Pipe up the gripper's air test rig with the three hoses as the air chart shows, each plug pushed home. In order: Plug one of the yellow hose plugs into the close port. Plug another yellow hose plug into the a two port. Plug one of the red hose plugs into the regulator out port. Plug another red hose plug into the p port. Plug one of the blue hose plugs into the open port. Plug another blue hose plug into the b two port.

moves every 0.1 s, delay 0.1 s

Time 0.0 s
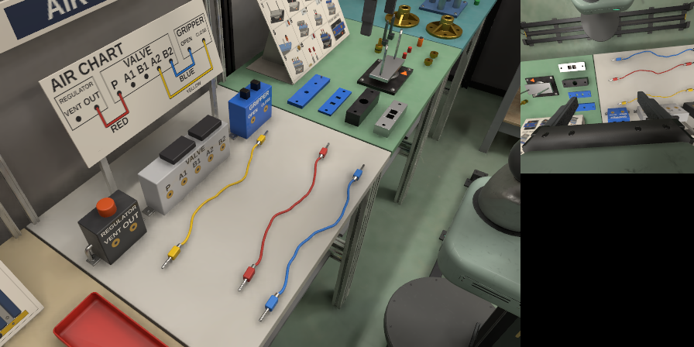C545 R560598462500600500443500418110e637558420

hold
B500504500
B500514500
B500528500
B500542500
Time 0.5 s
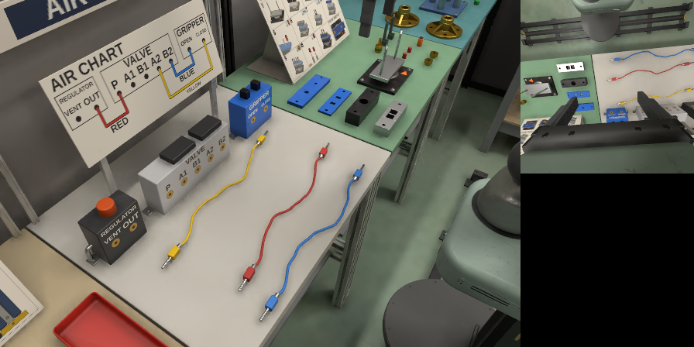C545 R556598457500600500443500418110e634558415

B500551500
B499557500
B499559500
B500557500
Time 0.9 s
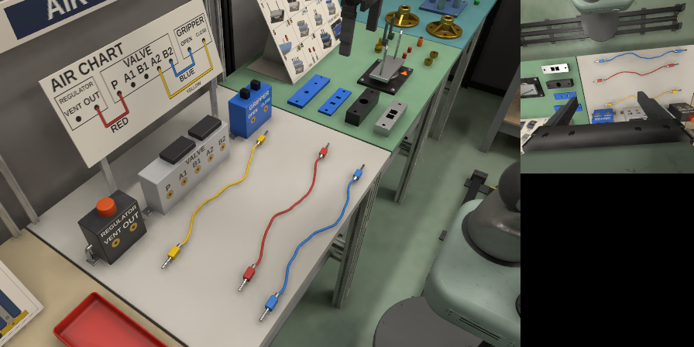C545 R544598440500600500444500417110e624558400

B500552500
B500544500
B500532500
B500519500
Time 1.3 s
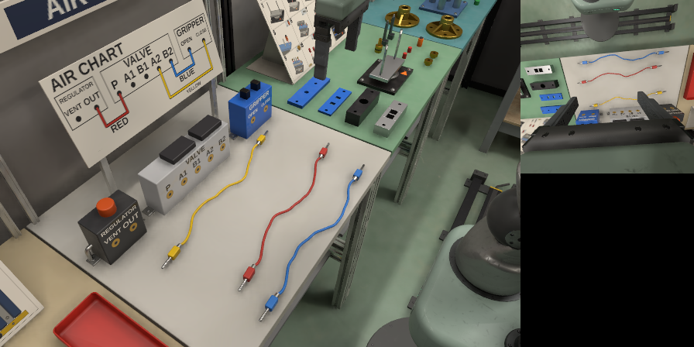C545 R532598421500600500444500417110e610558381

hold
hold
hold
hold
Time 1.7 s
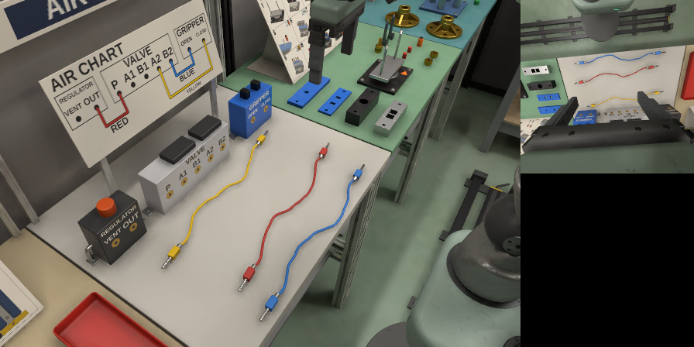C545 R530598419500600500443500418110e608558377

hold
hold
R497507506500501500500
R493516514500504501479
R487526523499511503500
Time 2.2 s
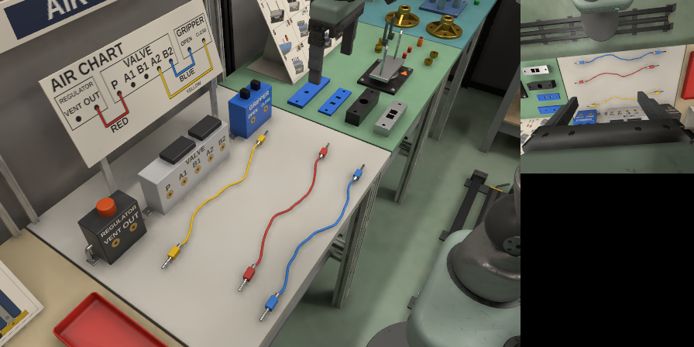C545 R530599420500600500443500418110e607558377

R482533530499518505463
R480537535500522506500
R480538535501524507477
R481539535502525507500
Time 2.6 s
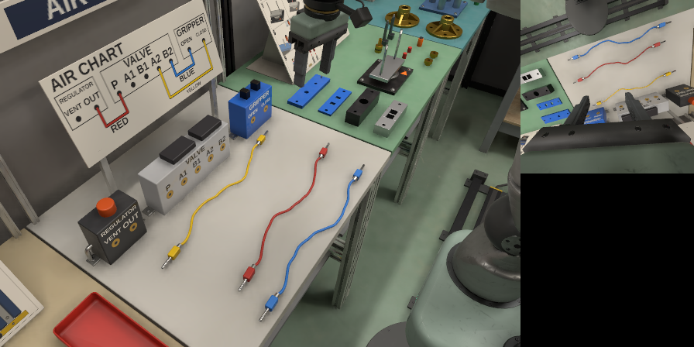C545 R522613433494600500425495434065e600559382

R480539536502525507487
R480539535502525506500
R480538535503525506500
R480539535504525506500
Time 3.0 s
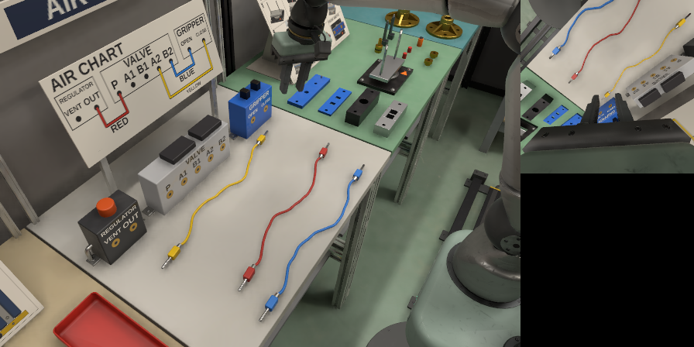C545 R512633450485599507405487471029e589563390

R480539535505525506500
R480539535505525506500
R481540534505525505500
R484543530506525504500
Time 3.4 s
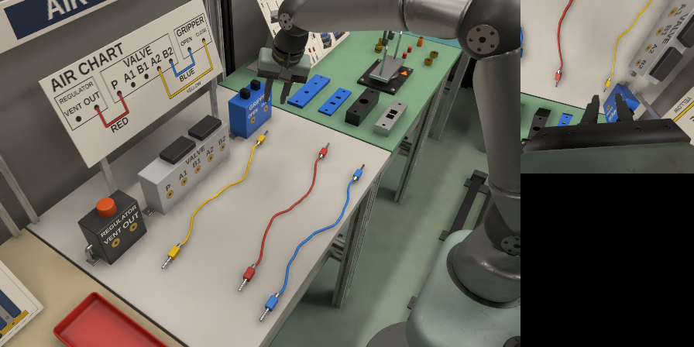C545 R504651466482596520402480508029e576570396

R486545524506524504500
R489545517505521503500
R493542511504516502500
R496533505503509501500
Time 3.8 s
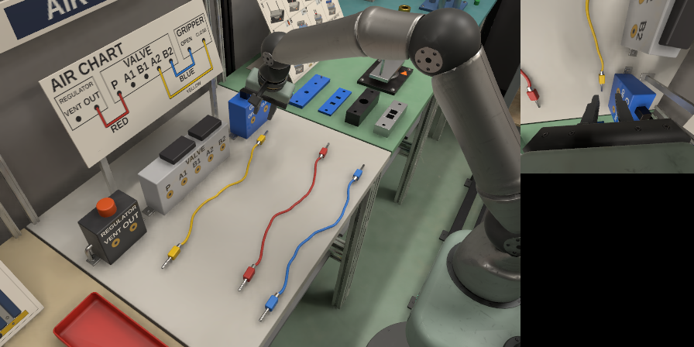C545 R499668475486594531410475536029e565577398

R499522502502503501500
R500512501
R500504500
hold
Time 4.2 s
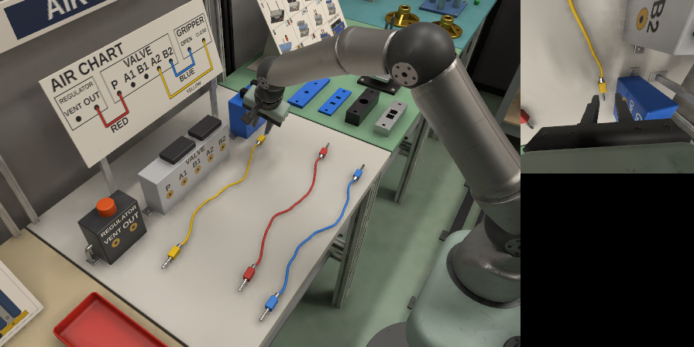C545 R498679477488593535414473543029e559581398

hold
R500500500
hold
R500502500
R500508499
R500514497
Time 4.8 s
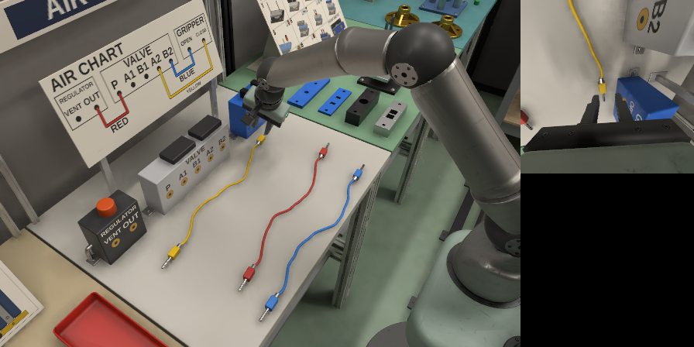C545 R498680477488593535414472542029e559581398

R499518497
R500519498
R500516499
R500510500
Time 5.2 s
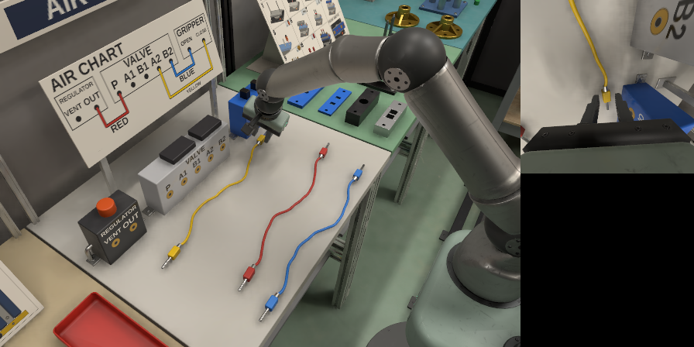C545 R497687476488593535414473542029e557584399

R500505500
hold
R500502500500500500472
hold
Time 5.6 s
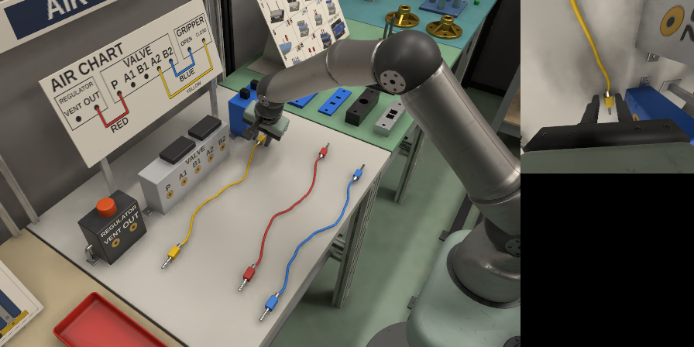C545 R497689476488593535414472542028e556585399

hold
hold
hold
hold
R500495502
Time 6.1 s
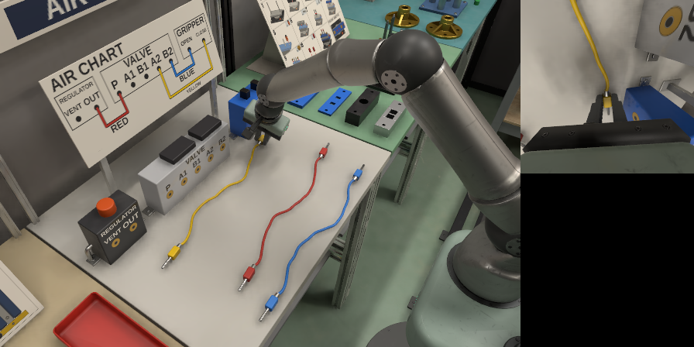C545 R498689475488593535414472543015e556584399

R501487504499497500500
R502482504499488498500
R503483504499479496500
R505485504499475495500
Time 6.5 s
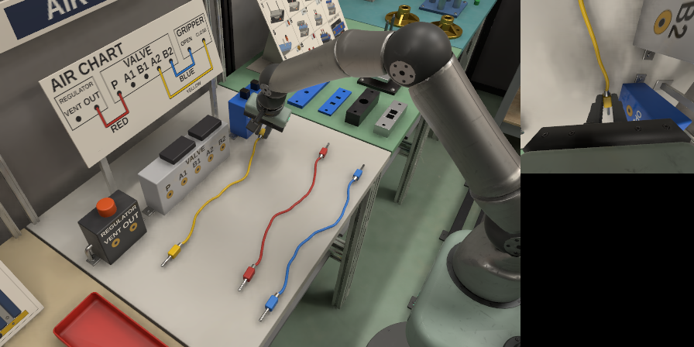C545 R498682477485594532407476527015e562581402

R507486505498475495500
R508488505499475496500
R510491506500474496500
R512494507500474495500
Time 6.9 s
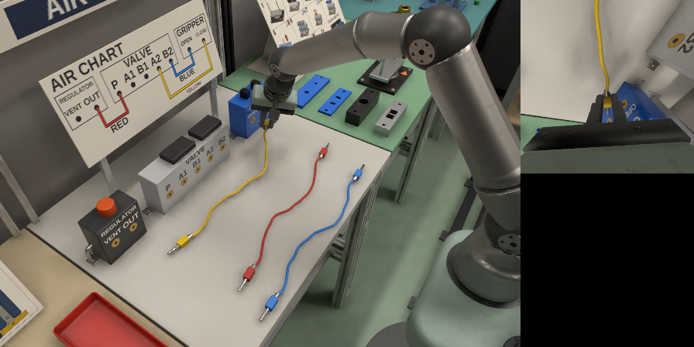C545 R502678479481595525402482494015e568579408

R513496507500475495500
R514498507501475495500
R514499508502475495500
R514500508502474496500
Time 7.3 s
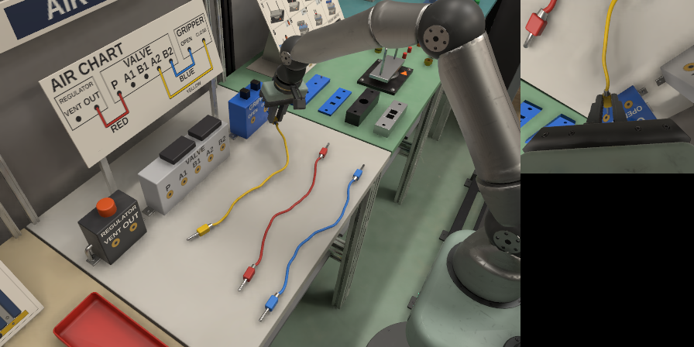C545 R508676482480596518411490456015e575578414

R514500507503474496500
R514501508503475496500
R511503510503476497500
R506507513502484498500
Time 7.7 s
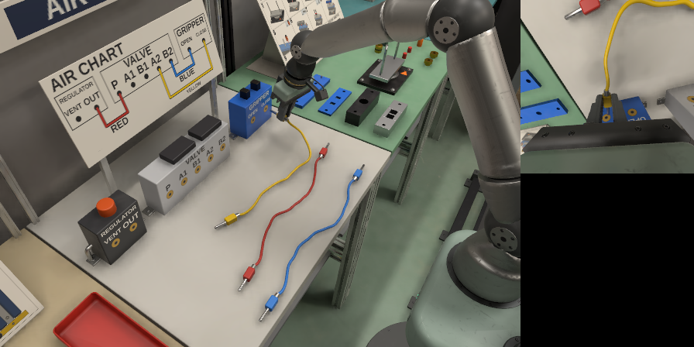C545 R514677486479597514438498422015e582578420

R501509512501493499500
R498507507501497499500
R499502503501499500500
hold
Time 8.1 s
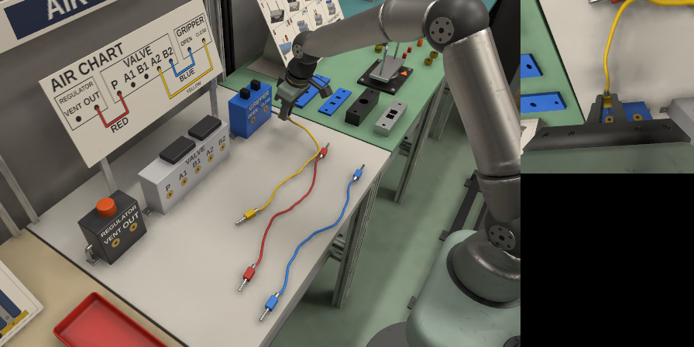C545 R514679490479597514444500417015e582580424

hold
R499500500
R498499501
R497499503
R496499503
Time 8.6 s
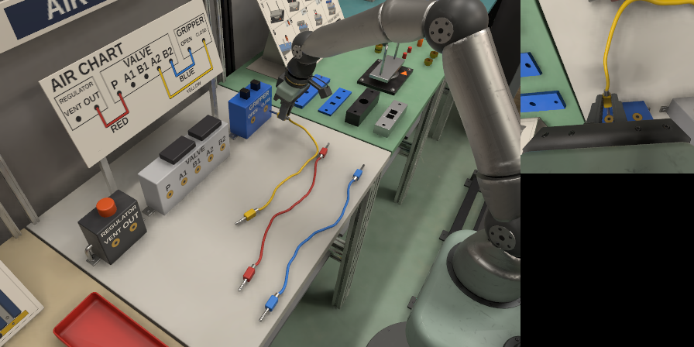C545 R514679490479597514443500418015e582581424

R495499503500500499500
R495499503
R495499503
R496500503
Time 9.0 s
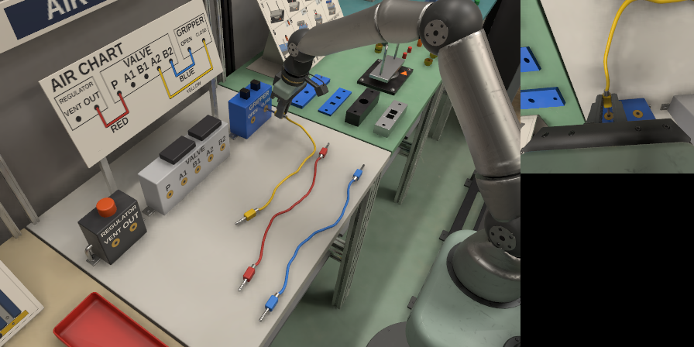C545 R512679492480597514443500418015e580582425

R496500503
R496500503
R495500504
R496500504
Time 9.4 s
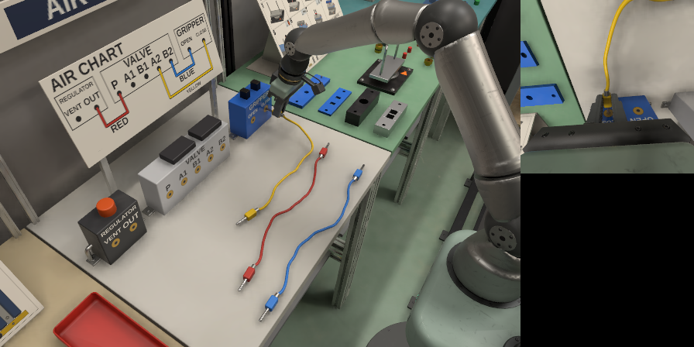C545 R510679493480597514443500417015e578584426

R496500504
R495500504
R494500504
R495500504
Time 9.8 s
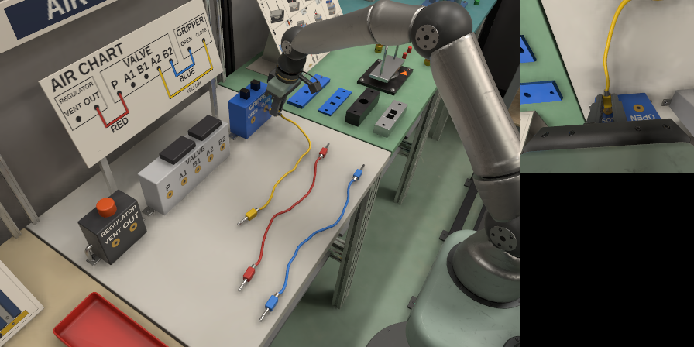C545 R508679494480597514444500417015e577585427

R494500505
R493501505
R492501506
R491501506
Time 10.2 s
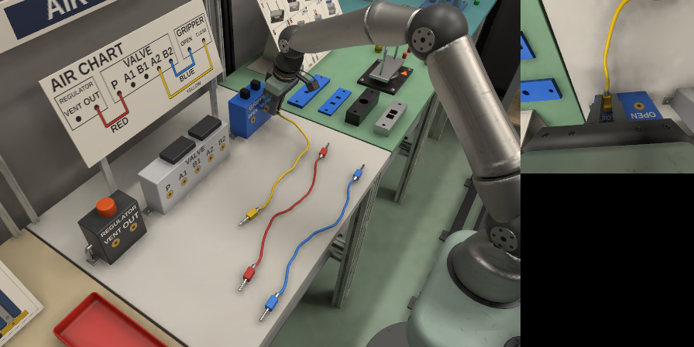C545 R507679495481597513444500417015e576587428

R492501506
R492500506
R492501506
hold
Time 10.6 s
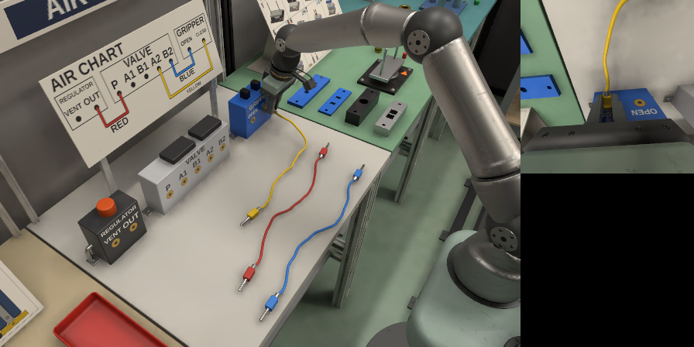C545 R505679496481597513444500417015e575588429

hold
R496500502
R500500499
R501500499
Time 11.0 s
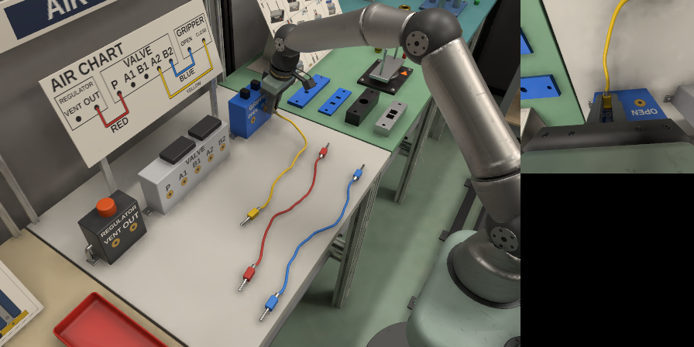C545 R505679496482597513444500417015e575588429

hold
hold
R501500499500500500518
hold
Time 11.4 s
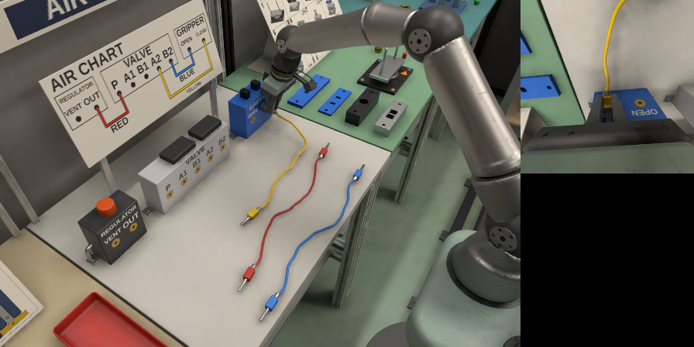C545 R505679496480597514443500418015e575587428

hold
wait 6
R500499501
hold
hold
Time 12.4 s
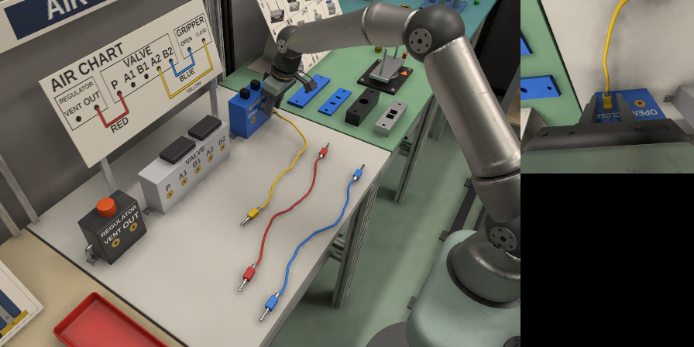C545 R506679496480597514443500418033e576587428

hold
R503491498
R505481493500498500500
R505475478500492500500
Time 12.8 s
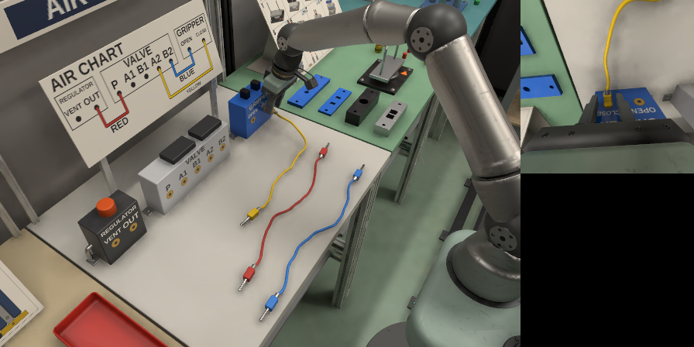C545 R507674495480597514445500417033e577585426

R502477464500485500505
R496485455500479501500
R492496452499475500500
R490500450499474500500
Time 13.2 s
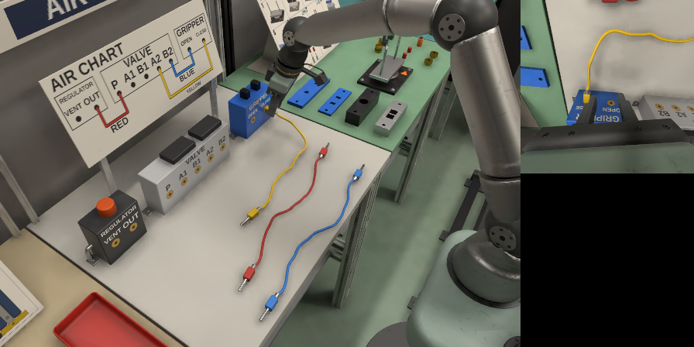C545 R506668476476597507472500404038e583576419

R491499449500474500500
R492499450500474500500
R491500450499473500500
R491499450499473500503
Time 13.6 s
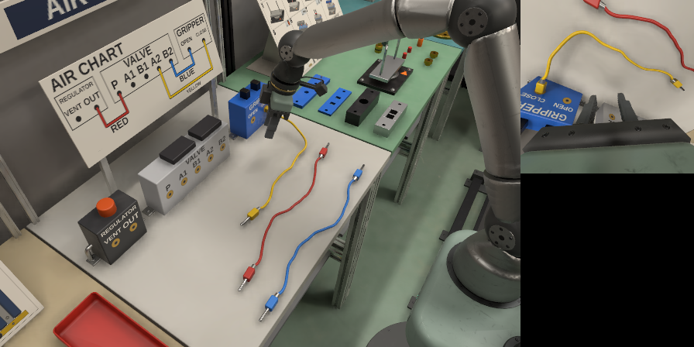C545 R502668457475597499507500400038e586573414

R491499449500474500500
R490500449500474501500
R491501450499474501500
R492502450499474500503
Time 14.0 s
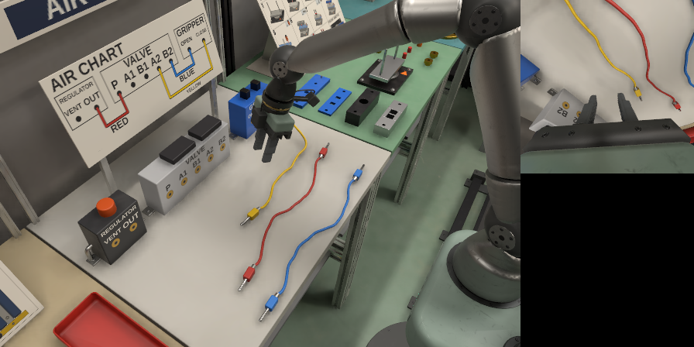C545 R498668434477597489547501411041e587571411

R491503451499474500495
R493511456499476500500
R495520465500480500500
R497522479500488500500
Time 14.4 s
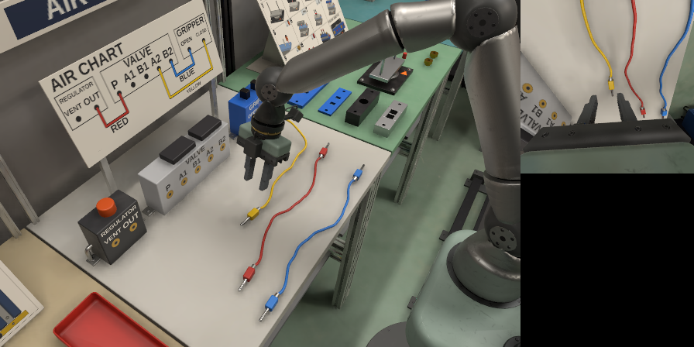C545 R495671414483597480576500435036e584571410

R499521491
R500513499500499500500
R499505500
hold
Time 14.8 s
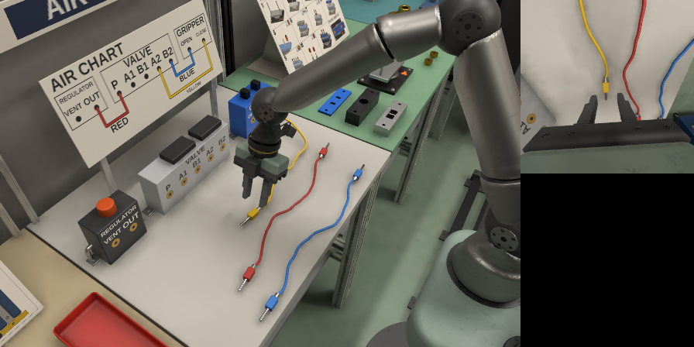C545 R494679410485597479581500441036e580574412

hold
R500507501500503500500
R500515501500505500500
R500519501500505500500
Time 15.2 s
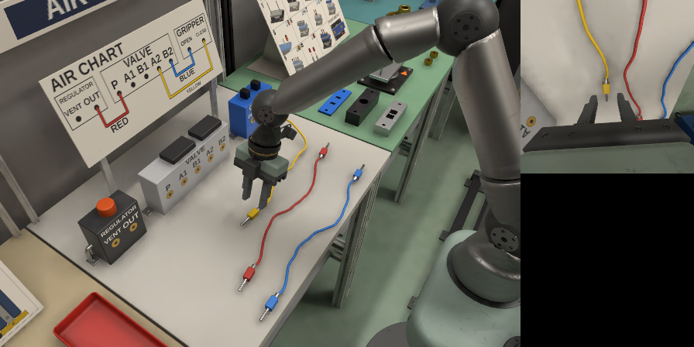C545 R494681410484597479579500439036e579575412

R500519501500504500500
R499515501500503500500
R499511501
R500506500
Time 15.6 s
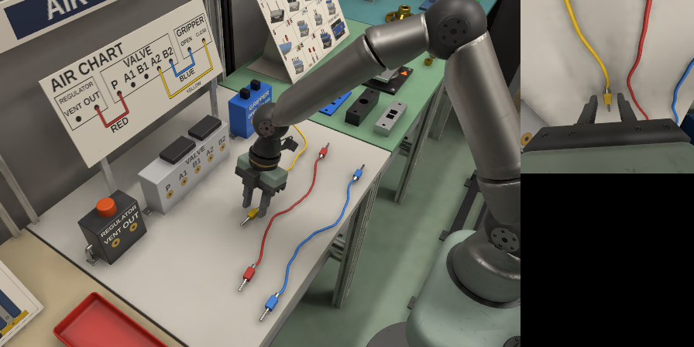C545 R494689411483597480576500435036e575578414

hold
hold
R500500500500500500464
hold
hold
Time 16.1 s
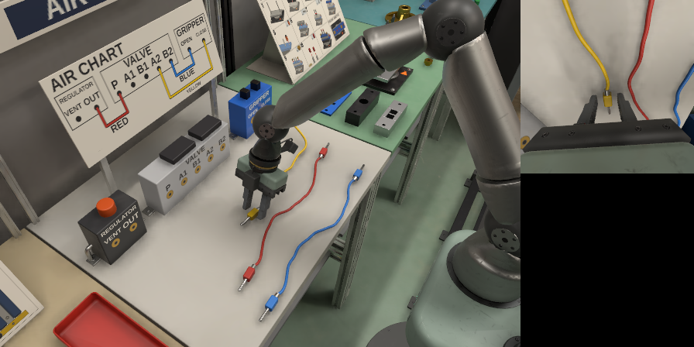C545 R494689410483597480576500435016e575578414

hold
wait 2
R499490499
R498481498500503500500
R497478499500512500500
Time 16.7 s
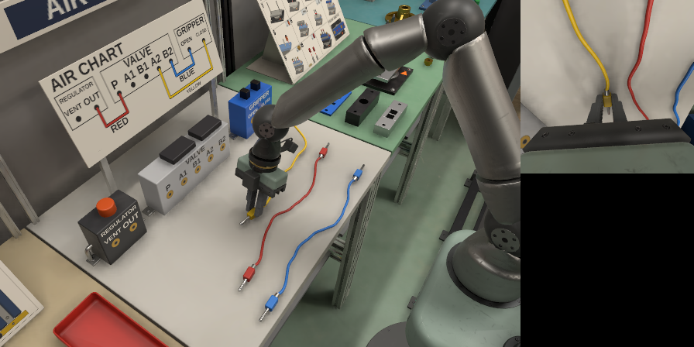C545 R493688410483597480576500435015e576577414

R496479502500521500500
R495481506500525500500
R494484511500526500500
R493489516500526500500
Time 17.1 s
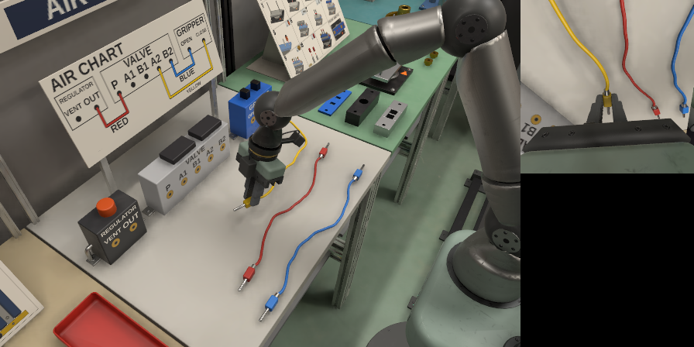C545 R492678411478597486555500416015e579572406

R492494519500526500500
R492498520500526500500
R492500521500526500500
R493500521501526500500
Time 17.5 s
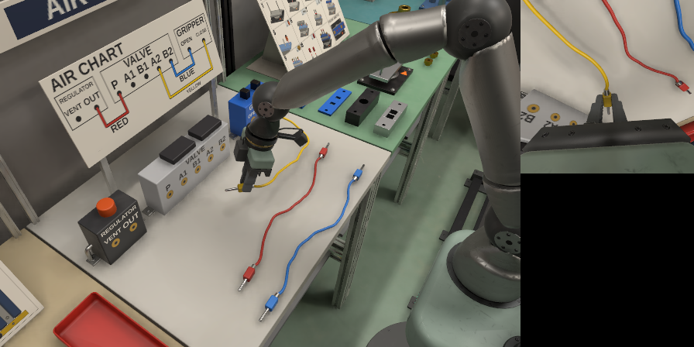C545 R488675420474597496512499401015e577571401

R493500520501526499500
R493500519500526500500
R493501520500526500500
R491502520500526500500
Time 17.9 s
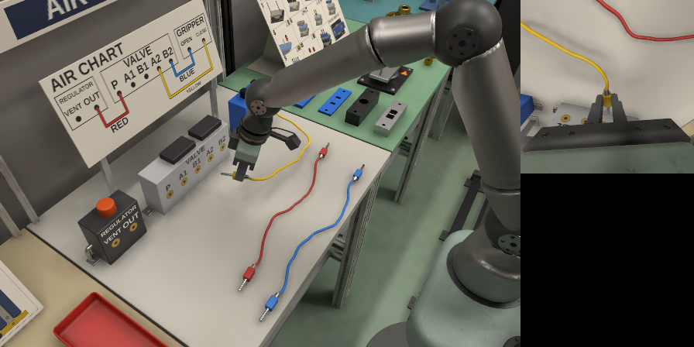C545 R485675428475597506477500403015e573572399

R489504518500524500500
R489507517500516500500
R489508514500507500500
R493506509
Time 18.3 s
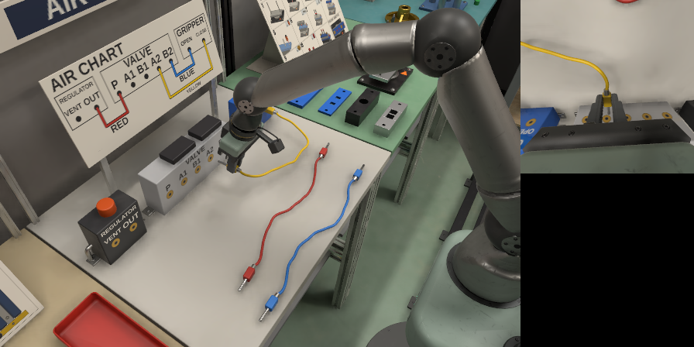C545 R481677436478597513446500416015e566576398

R497502503
hold
hold
hold
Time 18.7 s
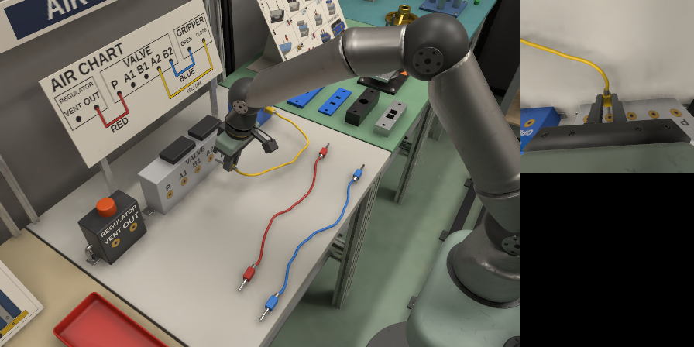C545 R479679439479597514445500417015e564578399

hold
R498501501
R496501502
R495501502501501500500
R495500502
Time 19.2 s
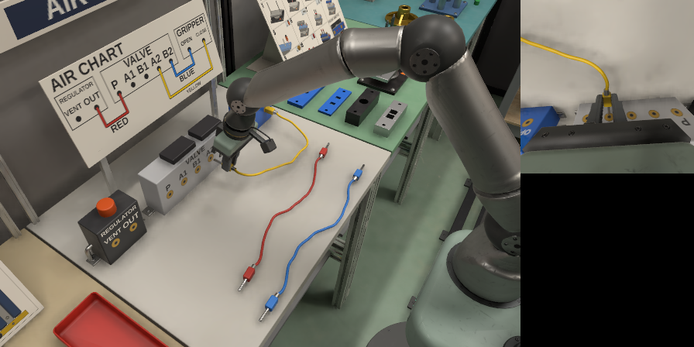C545 R477679439479597514445500417015e563579400

R495500503
R496500504
R496500503
R496500503
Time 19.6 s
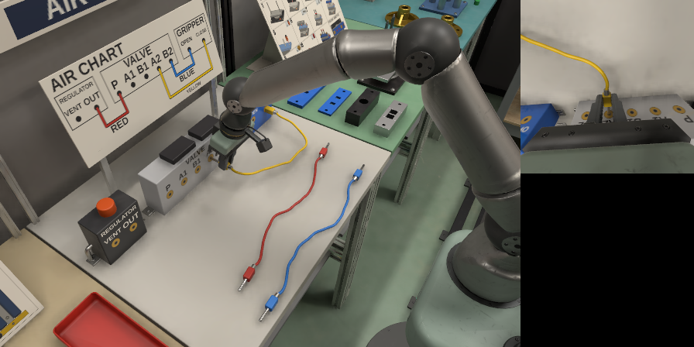C545 R475679441479597515444500417015e562580400

R495500503
R495500503
R495500503
R495500503
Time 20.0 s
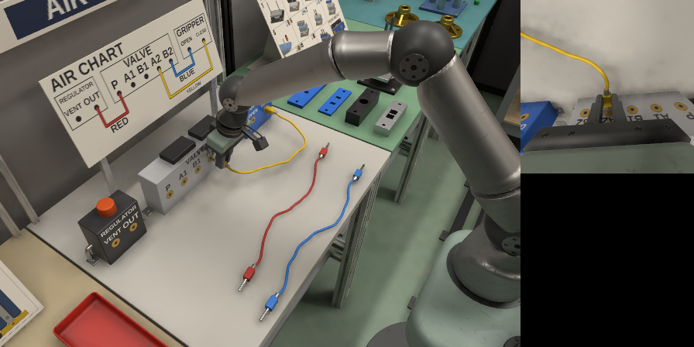C545 R474679442479597515444500417015e560581401

R495500503
R494500503
R494501504
R494501504
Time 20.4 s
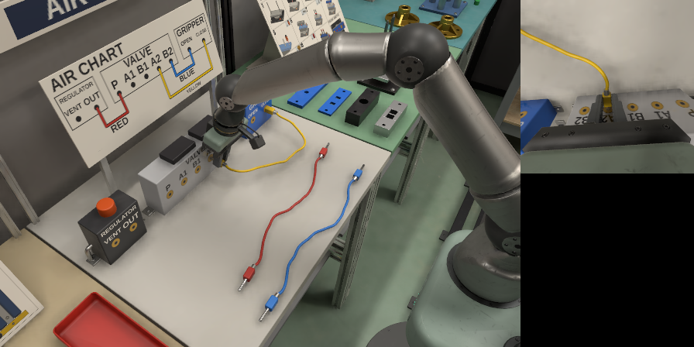C545 R472679443479597514444500417015e558583402

R493501504
R492501505
R492501506
R492501506
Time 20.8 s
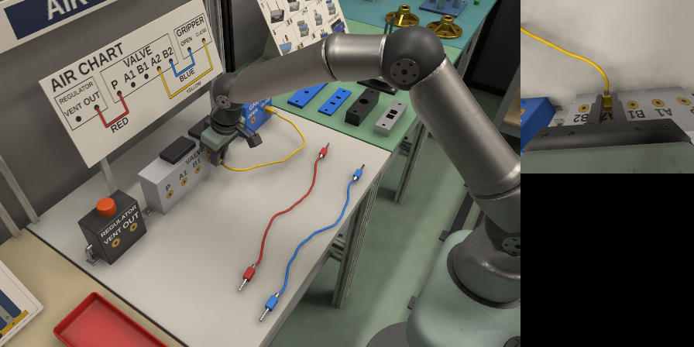C545 R470679444480597514444500417015e558584402

R492501505
R492501505
hold
hold
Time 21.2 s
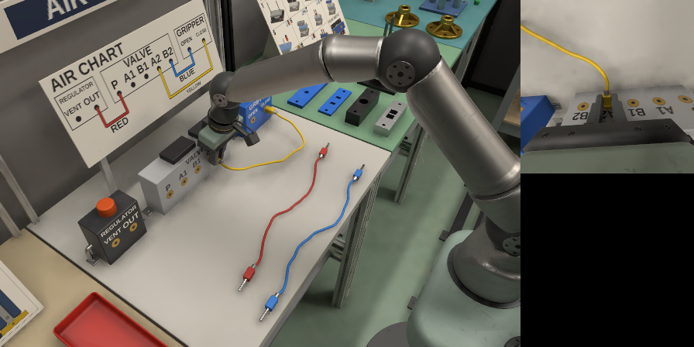C545 R469679445481597514444501417015e556586403

R497501502
R501501500
R501501499
hold
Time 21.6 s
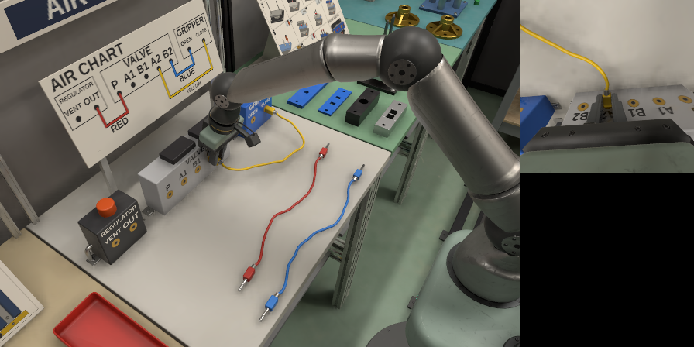C545 R469679445479597515444500417015e557585403

R501500499
hold
R501500499500500500518
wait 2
R501500500
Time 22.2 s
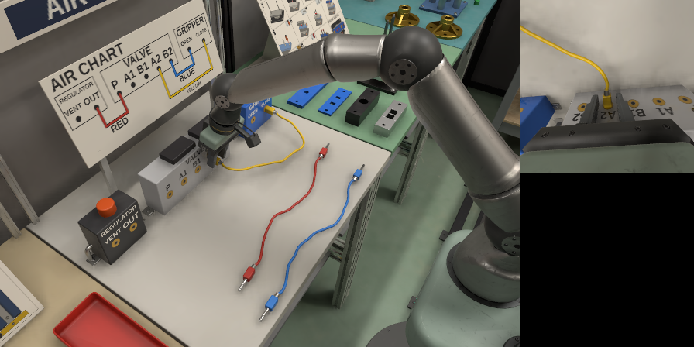C545 R470679444479597515444500417033e557585402

hold
hold
hold
R502491498
R505481494500498500500
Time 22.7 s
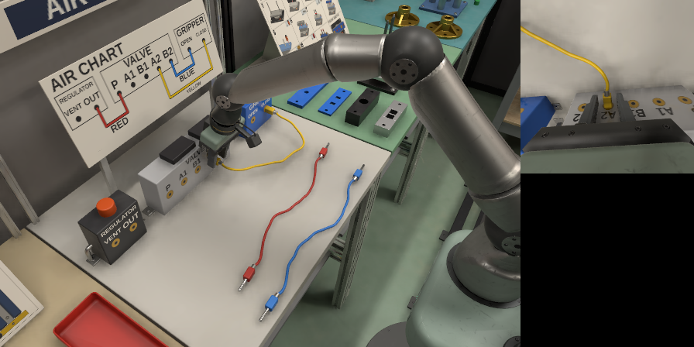C545 R470678444479597515444500417033e558584402

R509475485500492500500
R512476476500485500505
R512484467500479500500
R511494463500476500500
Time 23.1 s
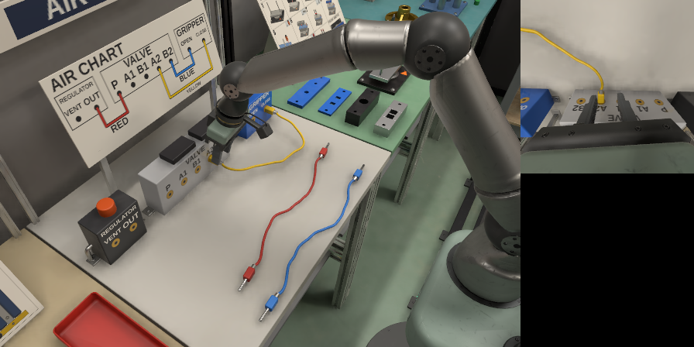C545 R475668434476596510463500407038e567576399

R510499461500475500500
R511500461499474500500
R511500461499474499500
R510500462500474499500
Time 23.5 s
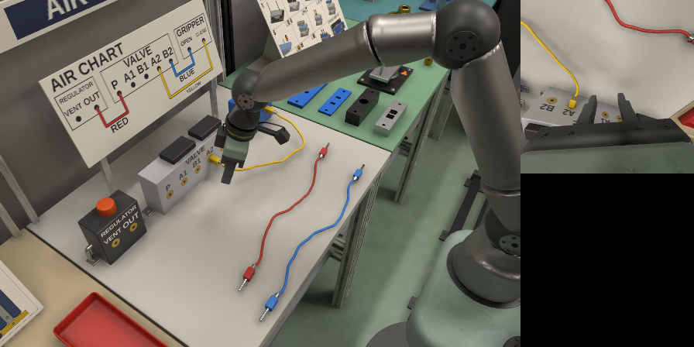C545 R479668419474596501497500400038e572572397

R510500462500474500503
R510500463499475500500e509496502
R510500462499475500495e507497503
R510501461500474500500
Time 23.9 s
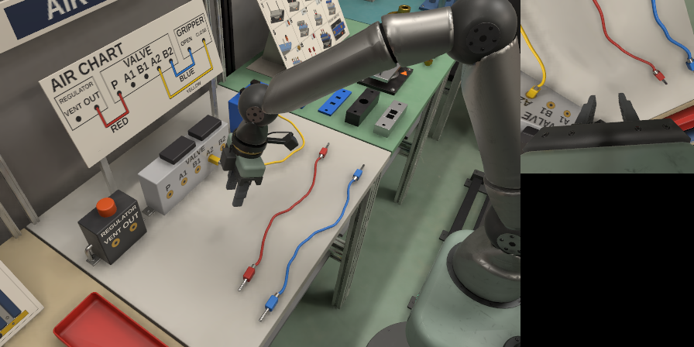C545 R484668400476597489541500409036e578569397

R510500461500474500500
R510500461500474500500
R510500462500475499500
R510503462499475499500
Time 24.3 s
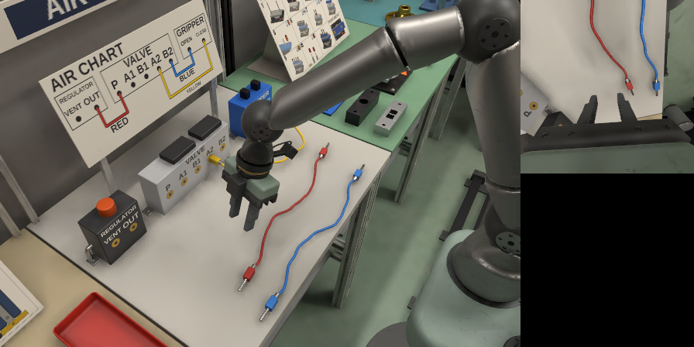C545 R488668384481597482570501429036e579568396

R508511466499476500500
R507520474500479500500
R505523484500487500500
R502520493500495500500
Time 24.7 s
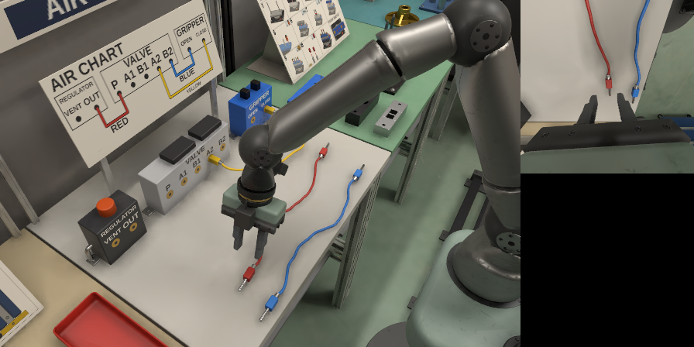C545 R492675371489597477590500457036e574571398

R500512498
R500505500
hold
hold
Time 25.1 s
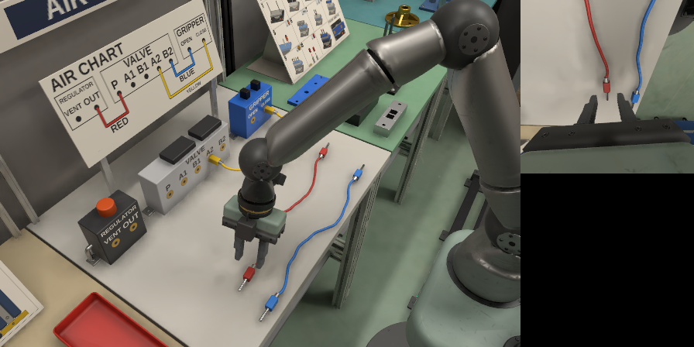C545 R492679370489597477591500458036e573572398

hold
R500508500500501500500
R500515500500502500500
R500519499499502500500
R500519499499502500500
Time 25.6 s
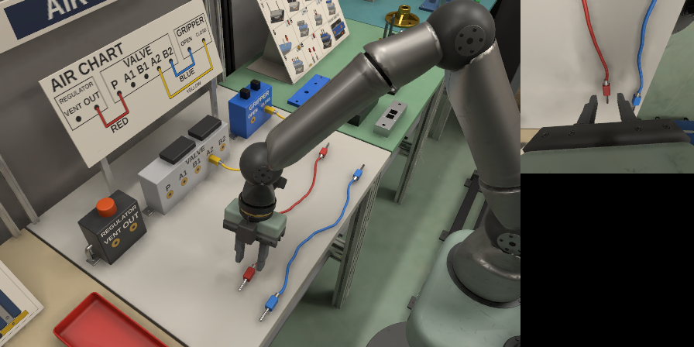C545 R492682370489597477590500457036e571573399

R500516500500502500500
R500511500
R500506500
hold
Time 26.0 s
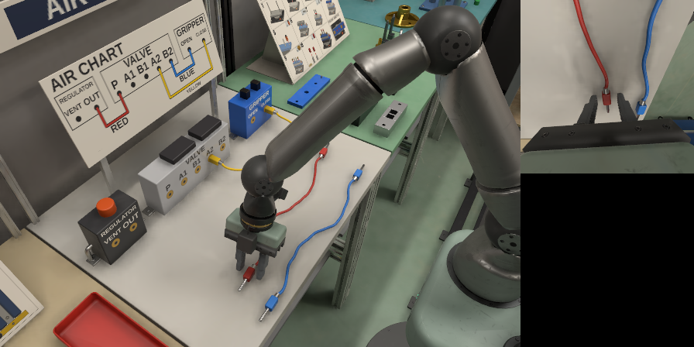C545 R492689370488596477589500455036e568576400

hold
R500500500500500500464
hold
hold
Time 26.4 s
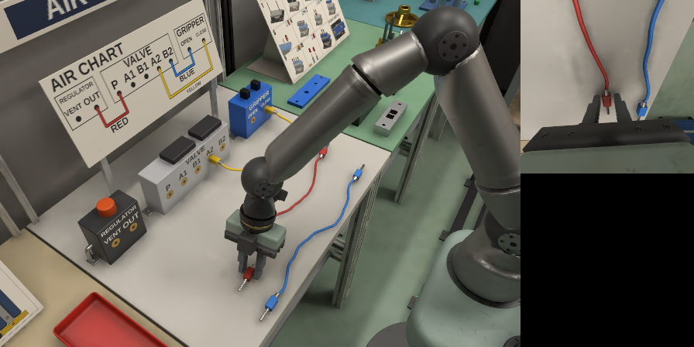C545 R492690370488597477589500455015e567576400

hold
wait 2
R500489499
R497478497
R487470498500503500500
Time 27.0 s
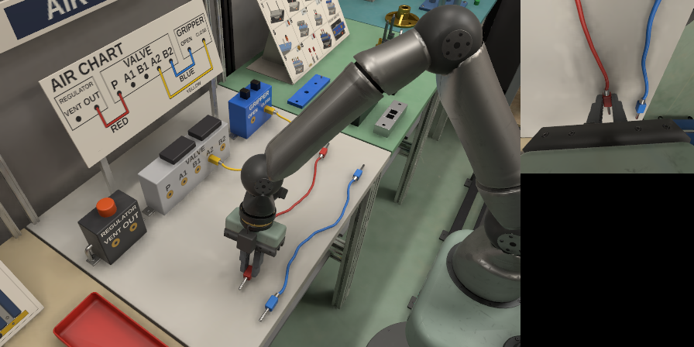C545 R492686370488597477589500455015e568575400

R475469501500508500500
R467479506500516500500
R464492510500522500500
R466499510500525500500
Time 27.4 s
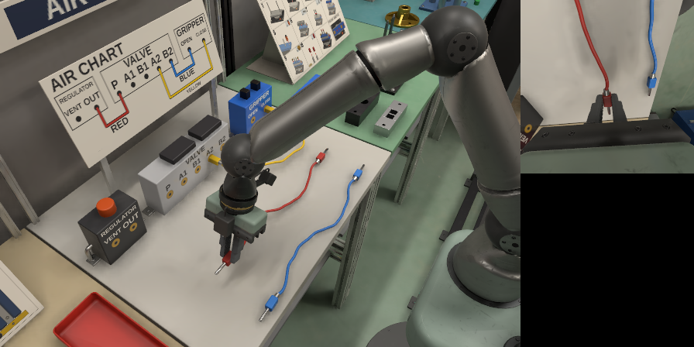C545 R480676371484597479579500439015e568574396

R470499509500526500500
R473499508500526501500
R475500508501526501500
R478500507501526500500
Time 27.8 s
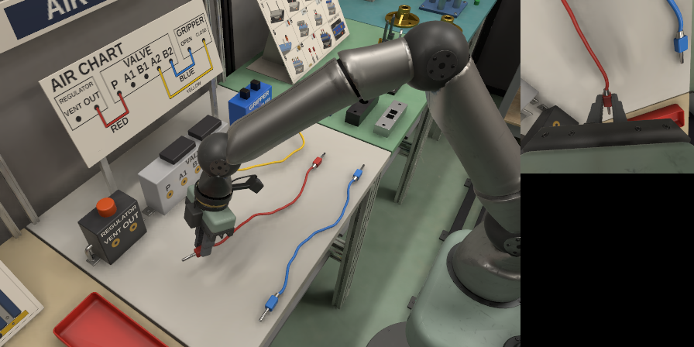C545 R467675375477596487549500413015e561577392

R479500506500526500500
R480499506500526500500
R481500506500526500500
R481500506500526500500
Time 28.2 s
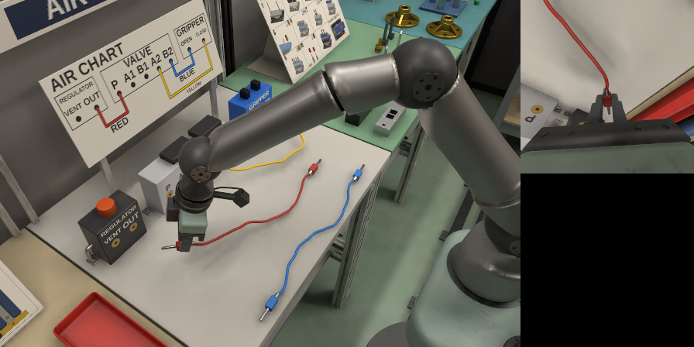C545 R458675378475597497511500401015e555580385

R482500506501526500500
R483501505501526500500
R483501505500526501500
R484503506500526501500
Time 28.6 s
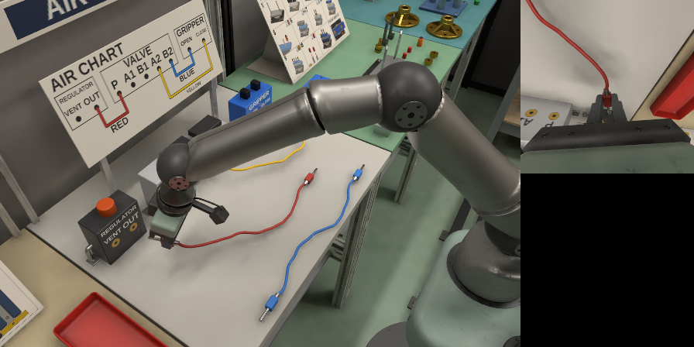C545 R450675380476597507471500404015e549585377

R485505506500524500500
R485507507500516500500
R486508508500508500500
R491506505
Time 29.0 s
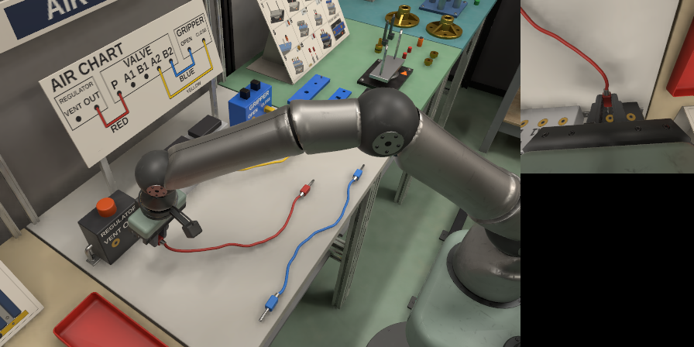C545 R442678384479597514443500418015e541595373

R496503502
hold
hold
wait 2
R498499501
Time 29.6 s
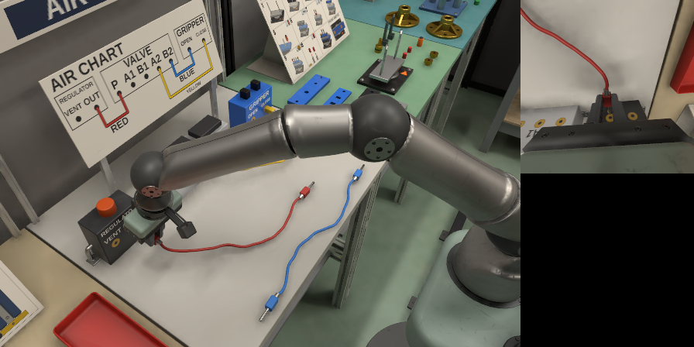C545 R441679384479597515443500418015e540596373

R496499502
R495500502
R495501502501501501500
R495501503
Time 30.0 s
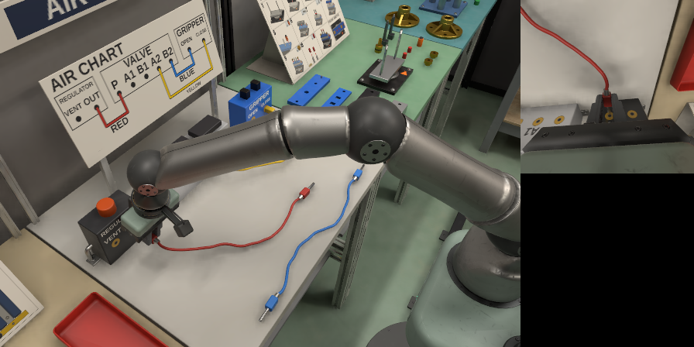C545 R439679385478596515443500418015e539598373

R496500503500500500500
R496500504
R495499503
R496500503
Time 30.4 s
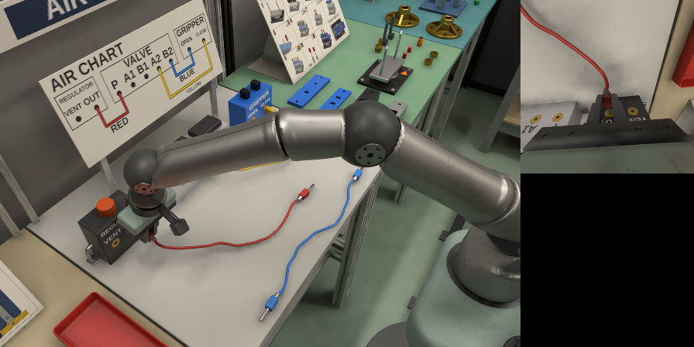C545 R437679387479597515443500418015e537600374

R495500504
R495500503
R495500503
R495500503
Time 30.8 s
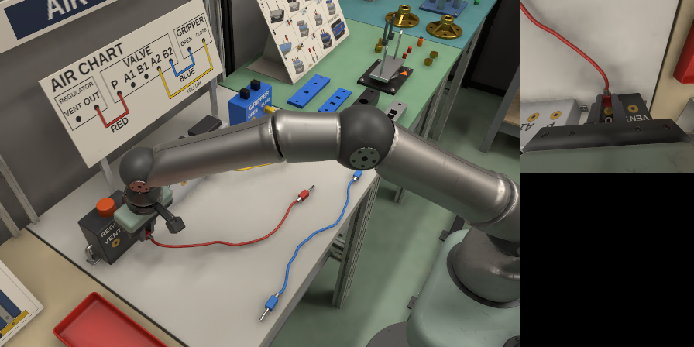C545 R435679388479597515443500418015e536602375

R495500504
R495500504
R494500504
R493500505
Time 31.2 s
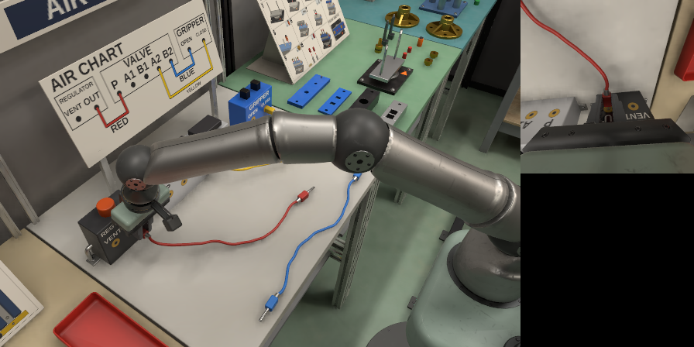C545 R434679389479597515443500418015e534605375

R492500505
R492500506
R492500506
R492500506
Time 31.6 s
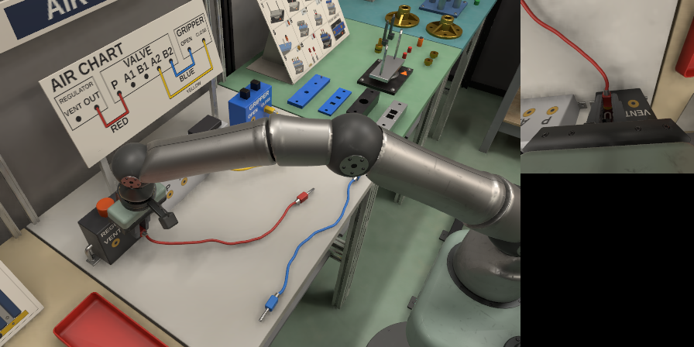C545 R432679390479597515443500418015e533607376

R493500505
R493500505
hold
hold
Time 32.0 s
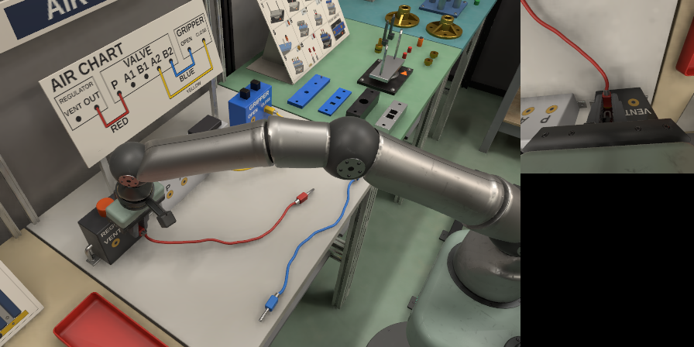C545 R432679390480597514443501418015e532609376

R497500502
R501500500
hold
hold
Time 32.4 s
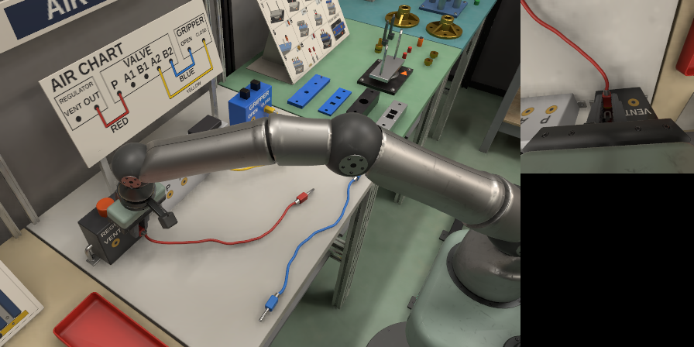C545 R432679390478596515443500418015e533607376

R501500500500500500518
hold
hold
hold
hold
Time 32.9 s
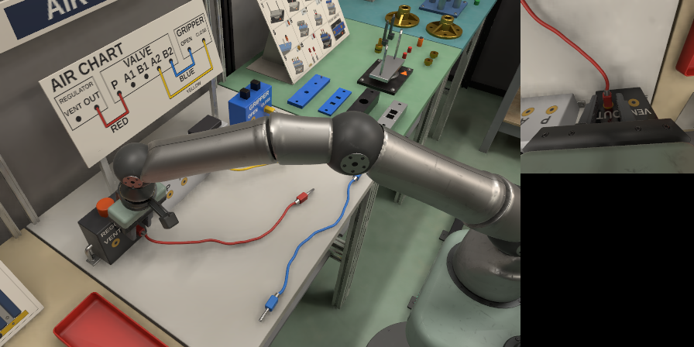C545 R432679390478596515443500418033e534606376

hold
R503490498
R508479497500502500504
R521473501500508500500
R533476506500515500500
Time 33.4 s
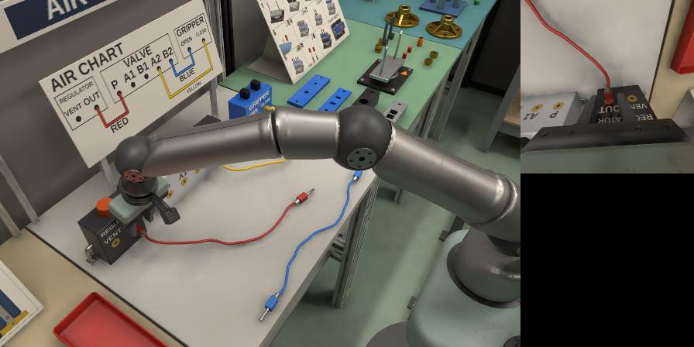C545 R435673389478596516440500420037e536603375

R542484512500521500500
R545495516500525499500
R545500518500527499500
R546500517500527499500
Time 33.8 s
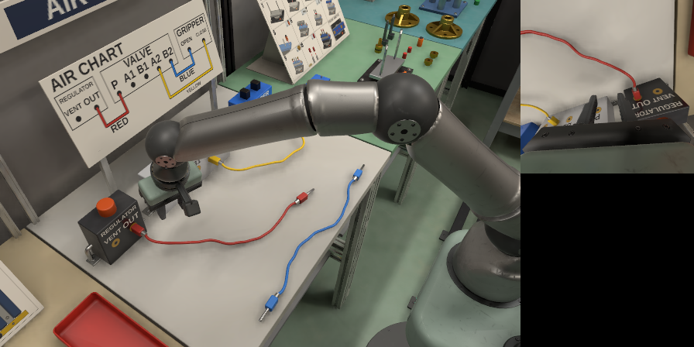C545 R456668396486596523414500448037e550584372

R546500517500527499500
R546500518500527499500
R546500518500527500500
R546499518500527500500
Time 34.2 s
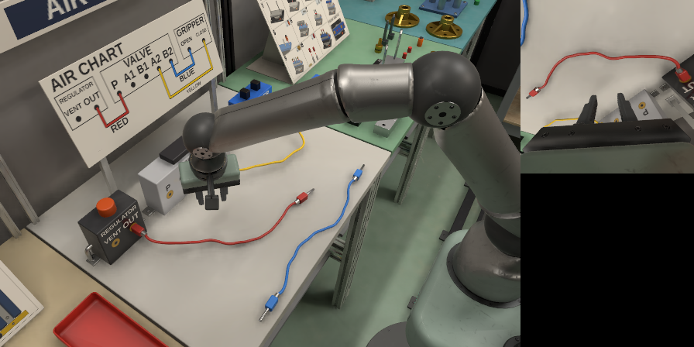C545 R474668403495596526402500482037e558578370

R546499518500527499500
R546499517500527499500
R546500518500527499500
R546500518500527499500
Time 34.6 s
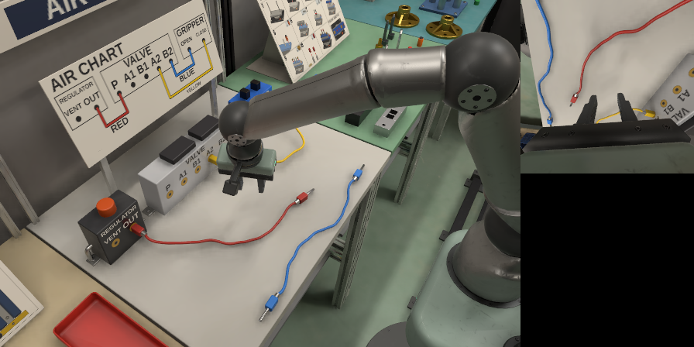C545 R497667412507597525404500529037e569570370

R545500517500526500500
R544502516500526500500
R540511515500524499500
R532521513500520499500
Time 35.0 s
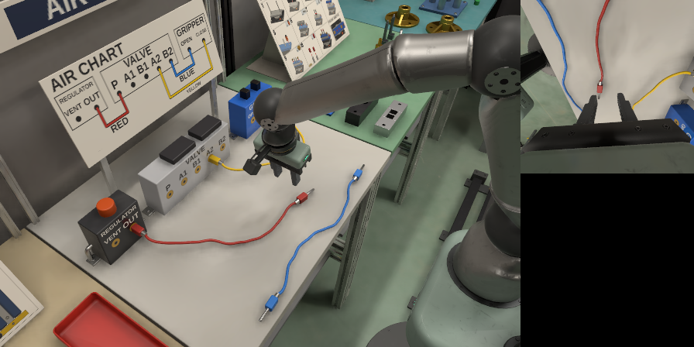C545 R515669419515597521421500561037e575566371

R519524508500512500500
R508521504500505500500
R502513501
R500505500
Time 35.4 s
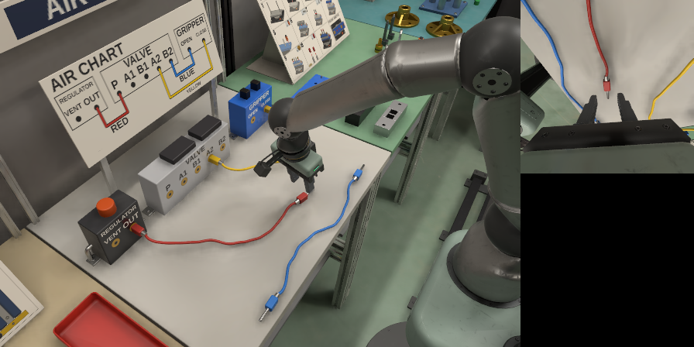C545 R522678422519597518431500573037e574567372

hold
hold
R500508499
R500515499
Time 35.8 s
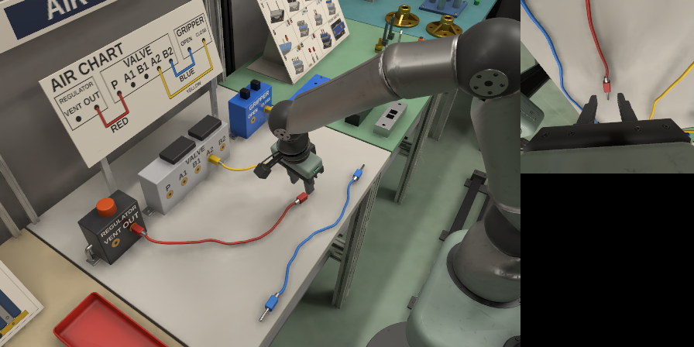C545 R522680421519597518431500573037e572568372

R499519500
R499519500500501500500
R500516499
R500511499
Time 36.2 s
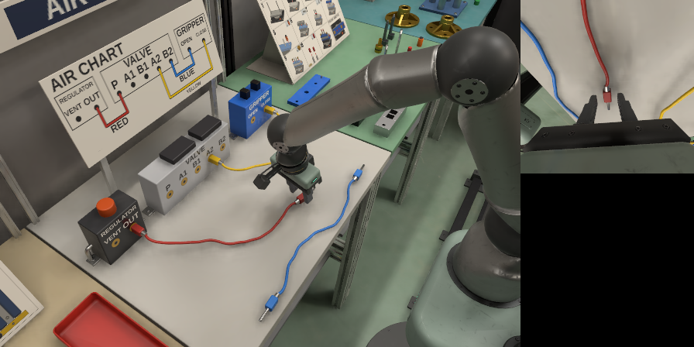C545 R522687421519596518432500573037e568571373

R500505500
hold
hold
R500500500500500500463
hold
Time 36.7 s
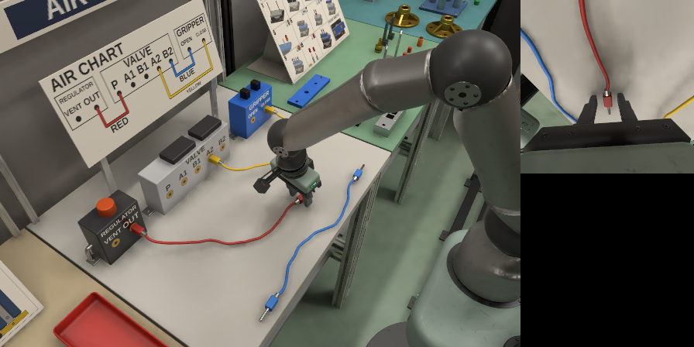C545 R522689421519596518432500573037e566572373

hold
hold
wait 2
R501489501
R502477501500497500500
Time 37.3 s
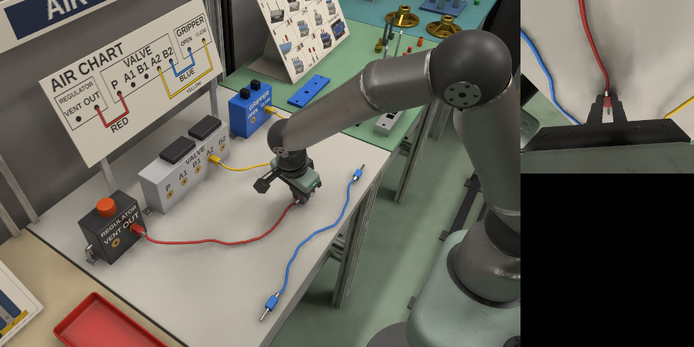C545 R522689421520596518432500573015e567571373

R502468502500489500500
R499463502500480500500
R490466498500476500500
R478474494500474500500
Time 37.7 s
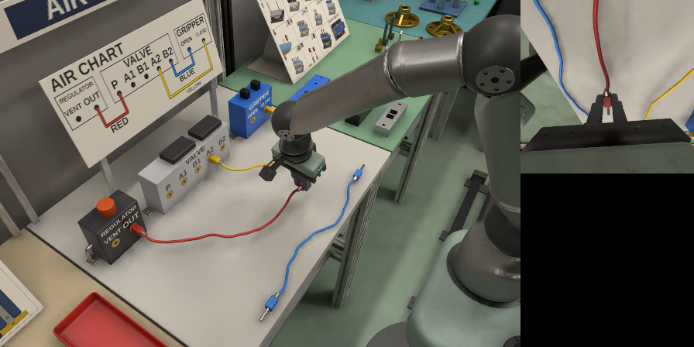C545 R522676422516597521421500561015e576566373

R468486491500473500500
R464494490500473500500
R462499489500473500500
R462501488500474500500
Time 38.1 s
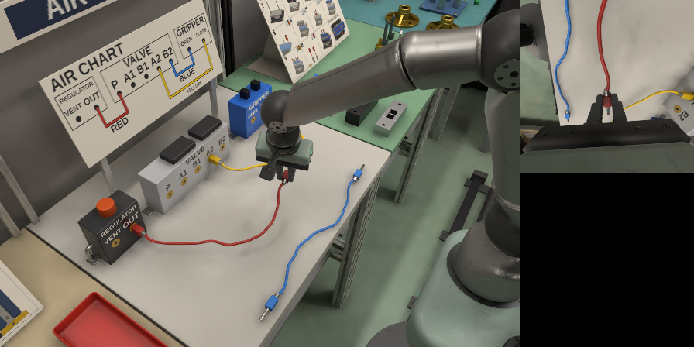C545 R507669418505597526402500519015e576566373

R463501488500474500500
R463500489499473501500
R462500489499473501500
R462500489500474500500
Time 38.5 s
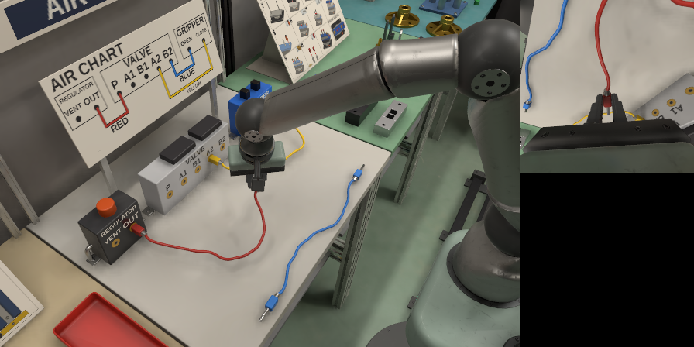C545 R493669413496597525402500482015e571569373

R462500488500474500500
R463499489500473501500
R463500489500473501500
R463503489500474500500
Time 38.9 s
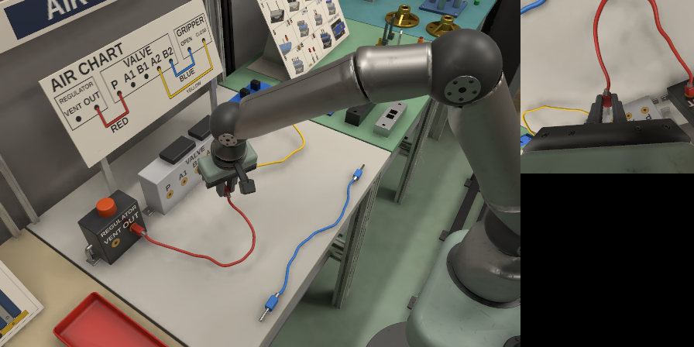C545 R476669408486597521417500444015e564573376

R467512494500476500500
R473521499499480501500
R480522504499488501500
R486518506
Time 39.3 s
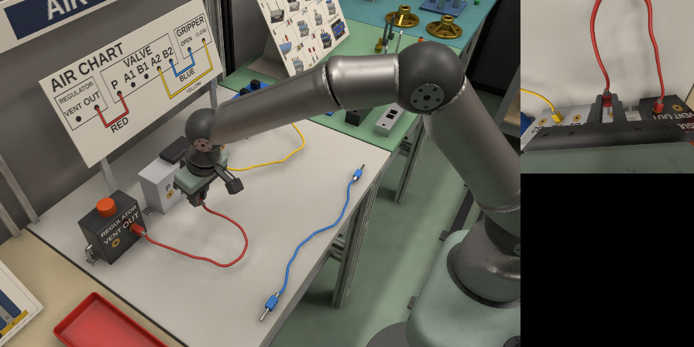C545 R460675406479597514444500417015e553582382

R493510505
R497503502
R500500500
hold
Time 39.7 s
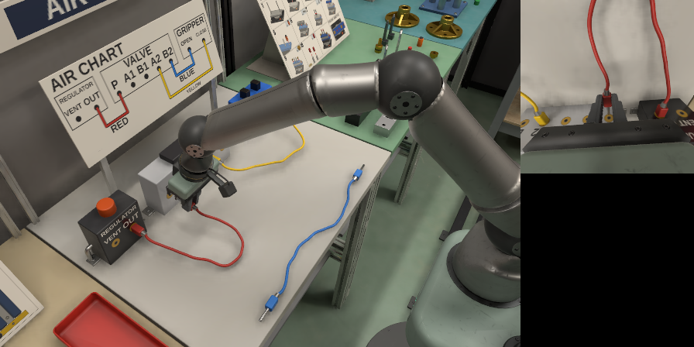C545 R457679407478597514445500416015e551584383

hold
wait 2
R498500501
R496500503
R495501504
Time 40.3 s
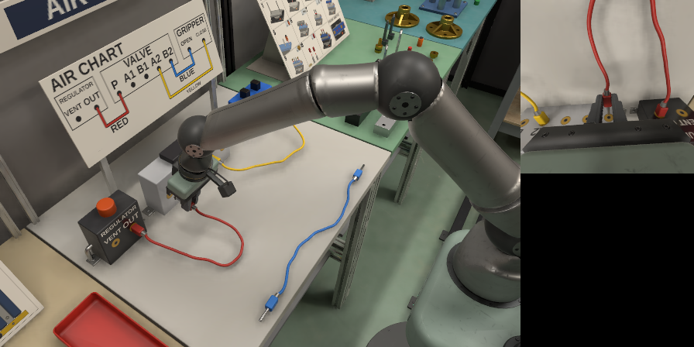C545 R457679408479597514445500416015e551585383

R495500503501500500500
R496500502
R496500503
R496500504
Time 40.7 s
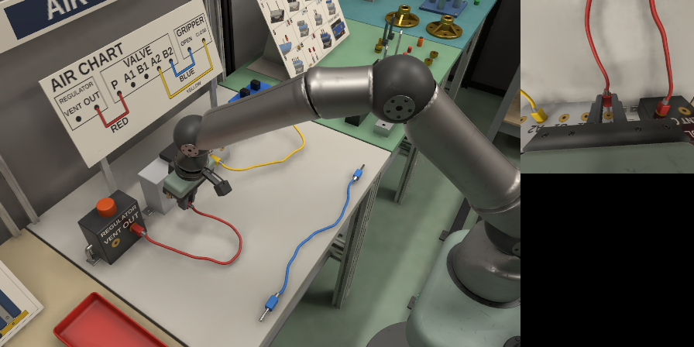C545 R455679409479597515445501416015e549587384

R495500503
R495500503
R495500503
R496500503
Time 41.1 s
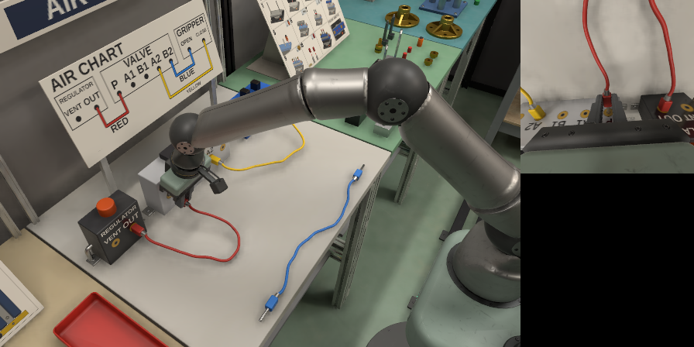C545 R453679411479597515445501416015e547588385

R496500503
R494500504
R494500504
R494500504
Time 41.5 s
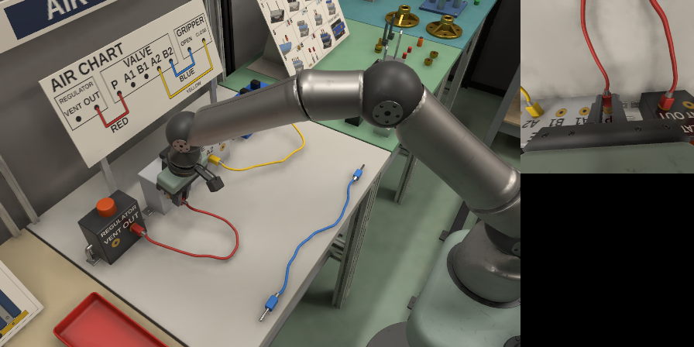C545 R451679412479597514445501416015e546590386

R494500504
R493500504
R492501505
R492501505
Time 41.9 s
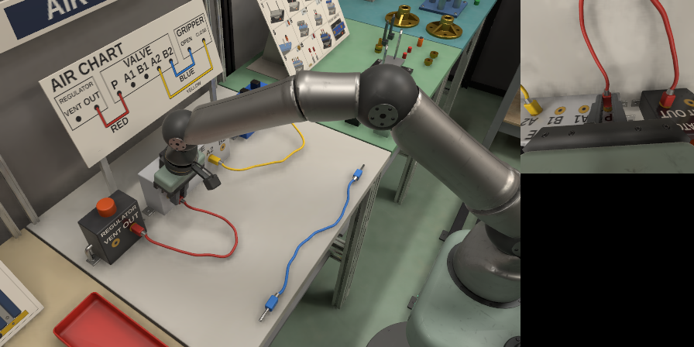C545 R449679413480597514445501416015e544592386

R492500505
R492500505
R492500505
hold
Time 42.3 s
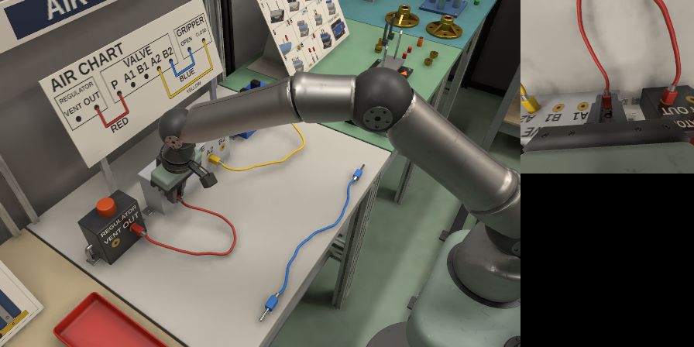C545 R448679414480597514445501416015e544593387

hold
R497500502
R501500499
R502500499
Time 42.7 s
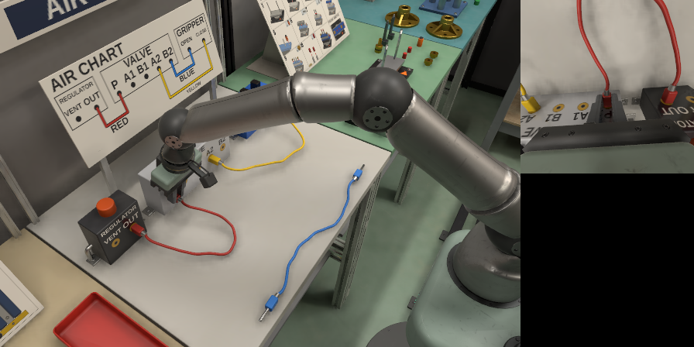C545 R448679414480597514445501416015e544593387

hold
hold
R500500500500500500500
hold
hold
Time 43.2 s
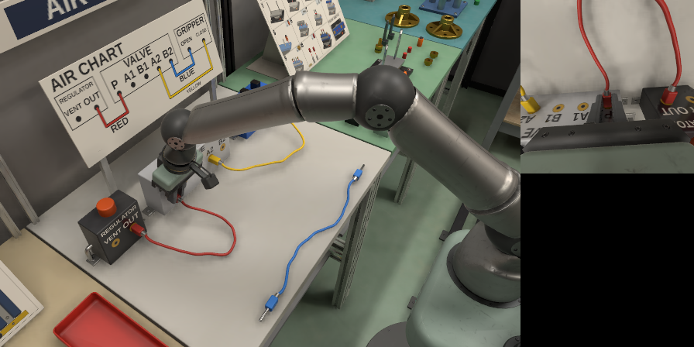C545 R448679414478597514445500416015e544592387

hold
R500500500500500500518
hold
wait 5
R504490498
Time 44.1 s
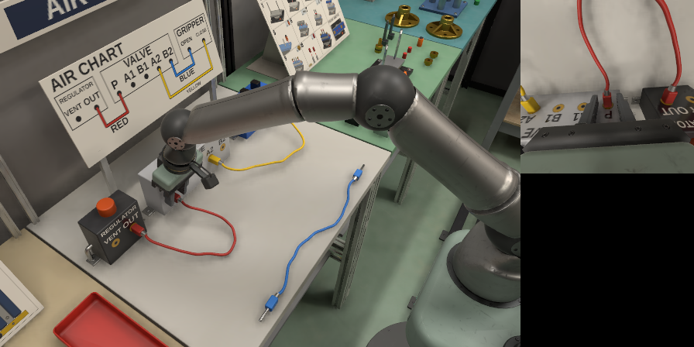C545 R448679414478597514445500416033e544592387

R510479496500501500504
R524474498500506500500
R539476503500513499500
R550484510500519499500
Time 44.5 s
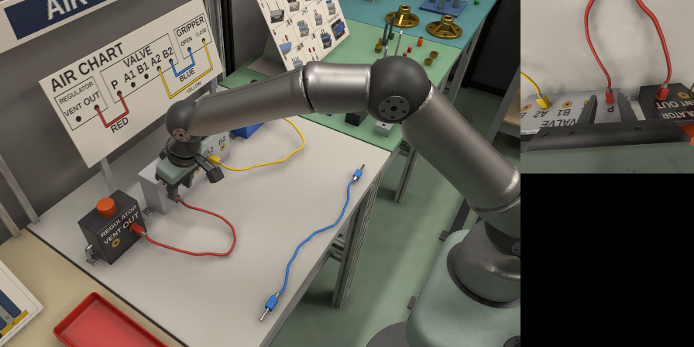C545 R456670413479597516440500420037e553582384

R555495515500522500500
R558500517500524500500
R560500517500524500503
R559500516500524499500
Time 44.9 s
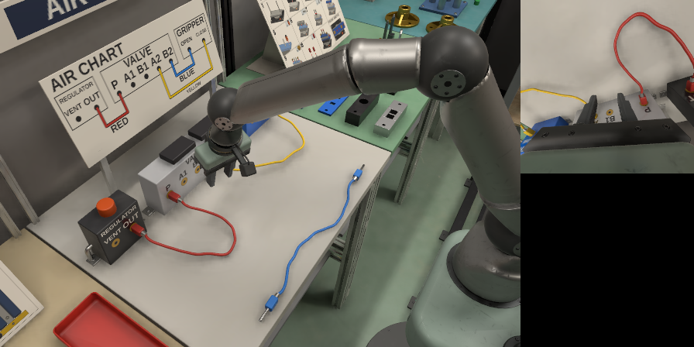C545 R481668419485596522416500445037e569570380

R558499516500525499496
R558499517500525499500
R558500517500524499500
R557500517500524499500
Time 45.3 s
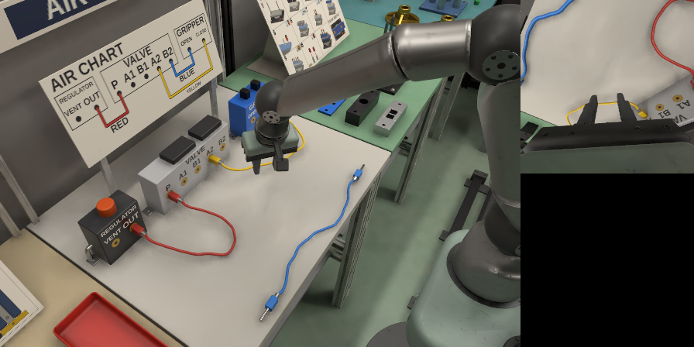C545 R504667425493597525403500475036e579565378

R557500517500524500500
R558500516500524500500
R559500516500524499500
R559500516500524499500
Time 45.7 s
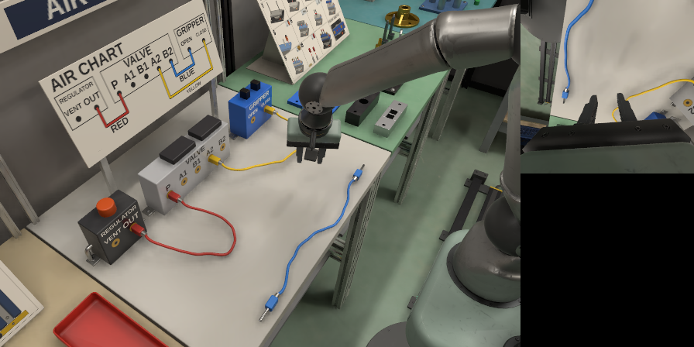C545 R533667434504597526401500517036e595560378

R557502516500524499500
R549511513500521499500
R537520510500516500500
R521523506500509500500
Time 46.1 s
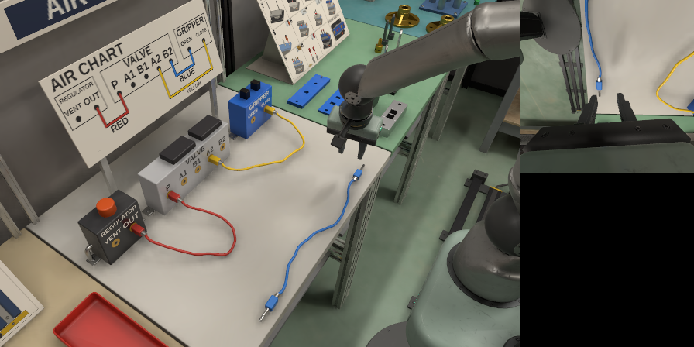C545 R556671440512597523413500549036e602558379

R508521502
R501513501
R500505500
hold
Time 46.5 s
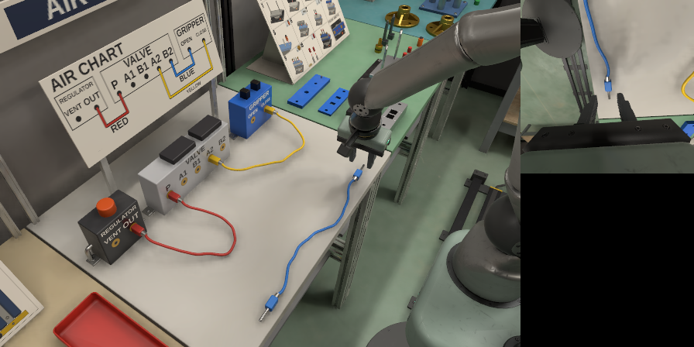C545 R560678441514597522415500553036e598559380

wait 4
R499500500
hold
hold
hold
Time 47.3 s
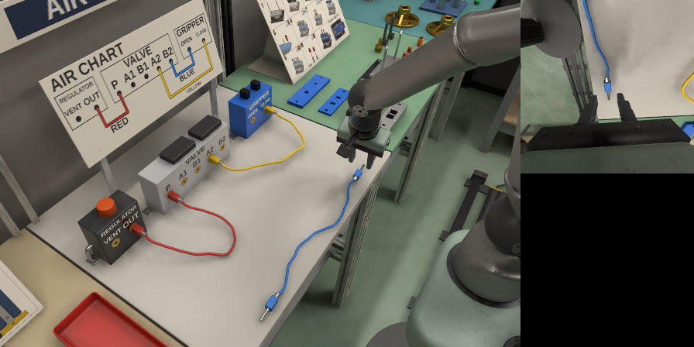C545 R559678441514597522415500553036e597559380

R499507499
R499515499500501500500
R499519500
R499519500500501500500
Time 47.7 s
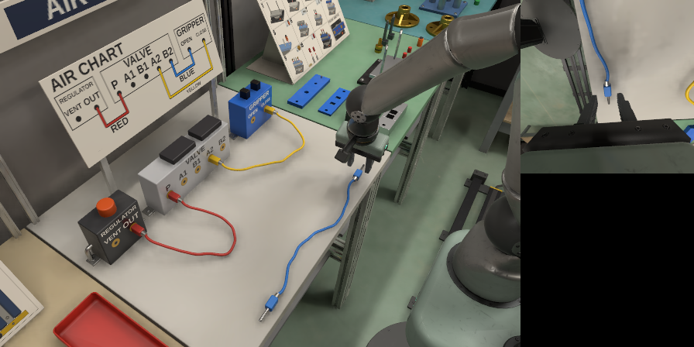C545 R559683441514597522416500554036e594560381

R499516500
R499511499
R500505499
hold
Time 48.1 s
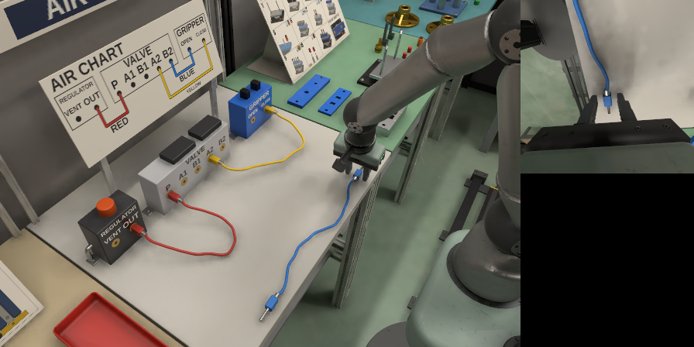C545 R559689440514597522416500554036e587562383

R500500500
R500500500500500500464
hold
hold
hold
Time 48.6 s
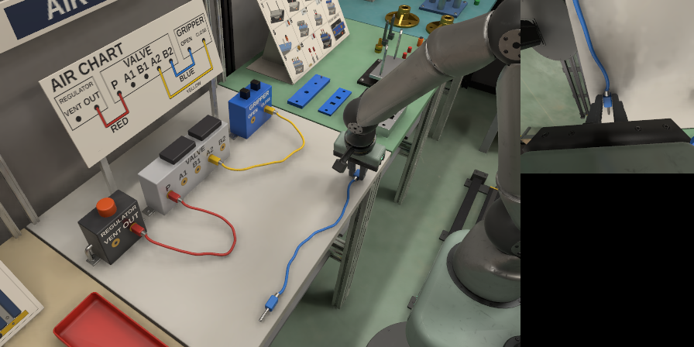C545 R559689440514597522416500554015e587562383

hold
hold
R500489502
R500476504
R499461506
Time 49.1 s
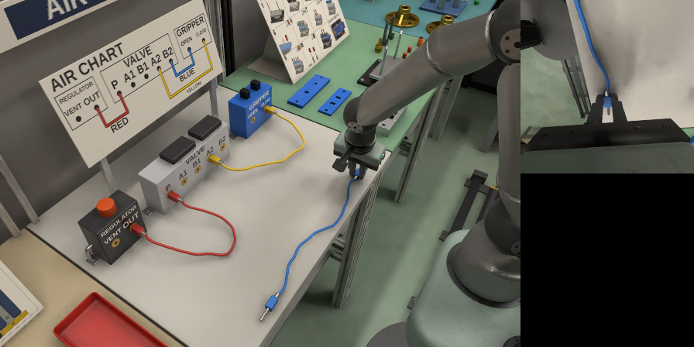C545 R559687441514597522416500554015e589562382

R493454510500499500500
R476465520500496499500
R458482529500492499500
R450495532500485500500
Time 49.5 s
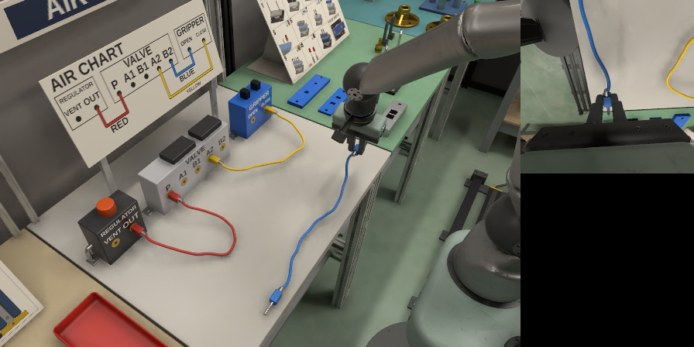C545 R554670446513597522414500552015e597559381

R453499531500478501500
R458501527500473501500
R464501523500472500500
R469500519500472501500
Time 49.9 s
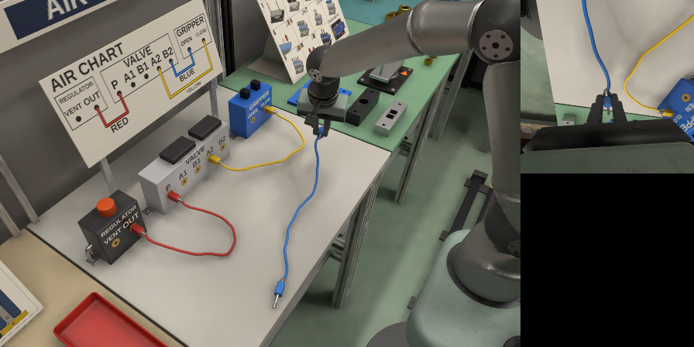C545 R532669460505597525402501518015e580566389

R472501517500472501500
R476501515500472500500
R478500513500473500500
R479500512500473500500
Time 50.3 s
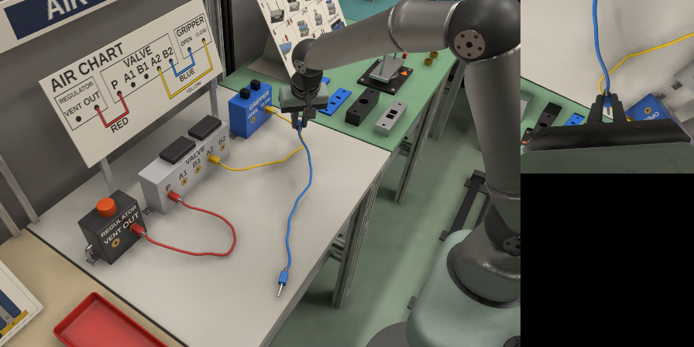C545 R521669467496597525402501480015e578568395

R480501512499472500500
R482504511499472500500
R484507510500473501500
R487511507500473501500
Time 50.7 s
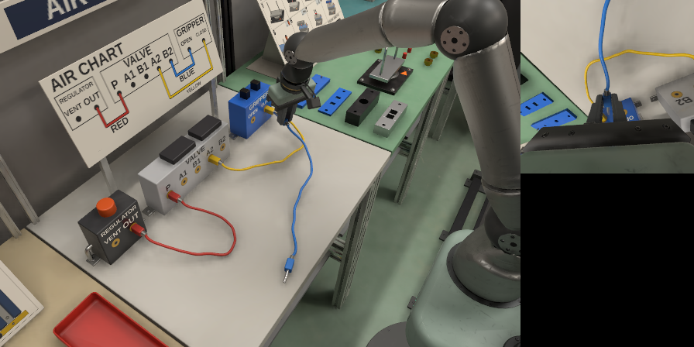C545 R512670472487597520419501441015e577572403

R490515506500475500500
R491517507500484500500
R490516507500494500500
R492510505
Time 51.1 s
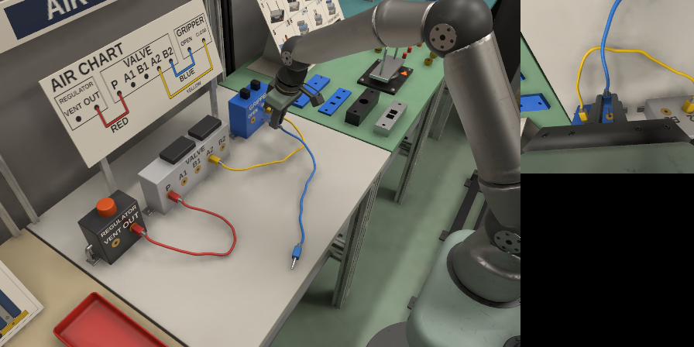C545 R507676476480597514444500417015e576576412

hold
R500500500500500500500
hold
hold
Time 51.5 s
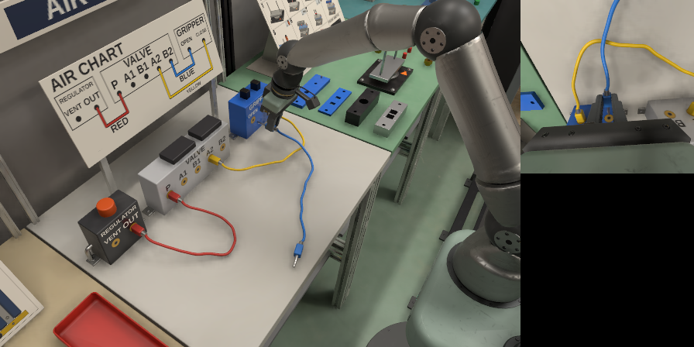C545 R505678477480597514444500417015e574578413

hold
R499500501
R497500502
R496500503
R496500503500500501500
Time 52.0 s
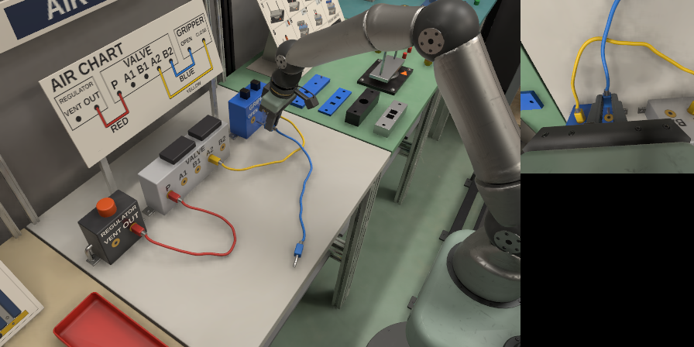C545 R504678477480597514444500417015e573578414

R496500503
R496500503
R496500503
R496500503
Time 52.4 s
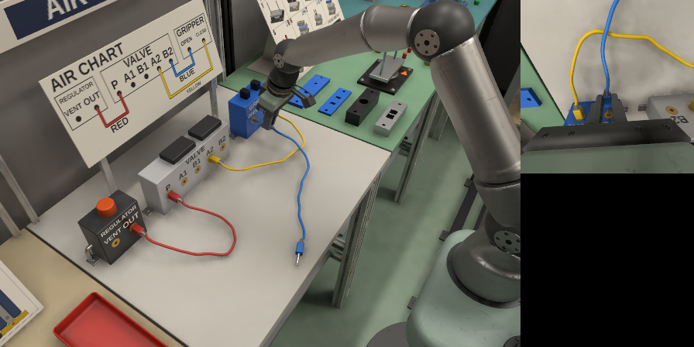C545 R502678479479597514444500417015e572580415

R496500503
R495500503
R495500503
R495500503
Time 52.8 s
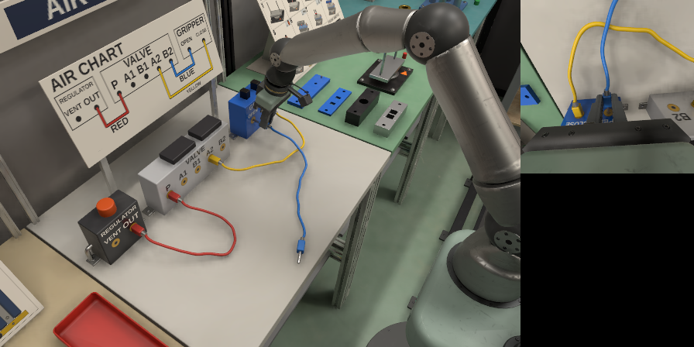C545 R501679480480597514444500417015e571581416

R495500503
R495500503
R495500503
R494500504
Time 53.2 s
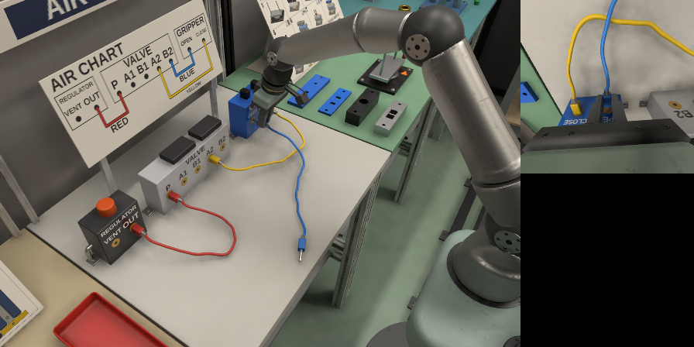C545 R499679481480597513444500417015e570583417

R494500504
R493500504
R492500505
R491501506
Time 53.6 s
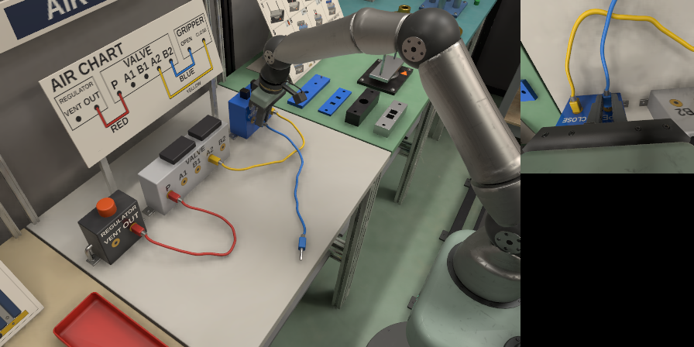C545 R497678482481597513444500417015e568584418

R492501505
R492501505
R493501504
R493501504
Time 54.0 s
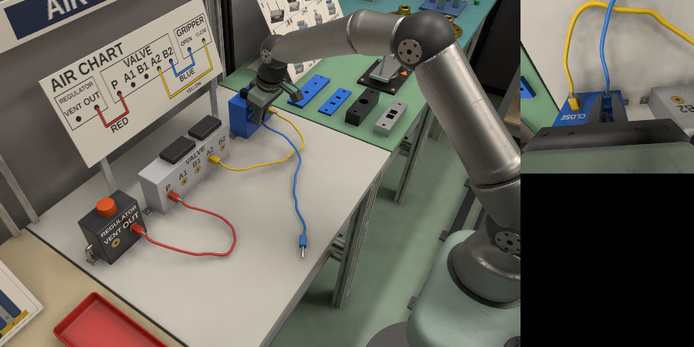C545 R496679483481597513444500417015e567586419

hold
hold
R497501501
R501501499
hold
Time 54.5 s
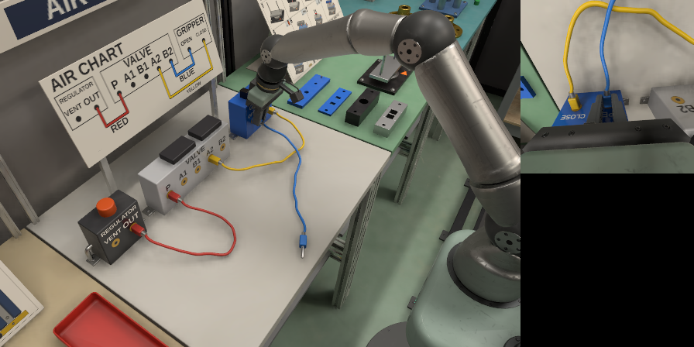C545 R496679483480597513444500417015e567585418

R501500498
hold
hold
R500500500500500500500
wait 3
R500500500500500500518
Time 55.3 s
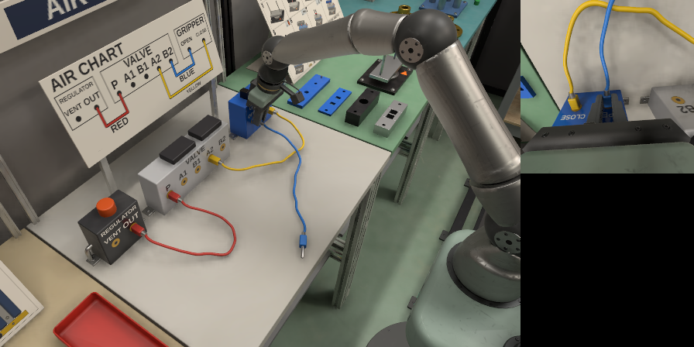C545 R496679483479597514444500417015e568585418

hold
hold
hold
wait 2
R504489497
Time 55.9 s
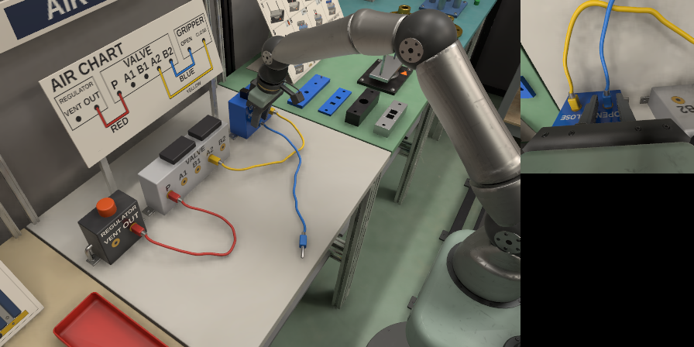C545 R496679483479597514444500417033e568585418

R509478492499498500500
R512474480499491500500
R513478469500483500505
R512487462500477500500
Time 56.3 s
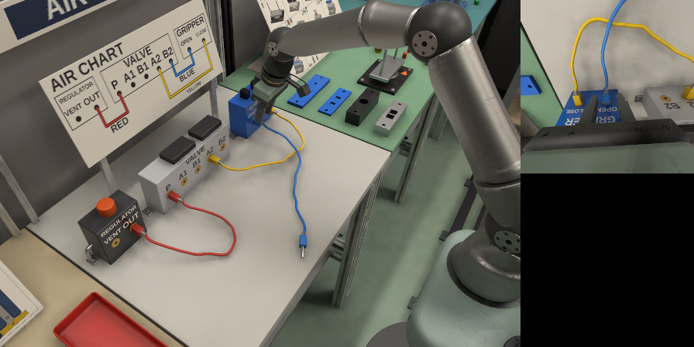C545 R500671479478597512449500414033e573579414

R511496460500474500500
R510500458500472500500
R510500457500472500500
R510500458499473500500
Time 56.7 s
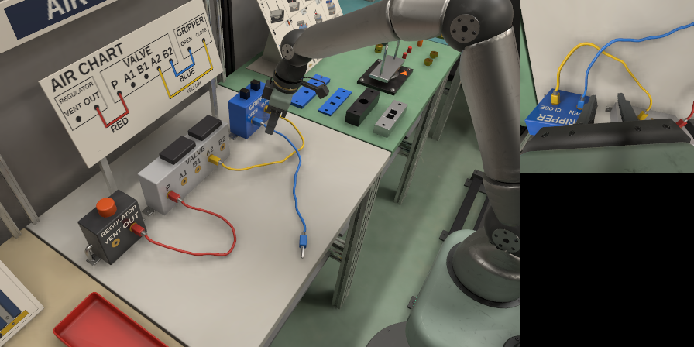C545 R505668461475597504486500401038e583571408

R510500458499473500503
R510500458500472500500
R510500458500472500495
R510500458499473500500
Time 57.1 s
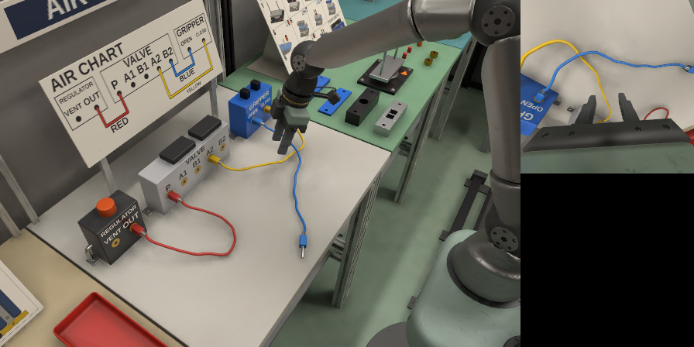C545 R509668442475597493528500404041e590566403

R510500459499473499500
R510500459500473499500
R510500459500473500500
R511500458499472500500
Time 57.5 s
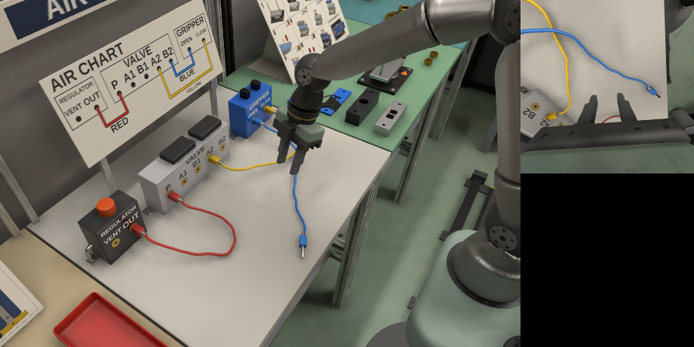C545 R514668424481597484565500424036e594564398

R511500458499472500500
R511500457499473500500
R510502458500474500500
R508511462500475500500
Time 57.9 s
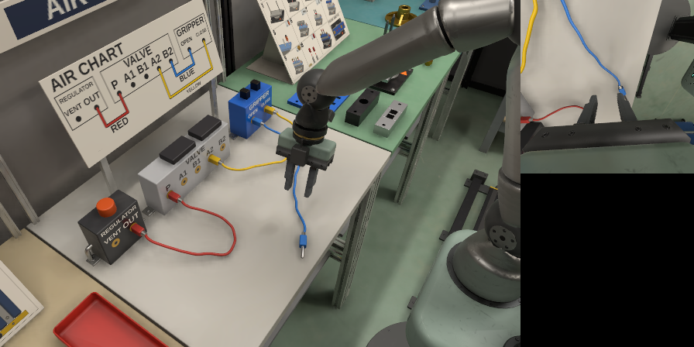C545 R519668402490597476593500463036e597561392

R507519467499477500500
R504522480499486500500
R502521492500495500500
R501513498500499500500
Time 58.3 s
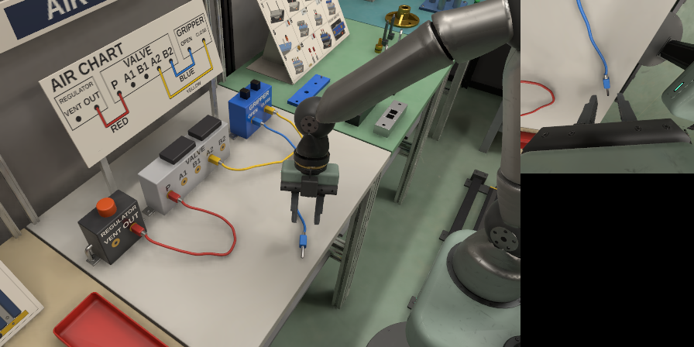C545 R521675391497597474599500489036e594562393

R500505499
hold
hold
hold
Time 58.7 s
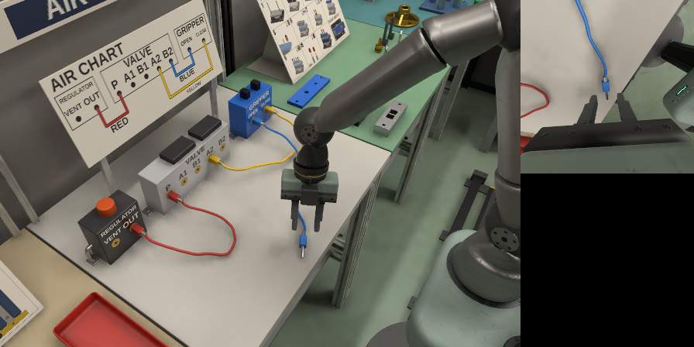C545 R521678390497597474600500490036e592563395

R500507501
R500515501
R500519501
R500519501
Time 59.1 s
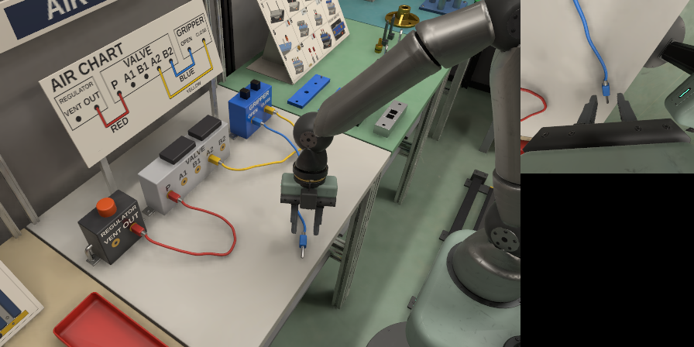C545 R521684391498596474600500490036e589565398

R500516500
R500512500
R500506500
hold
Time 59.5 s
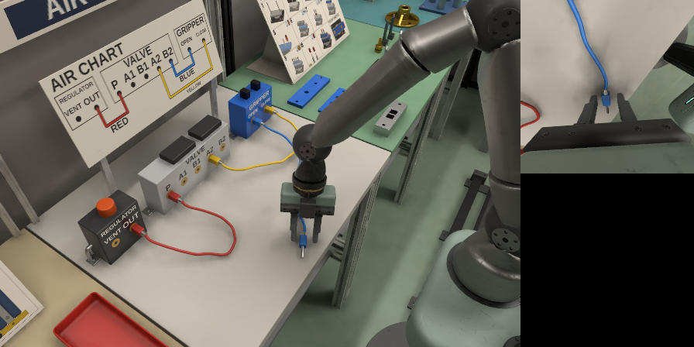C545 R521689391498596474599500490036e586567401

hold
R500500500500500500464
hold
hold
hold
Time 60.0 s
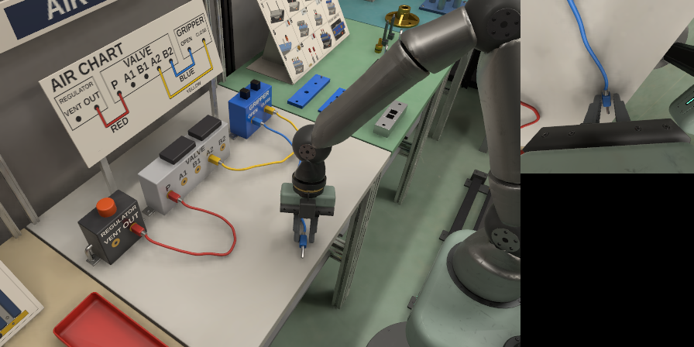C545 R521689391497596474599500490015e586567401

hold
hold
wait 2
R500489498500501500500
R500478497500503500500
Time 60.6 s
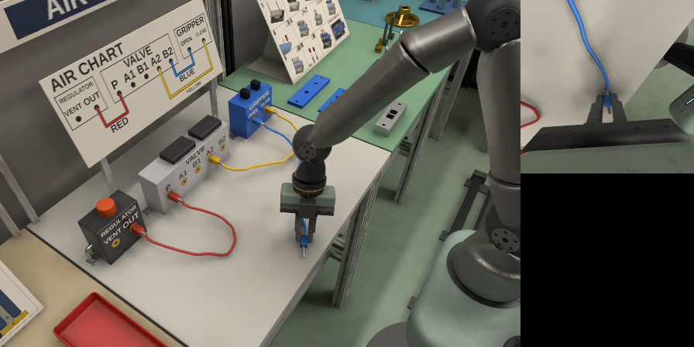C545 R521689391498596474599500490015e586567401

R499469497500511500500
R498465499500520500500
R495467506500525500500
R490474515500527500500
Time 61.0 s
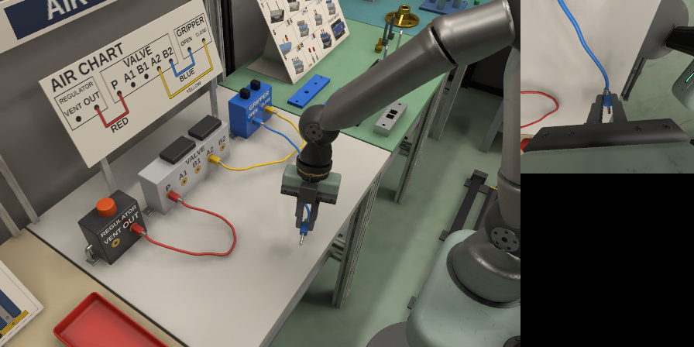C545 R520673391490597476593500463015e596561389

R485485524500527500500
R484493528500527500500
R483499531500527500500
R483500532500527500500
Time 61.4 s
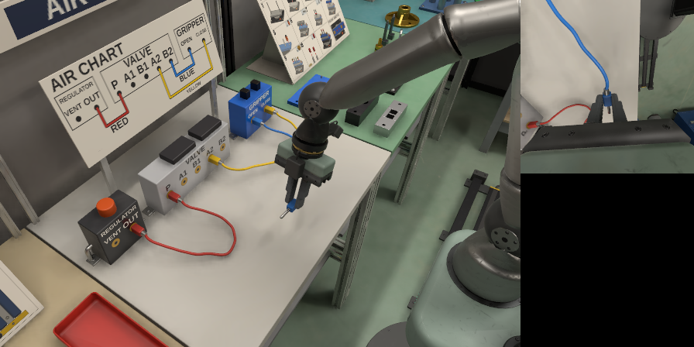C545 R513669403481597482570500428015e596561390

R483500531500527500500
R483500531501528500500
R483501531501528500500
R483500532500527501500
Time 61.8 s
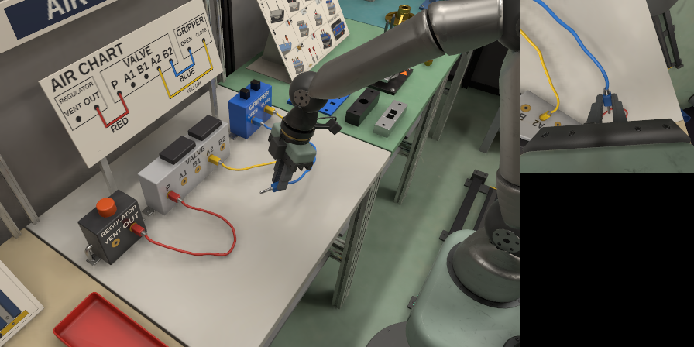C545 R507669415476597490538500408015e592563393

R484499531500527501500
R484499531501527500500
R483500531500527500500
R483500531500527500500
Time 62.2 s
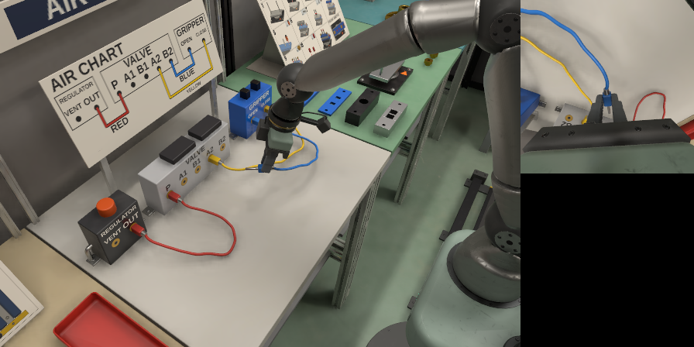C545 R499668429474597501497500400015e587565396

R483501531501528500500
R483503530501527500500
R484511527500525500500
R485519523500521500500
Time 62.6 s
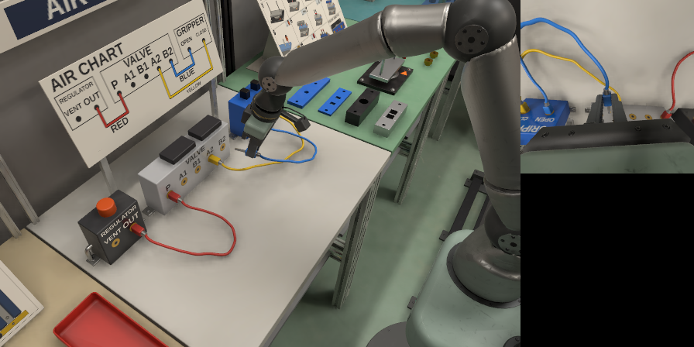C545 R492670442477597511457500410015e577570398

R486521516501512500500
R488517510501504501500
R493510505500501501500
R497504502
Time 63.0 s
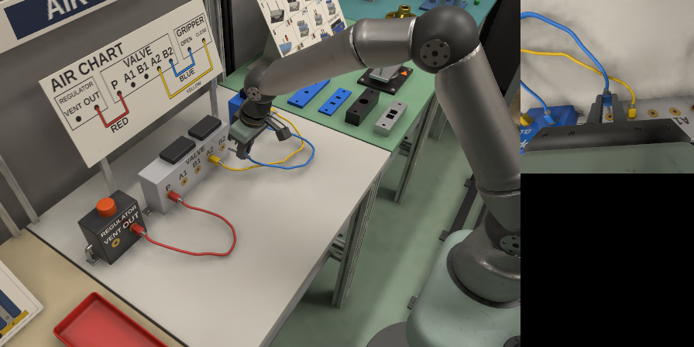C545 R486678449479596515443500418015e568576401

hold
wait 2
R499500500
R497500502
R495500503
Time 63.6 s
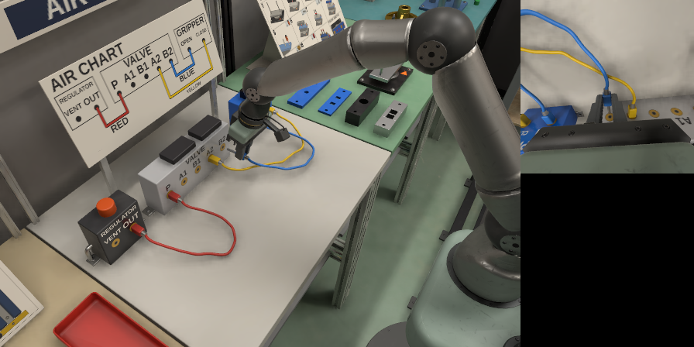C545 R485678449478597515443500418015e566577402

R495500503
R495500502
R495500503
R496500503
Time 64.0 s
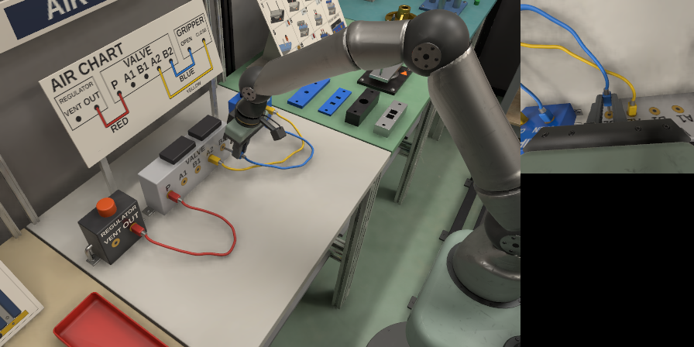C545 R483678450478597515443500418015e565578403

R496500503
R496500503
R495500503
R495500503
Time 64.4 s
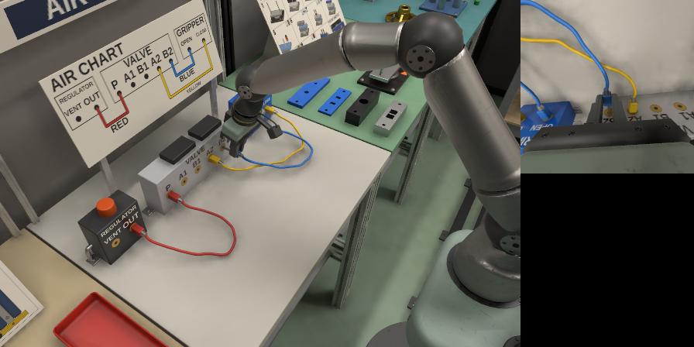C545 R481679452479597515443500418015e564580404

R495500503
R495500503
R494500503
R494500503
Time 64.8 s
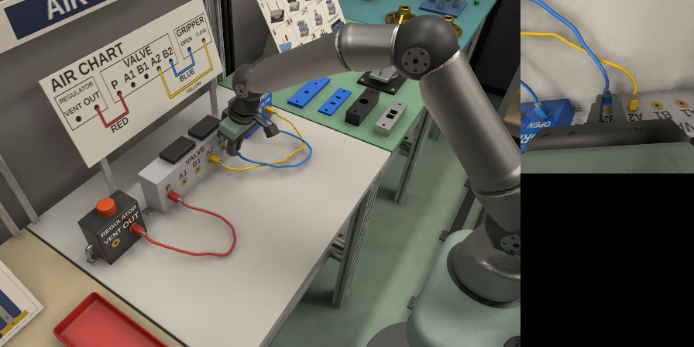C545 R480679453479597515443500418015e562581405

R494500503
R494500504
R493500504
R491500505
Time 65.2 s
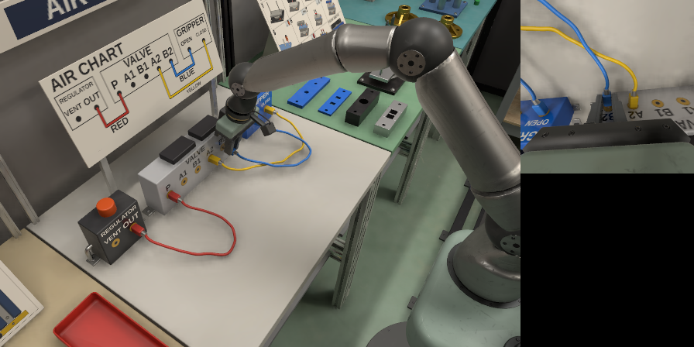C545 R478678454480597514443500418015e561582405

R491500505
R491500505
R491500506
R492500505
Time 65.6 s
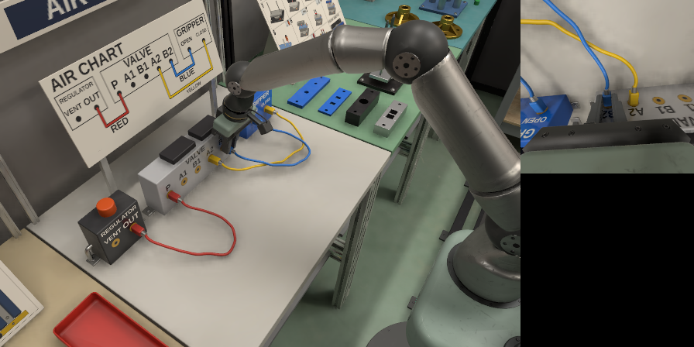C545 R477678455480597514443500418015e560584406

hold
hold
R497500501
R500500499
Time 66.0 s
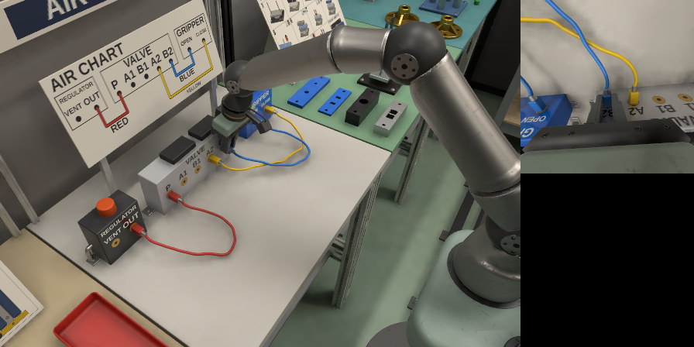C545 R476679455480597514443500418015e560584406

R501500499501500502500
hold
hold
R501499498500500500518
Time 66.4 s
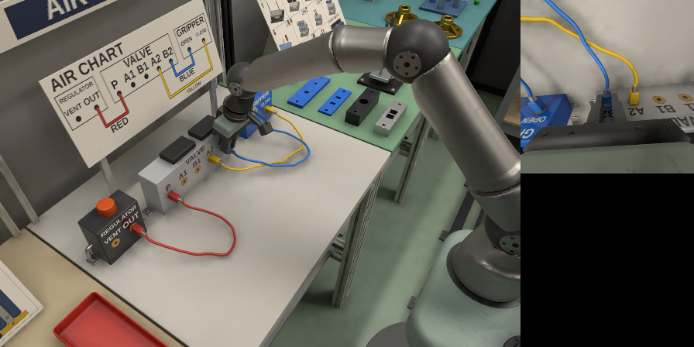C545 R476679455478596515443500418015e561583406

hold
hold
hold
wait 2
R502493499
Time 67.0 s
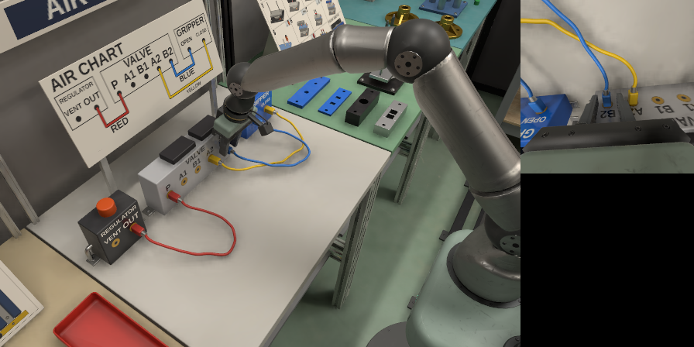C545 R477678455478596515443500418033e561583406

R504483498500500500503
R508472495
R513466491500500500526
R519462487
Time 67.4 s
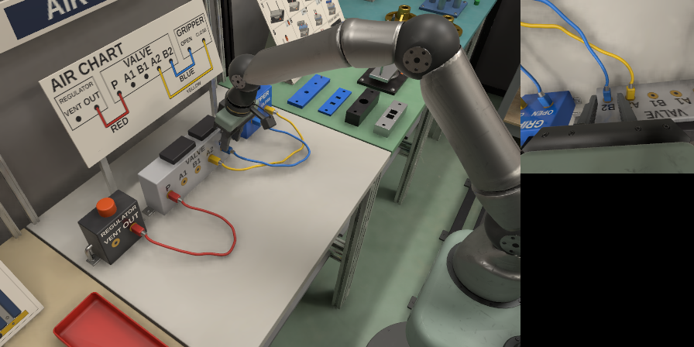C545 R479671453478596515443500418036e564579404

R524462484500500499524
R526464482
R526466482500500500523
R526467482
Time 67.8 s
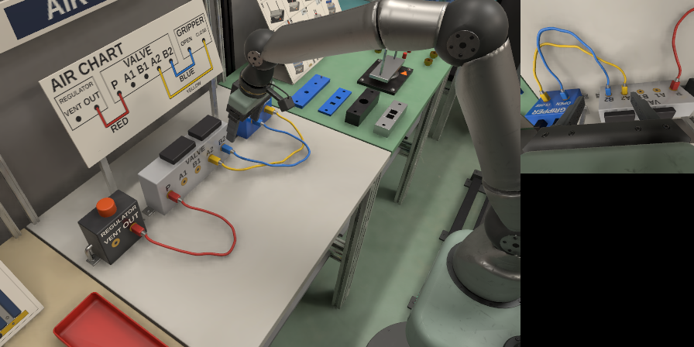C545 R488655447478596516443500418085e576569396

R526468483
R522473485
R517478488
R512485491
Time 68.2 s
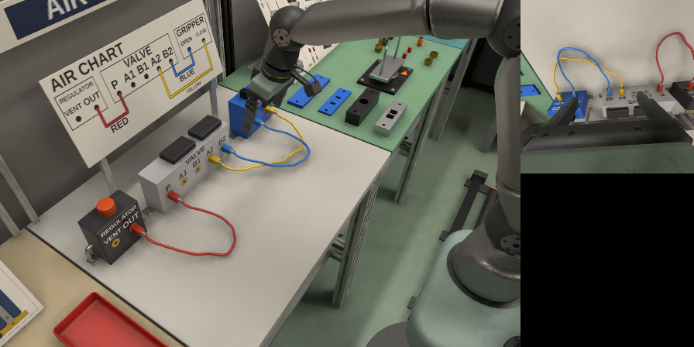C545 R500641439478596516443500418108e590562388

R508491495
R503496498
hold
R500500500
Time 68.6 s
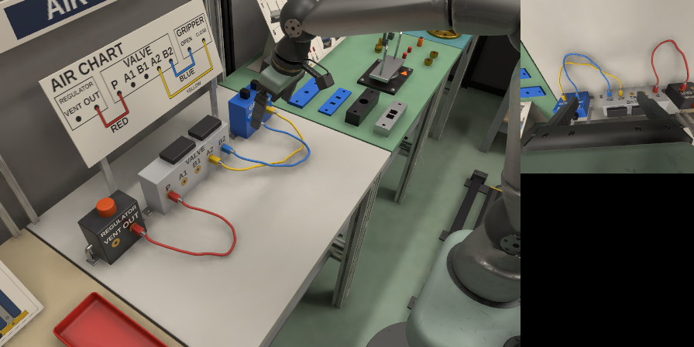C545 R503636436478596516443500418108e594561385

hold
hold
hold
hold
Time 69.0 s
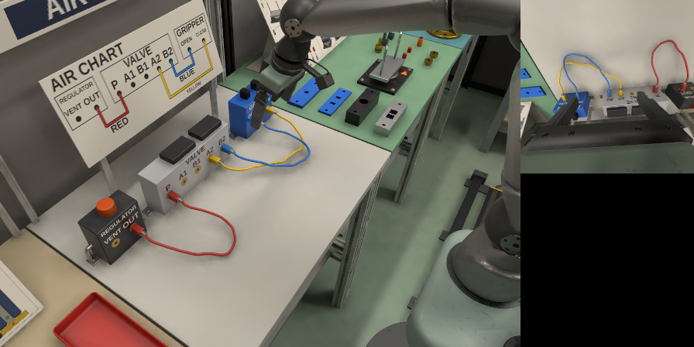C545 R503636436478596516443500418108e594561385

hold
hold
hold
hold
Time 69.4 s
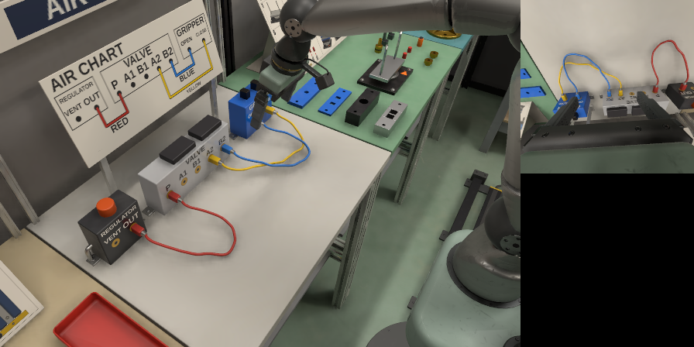C545 R503636436478596516443500418108e594561385

done
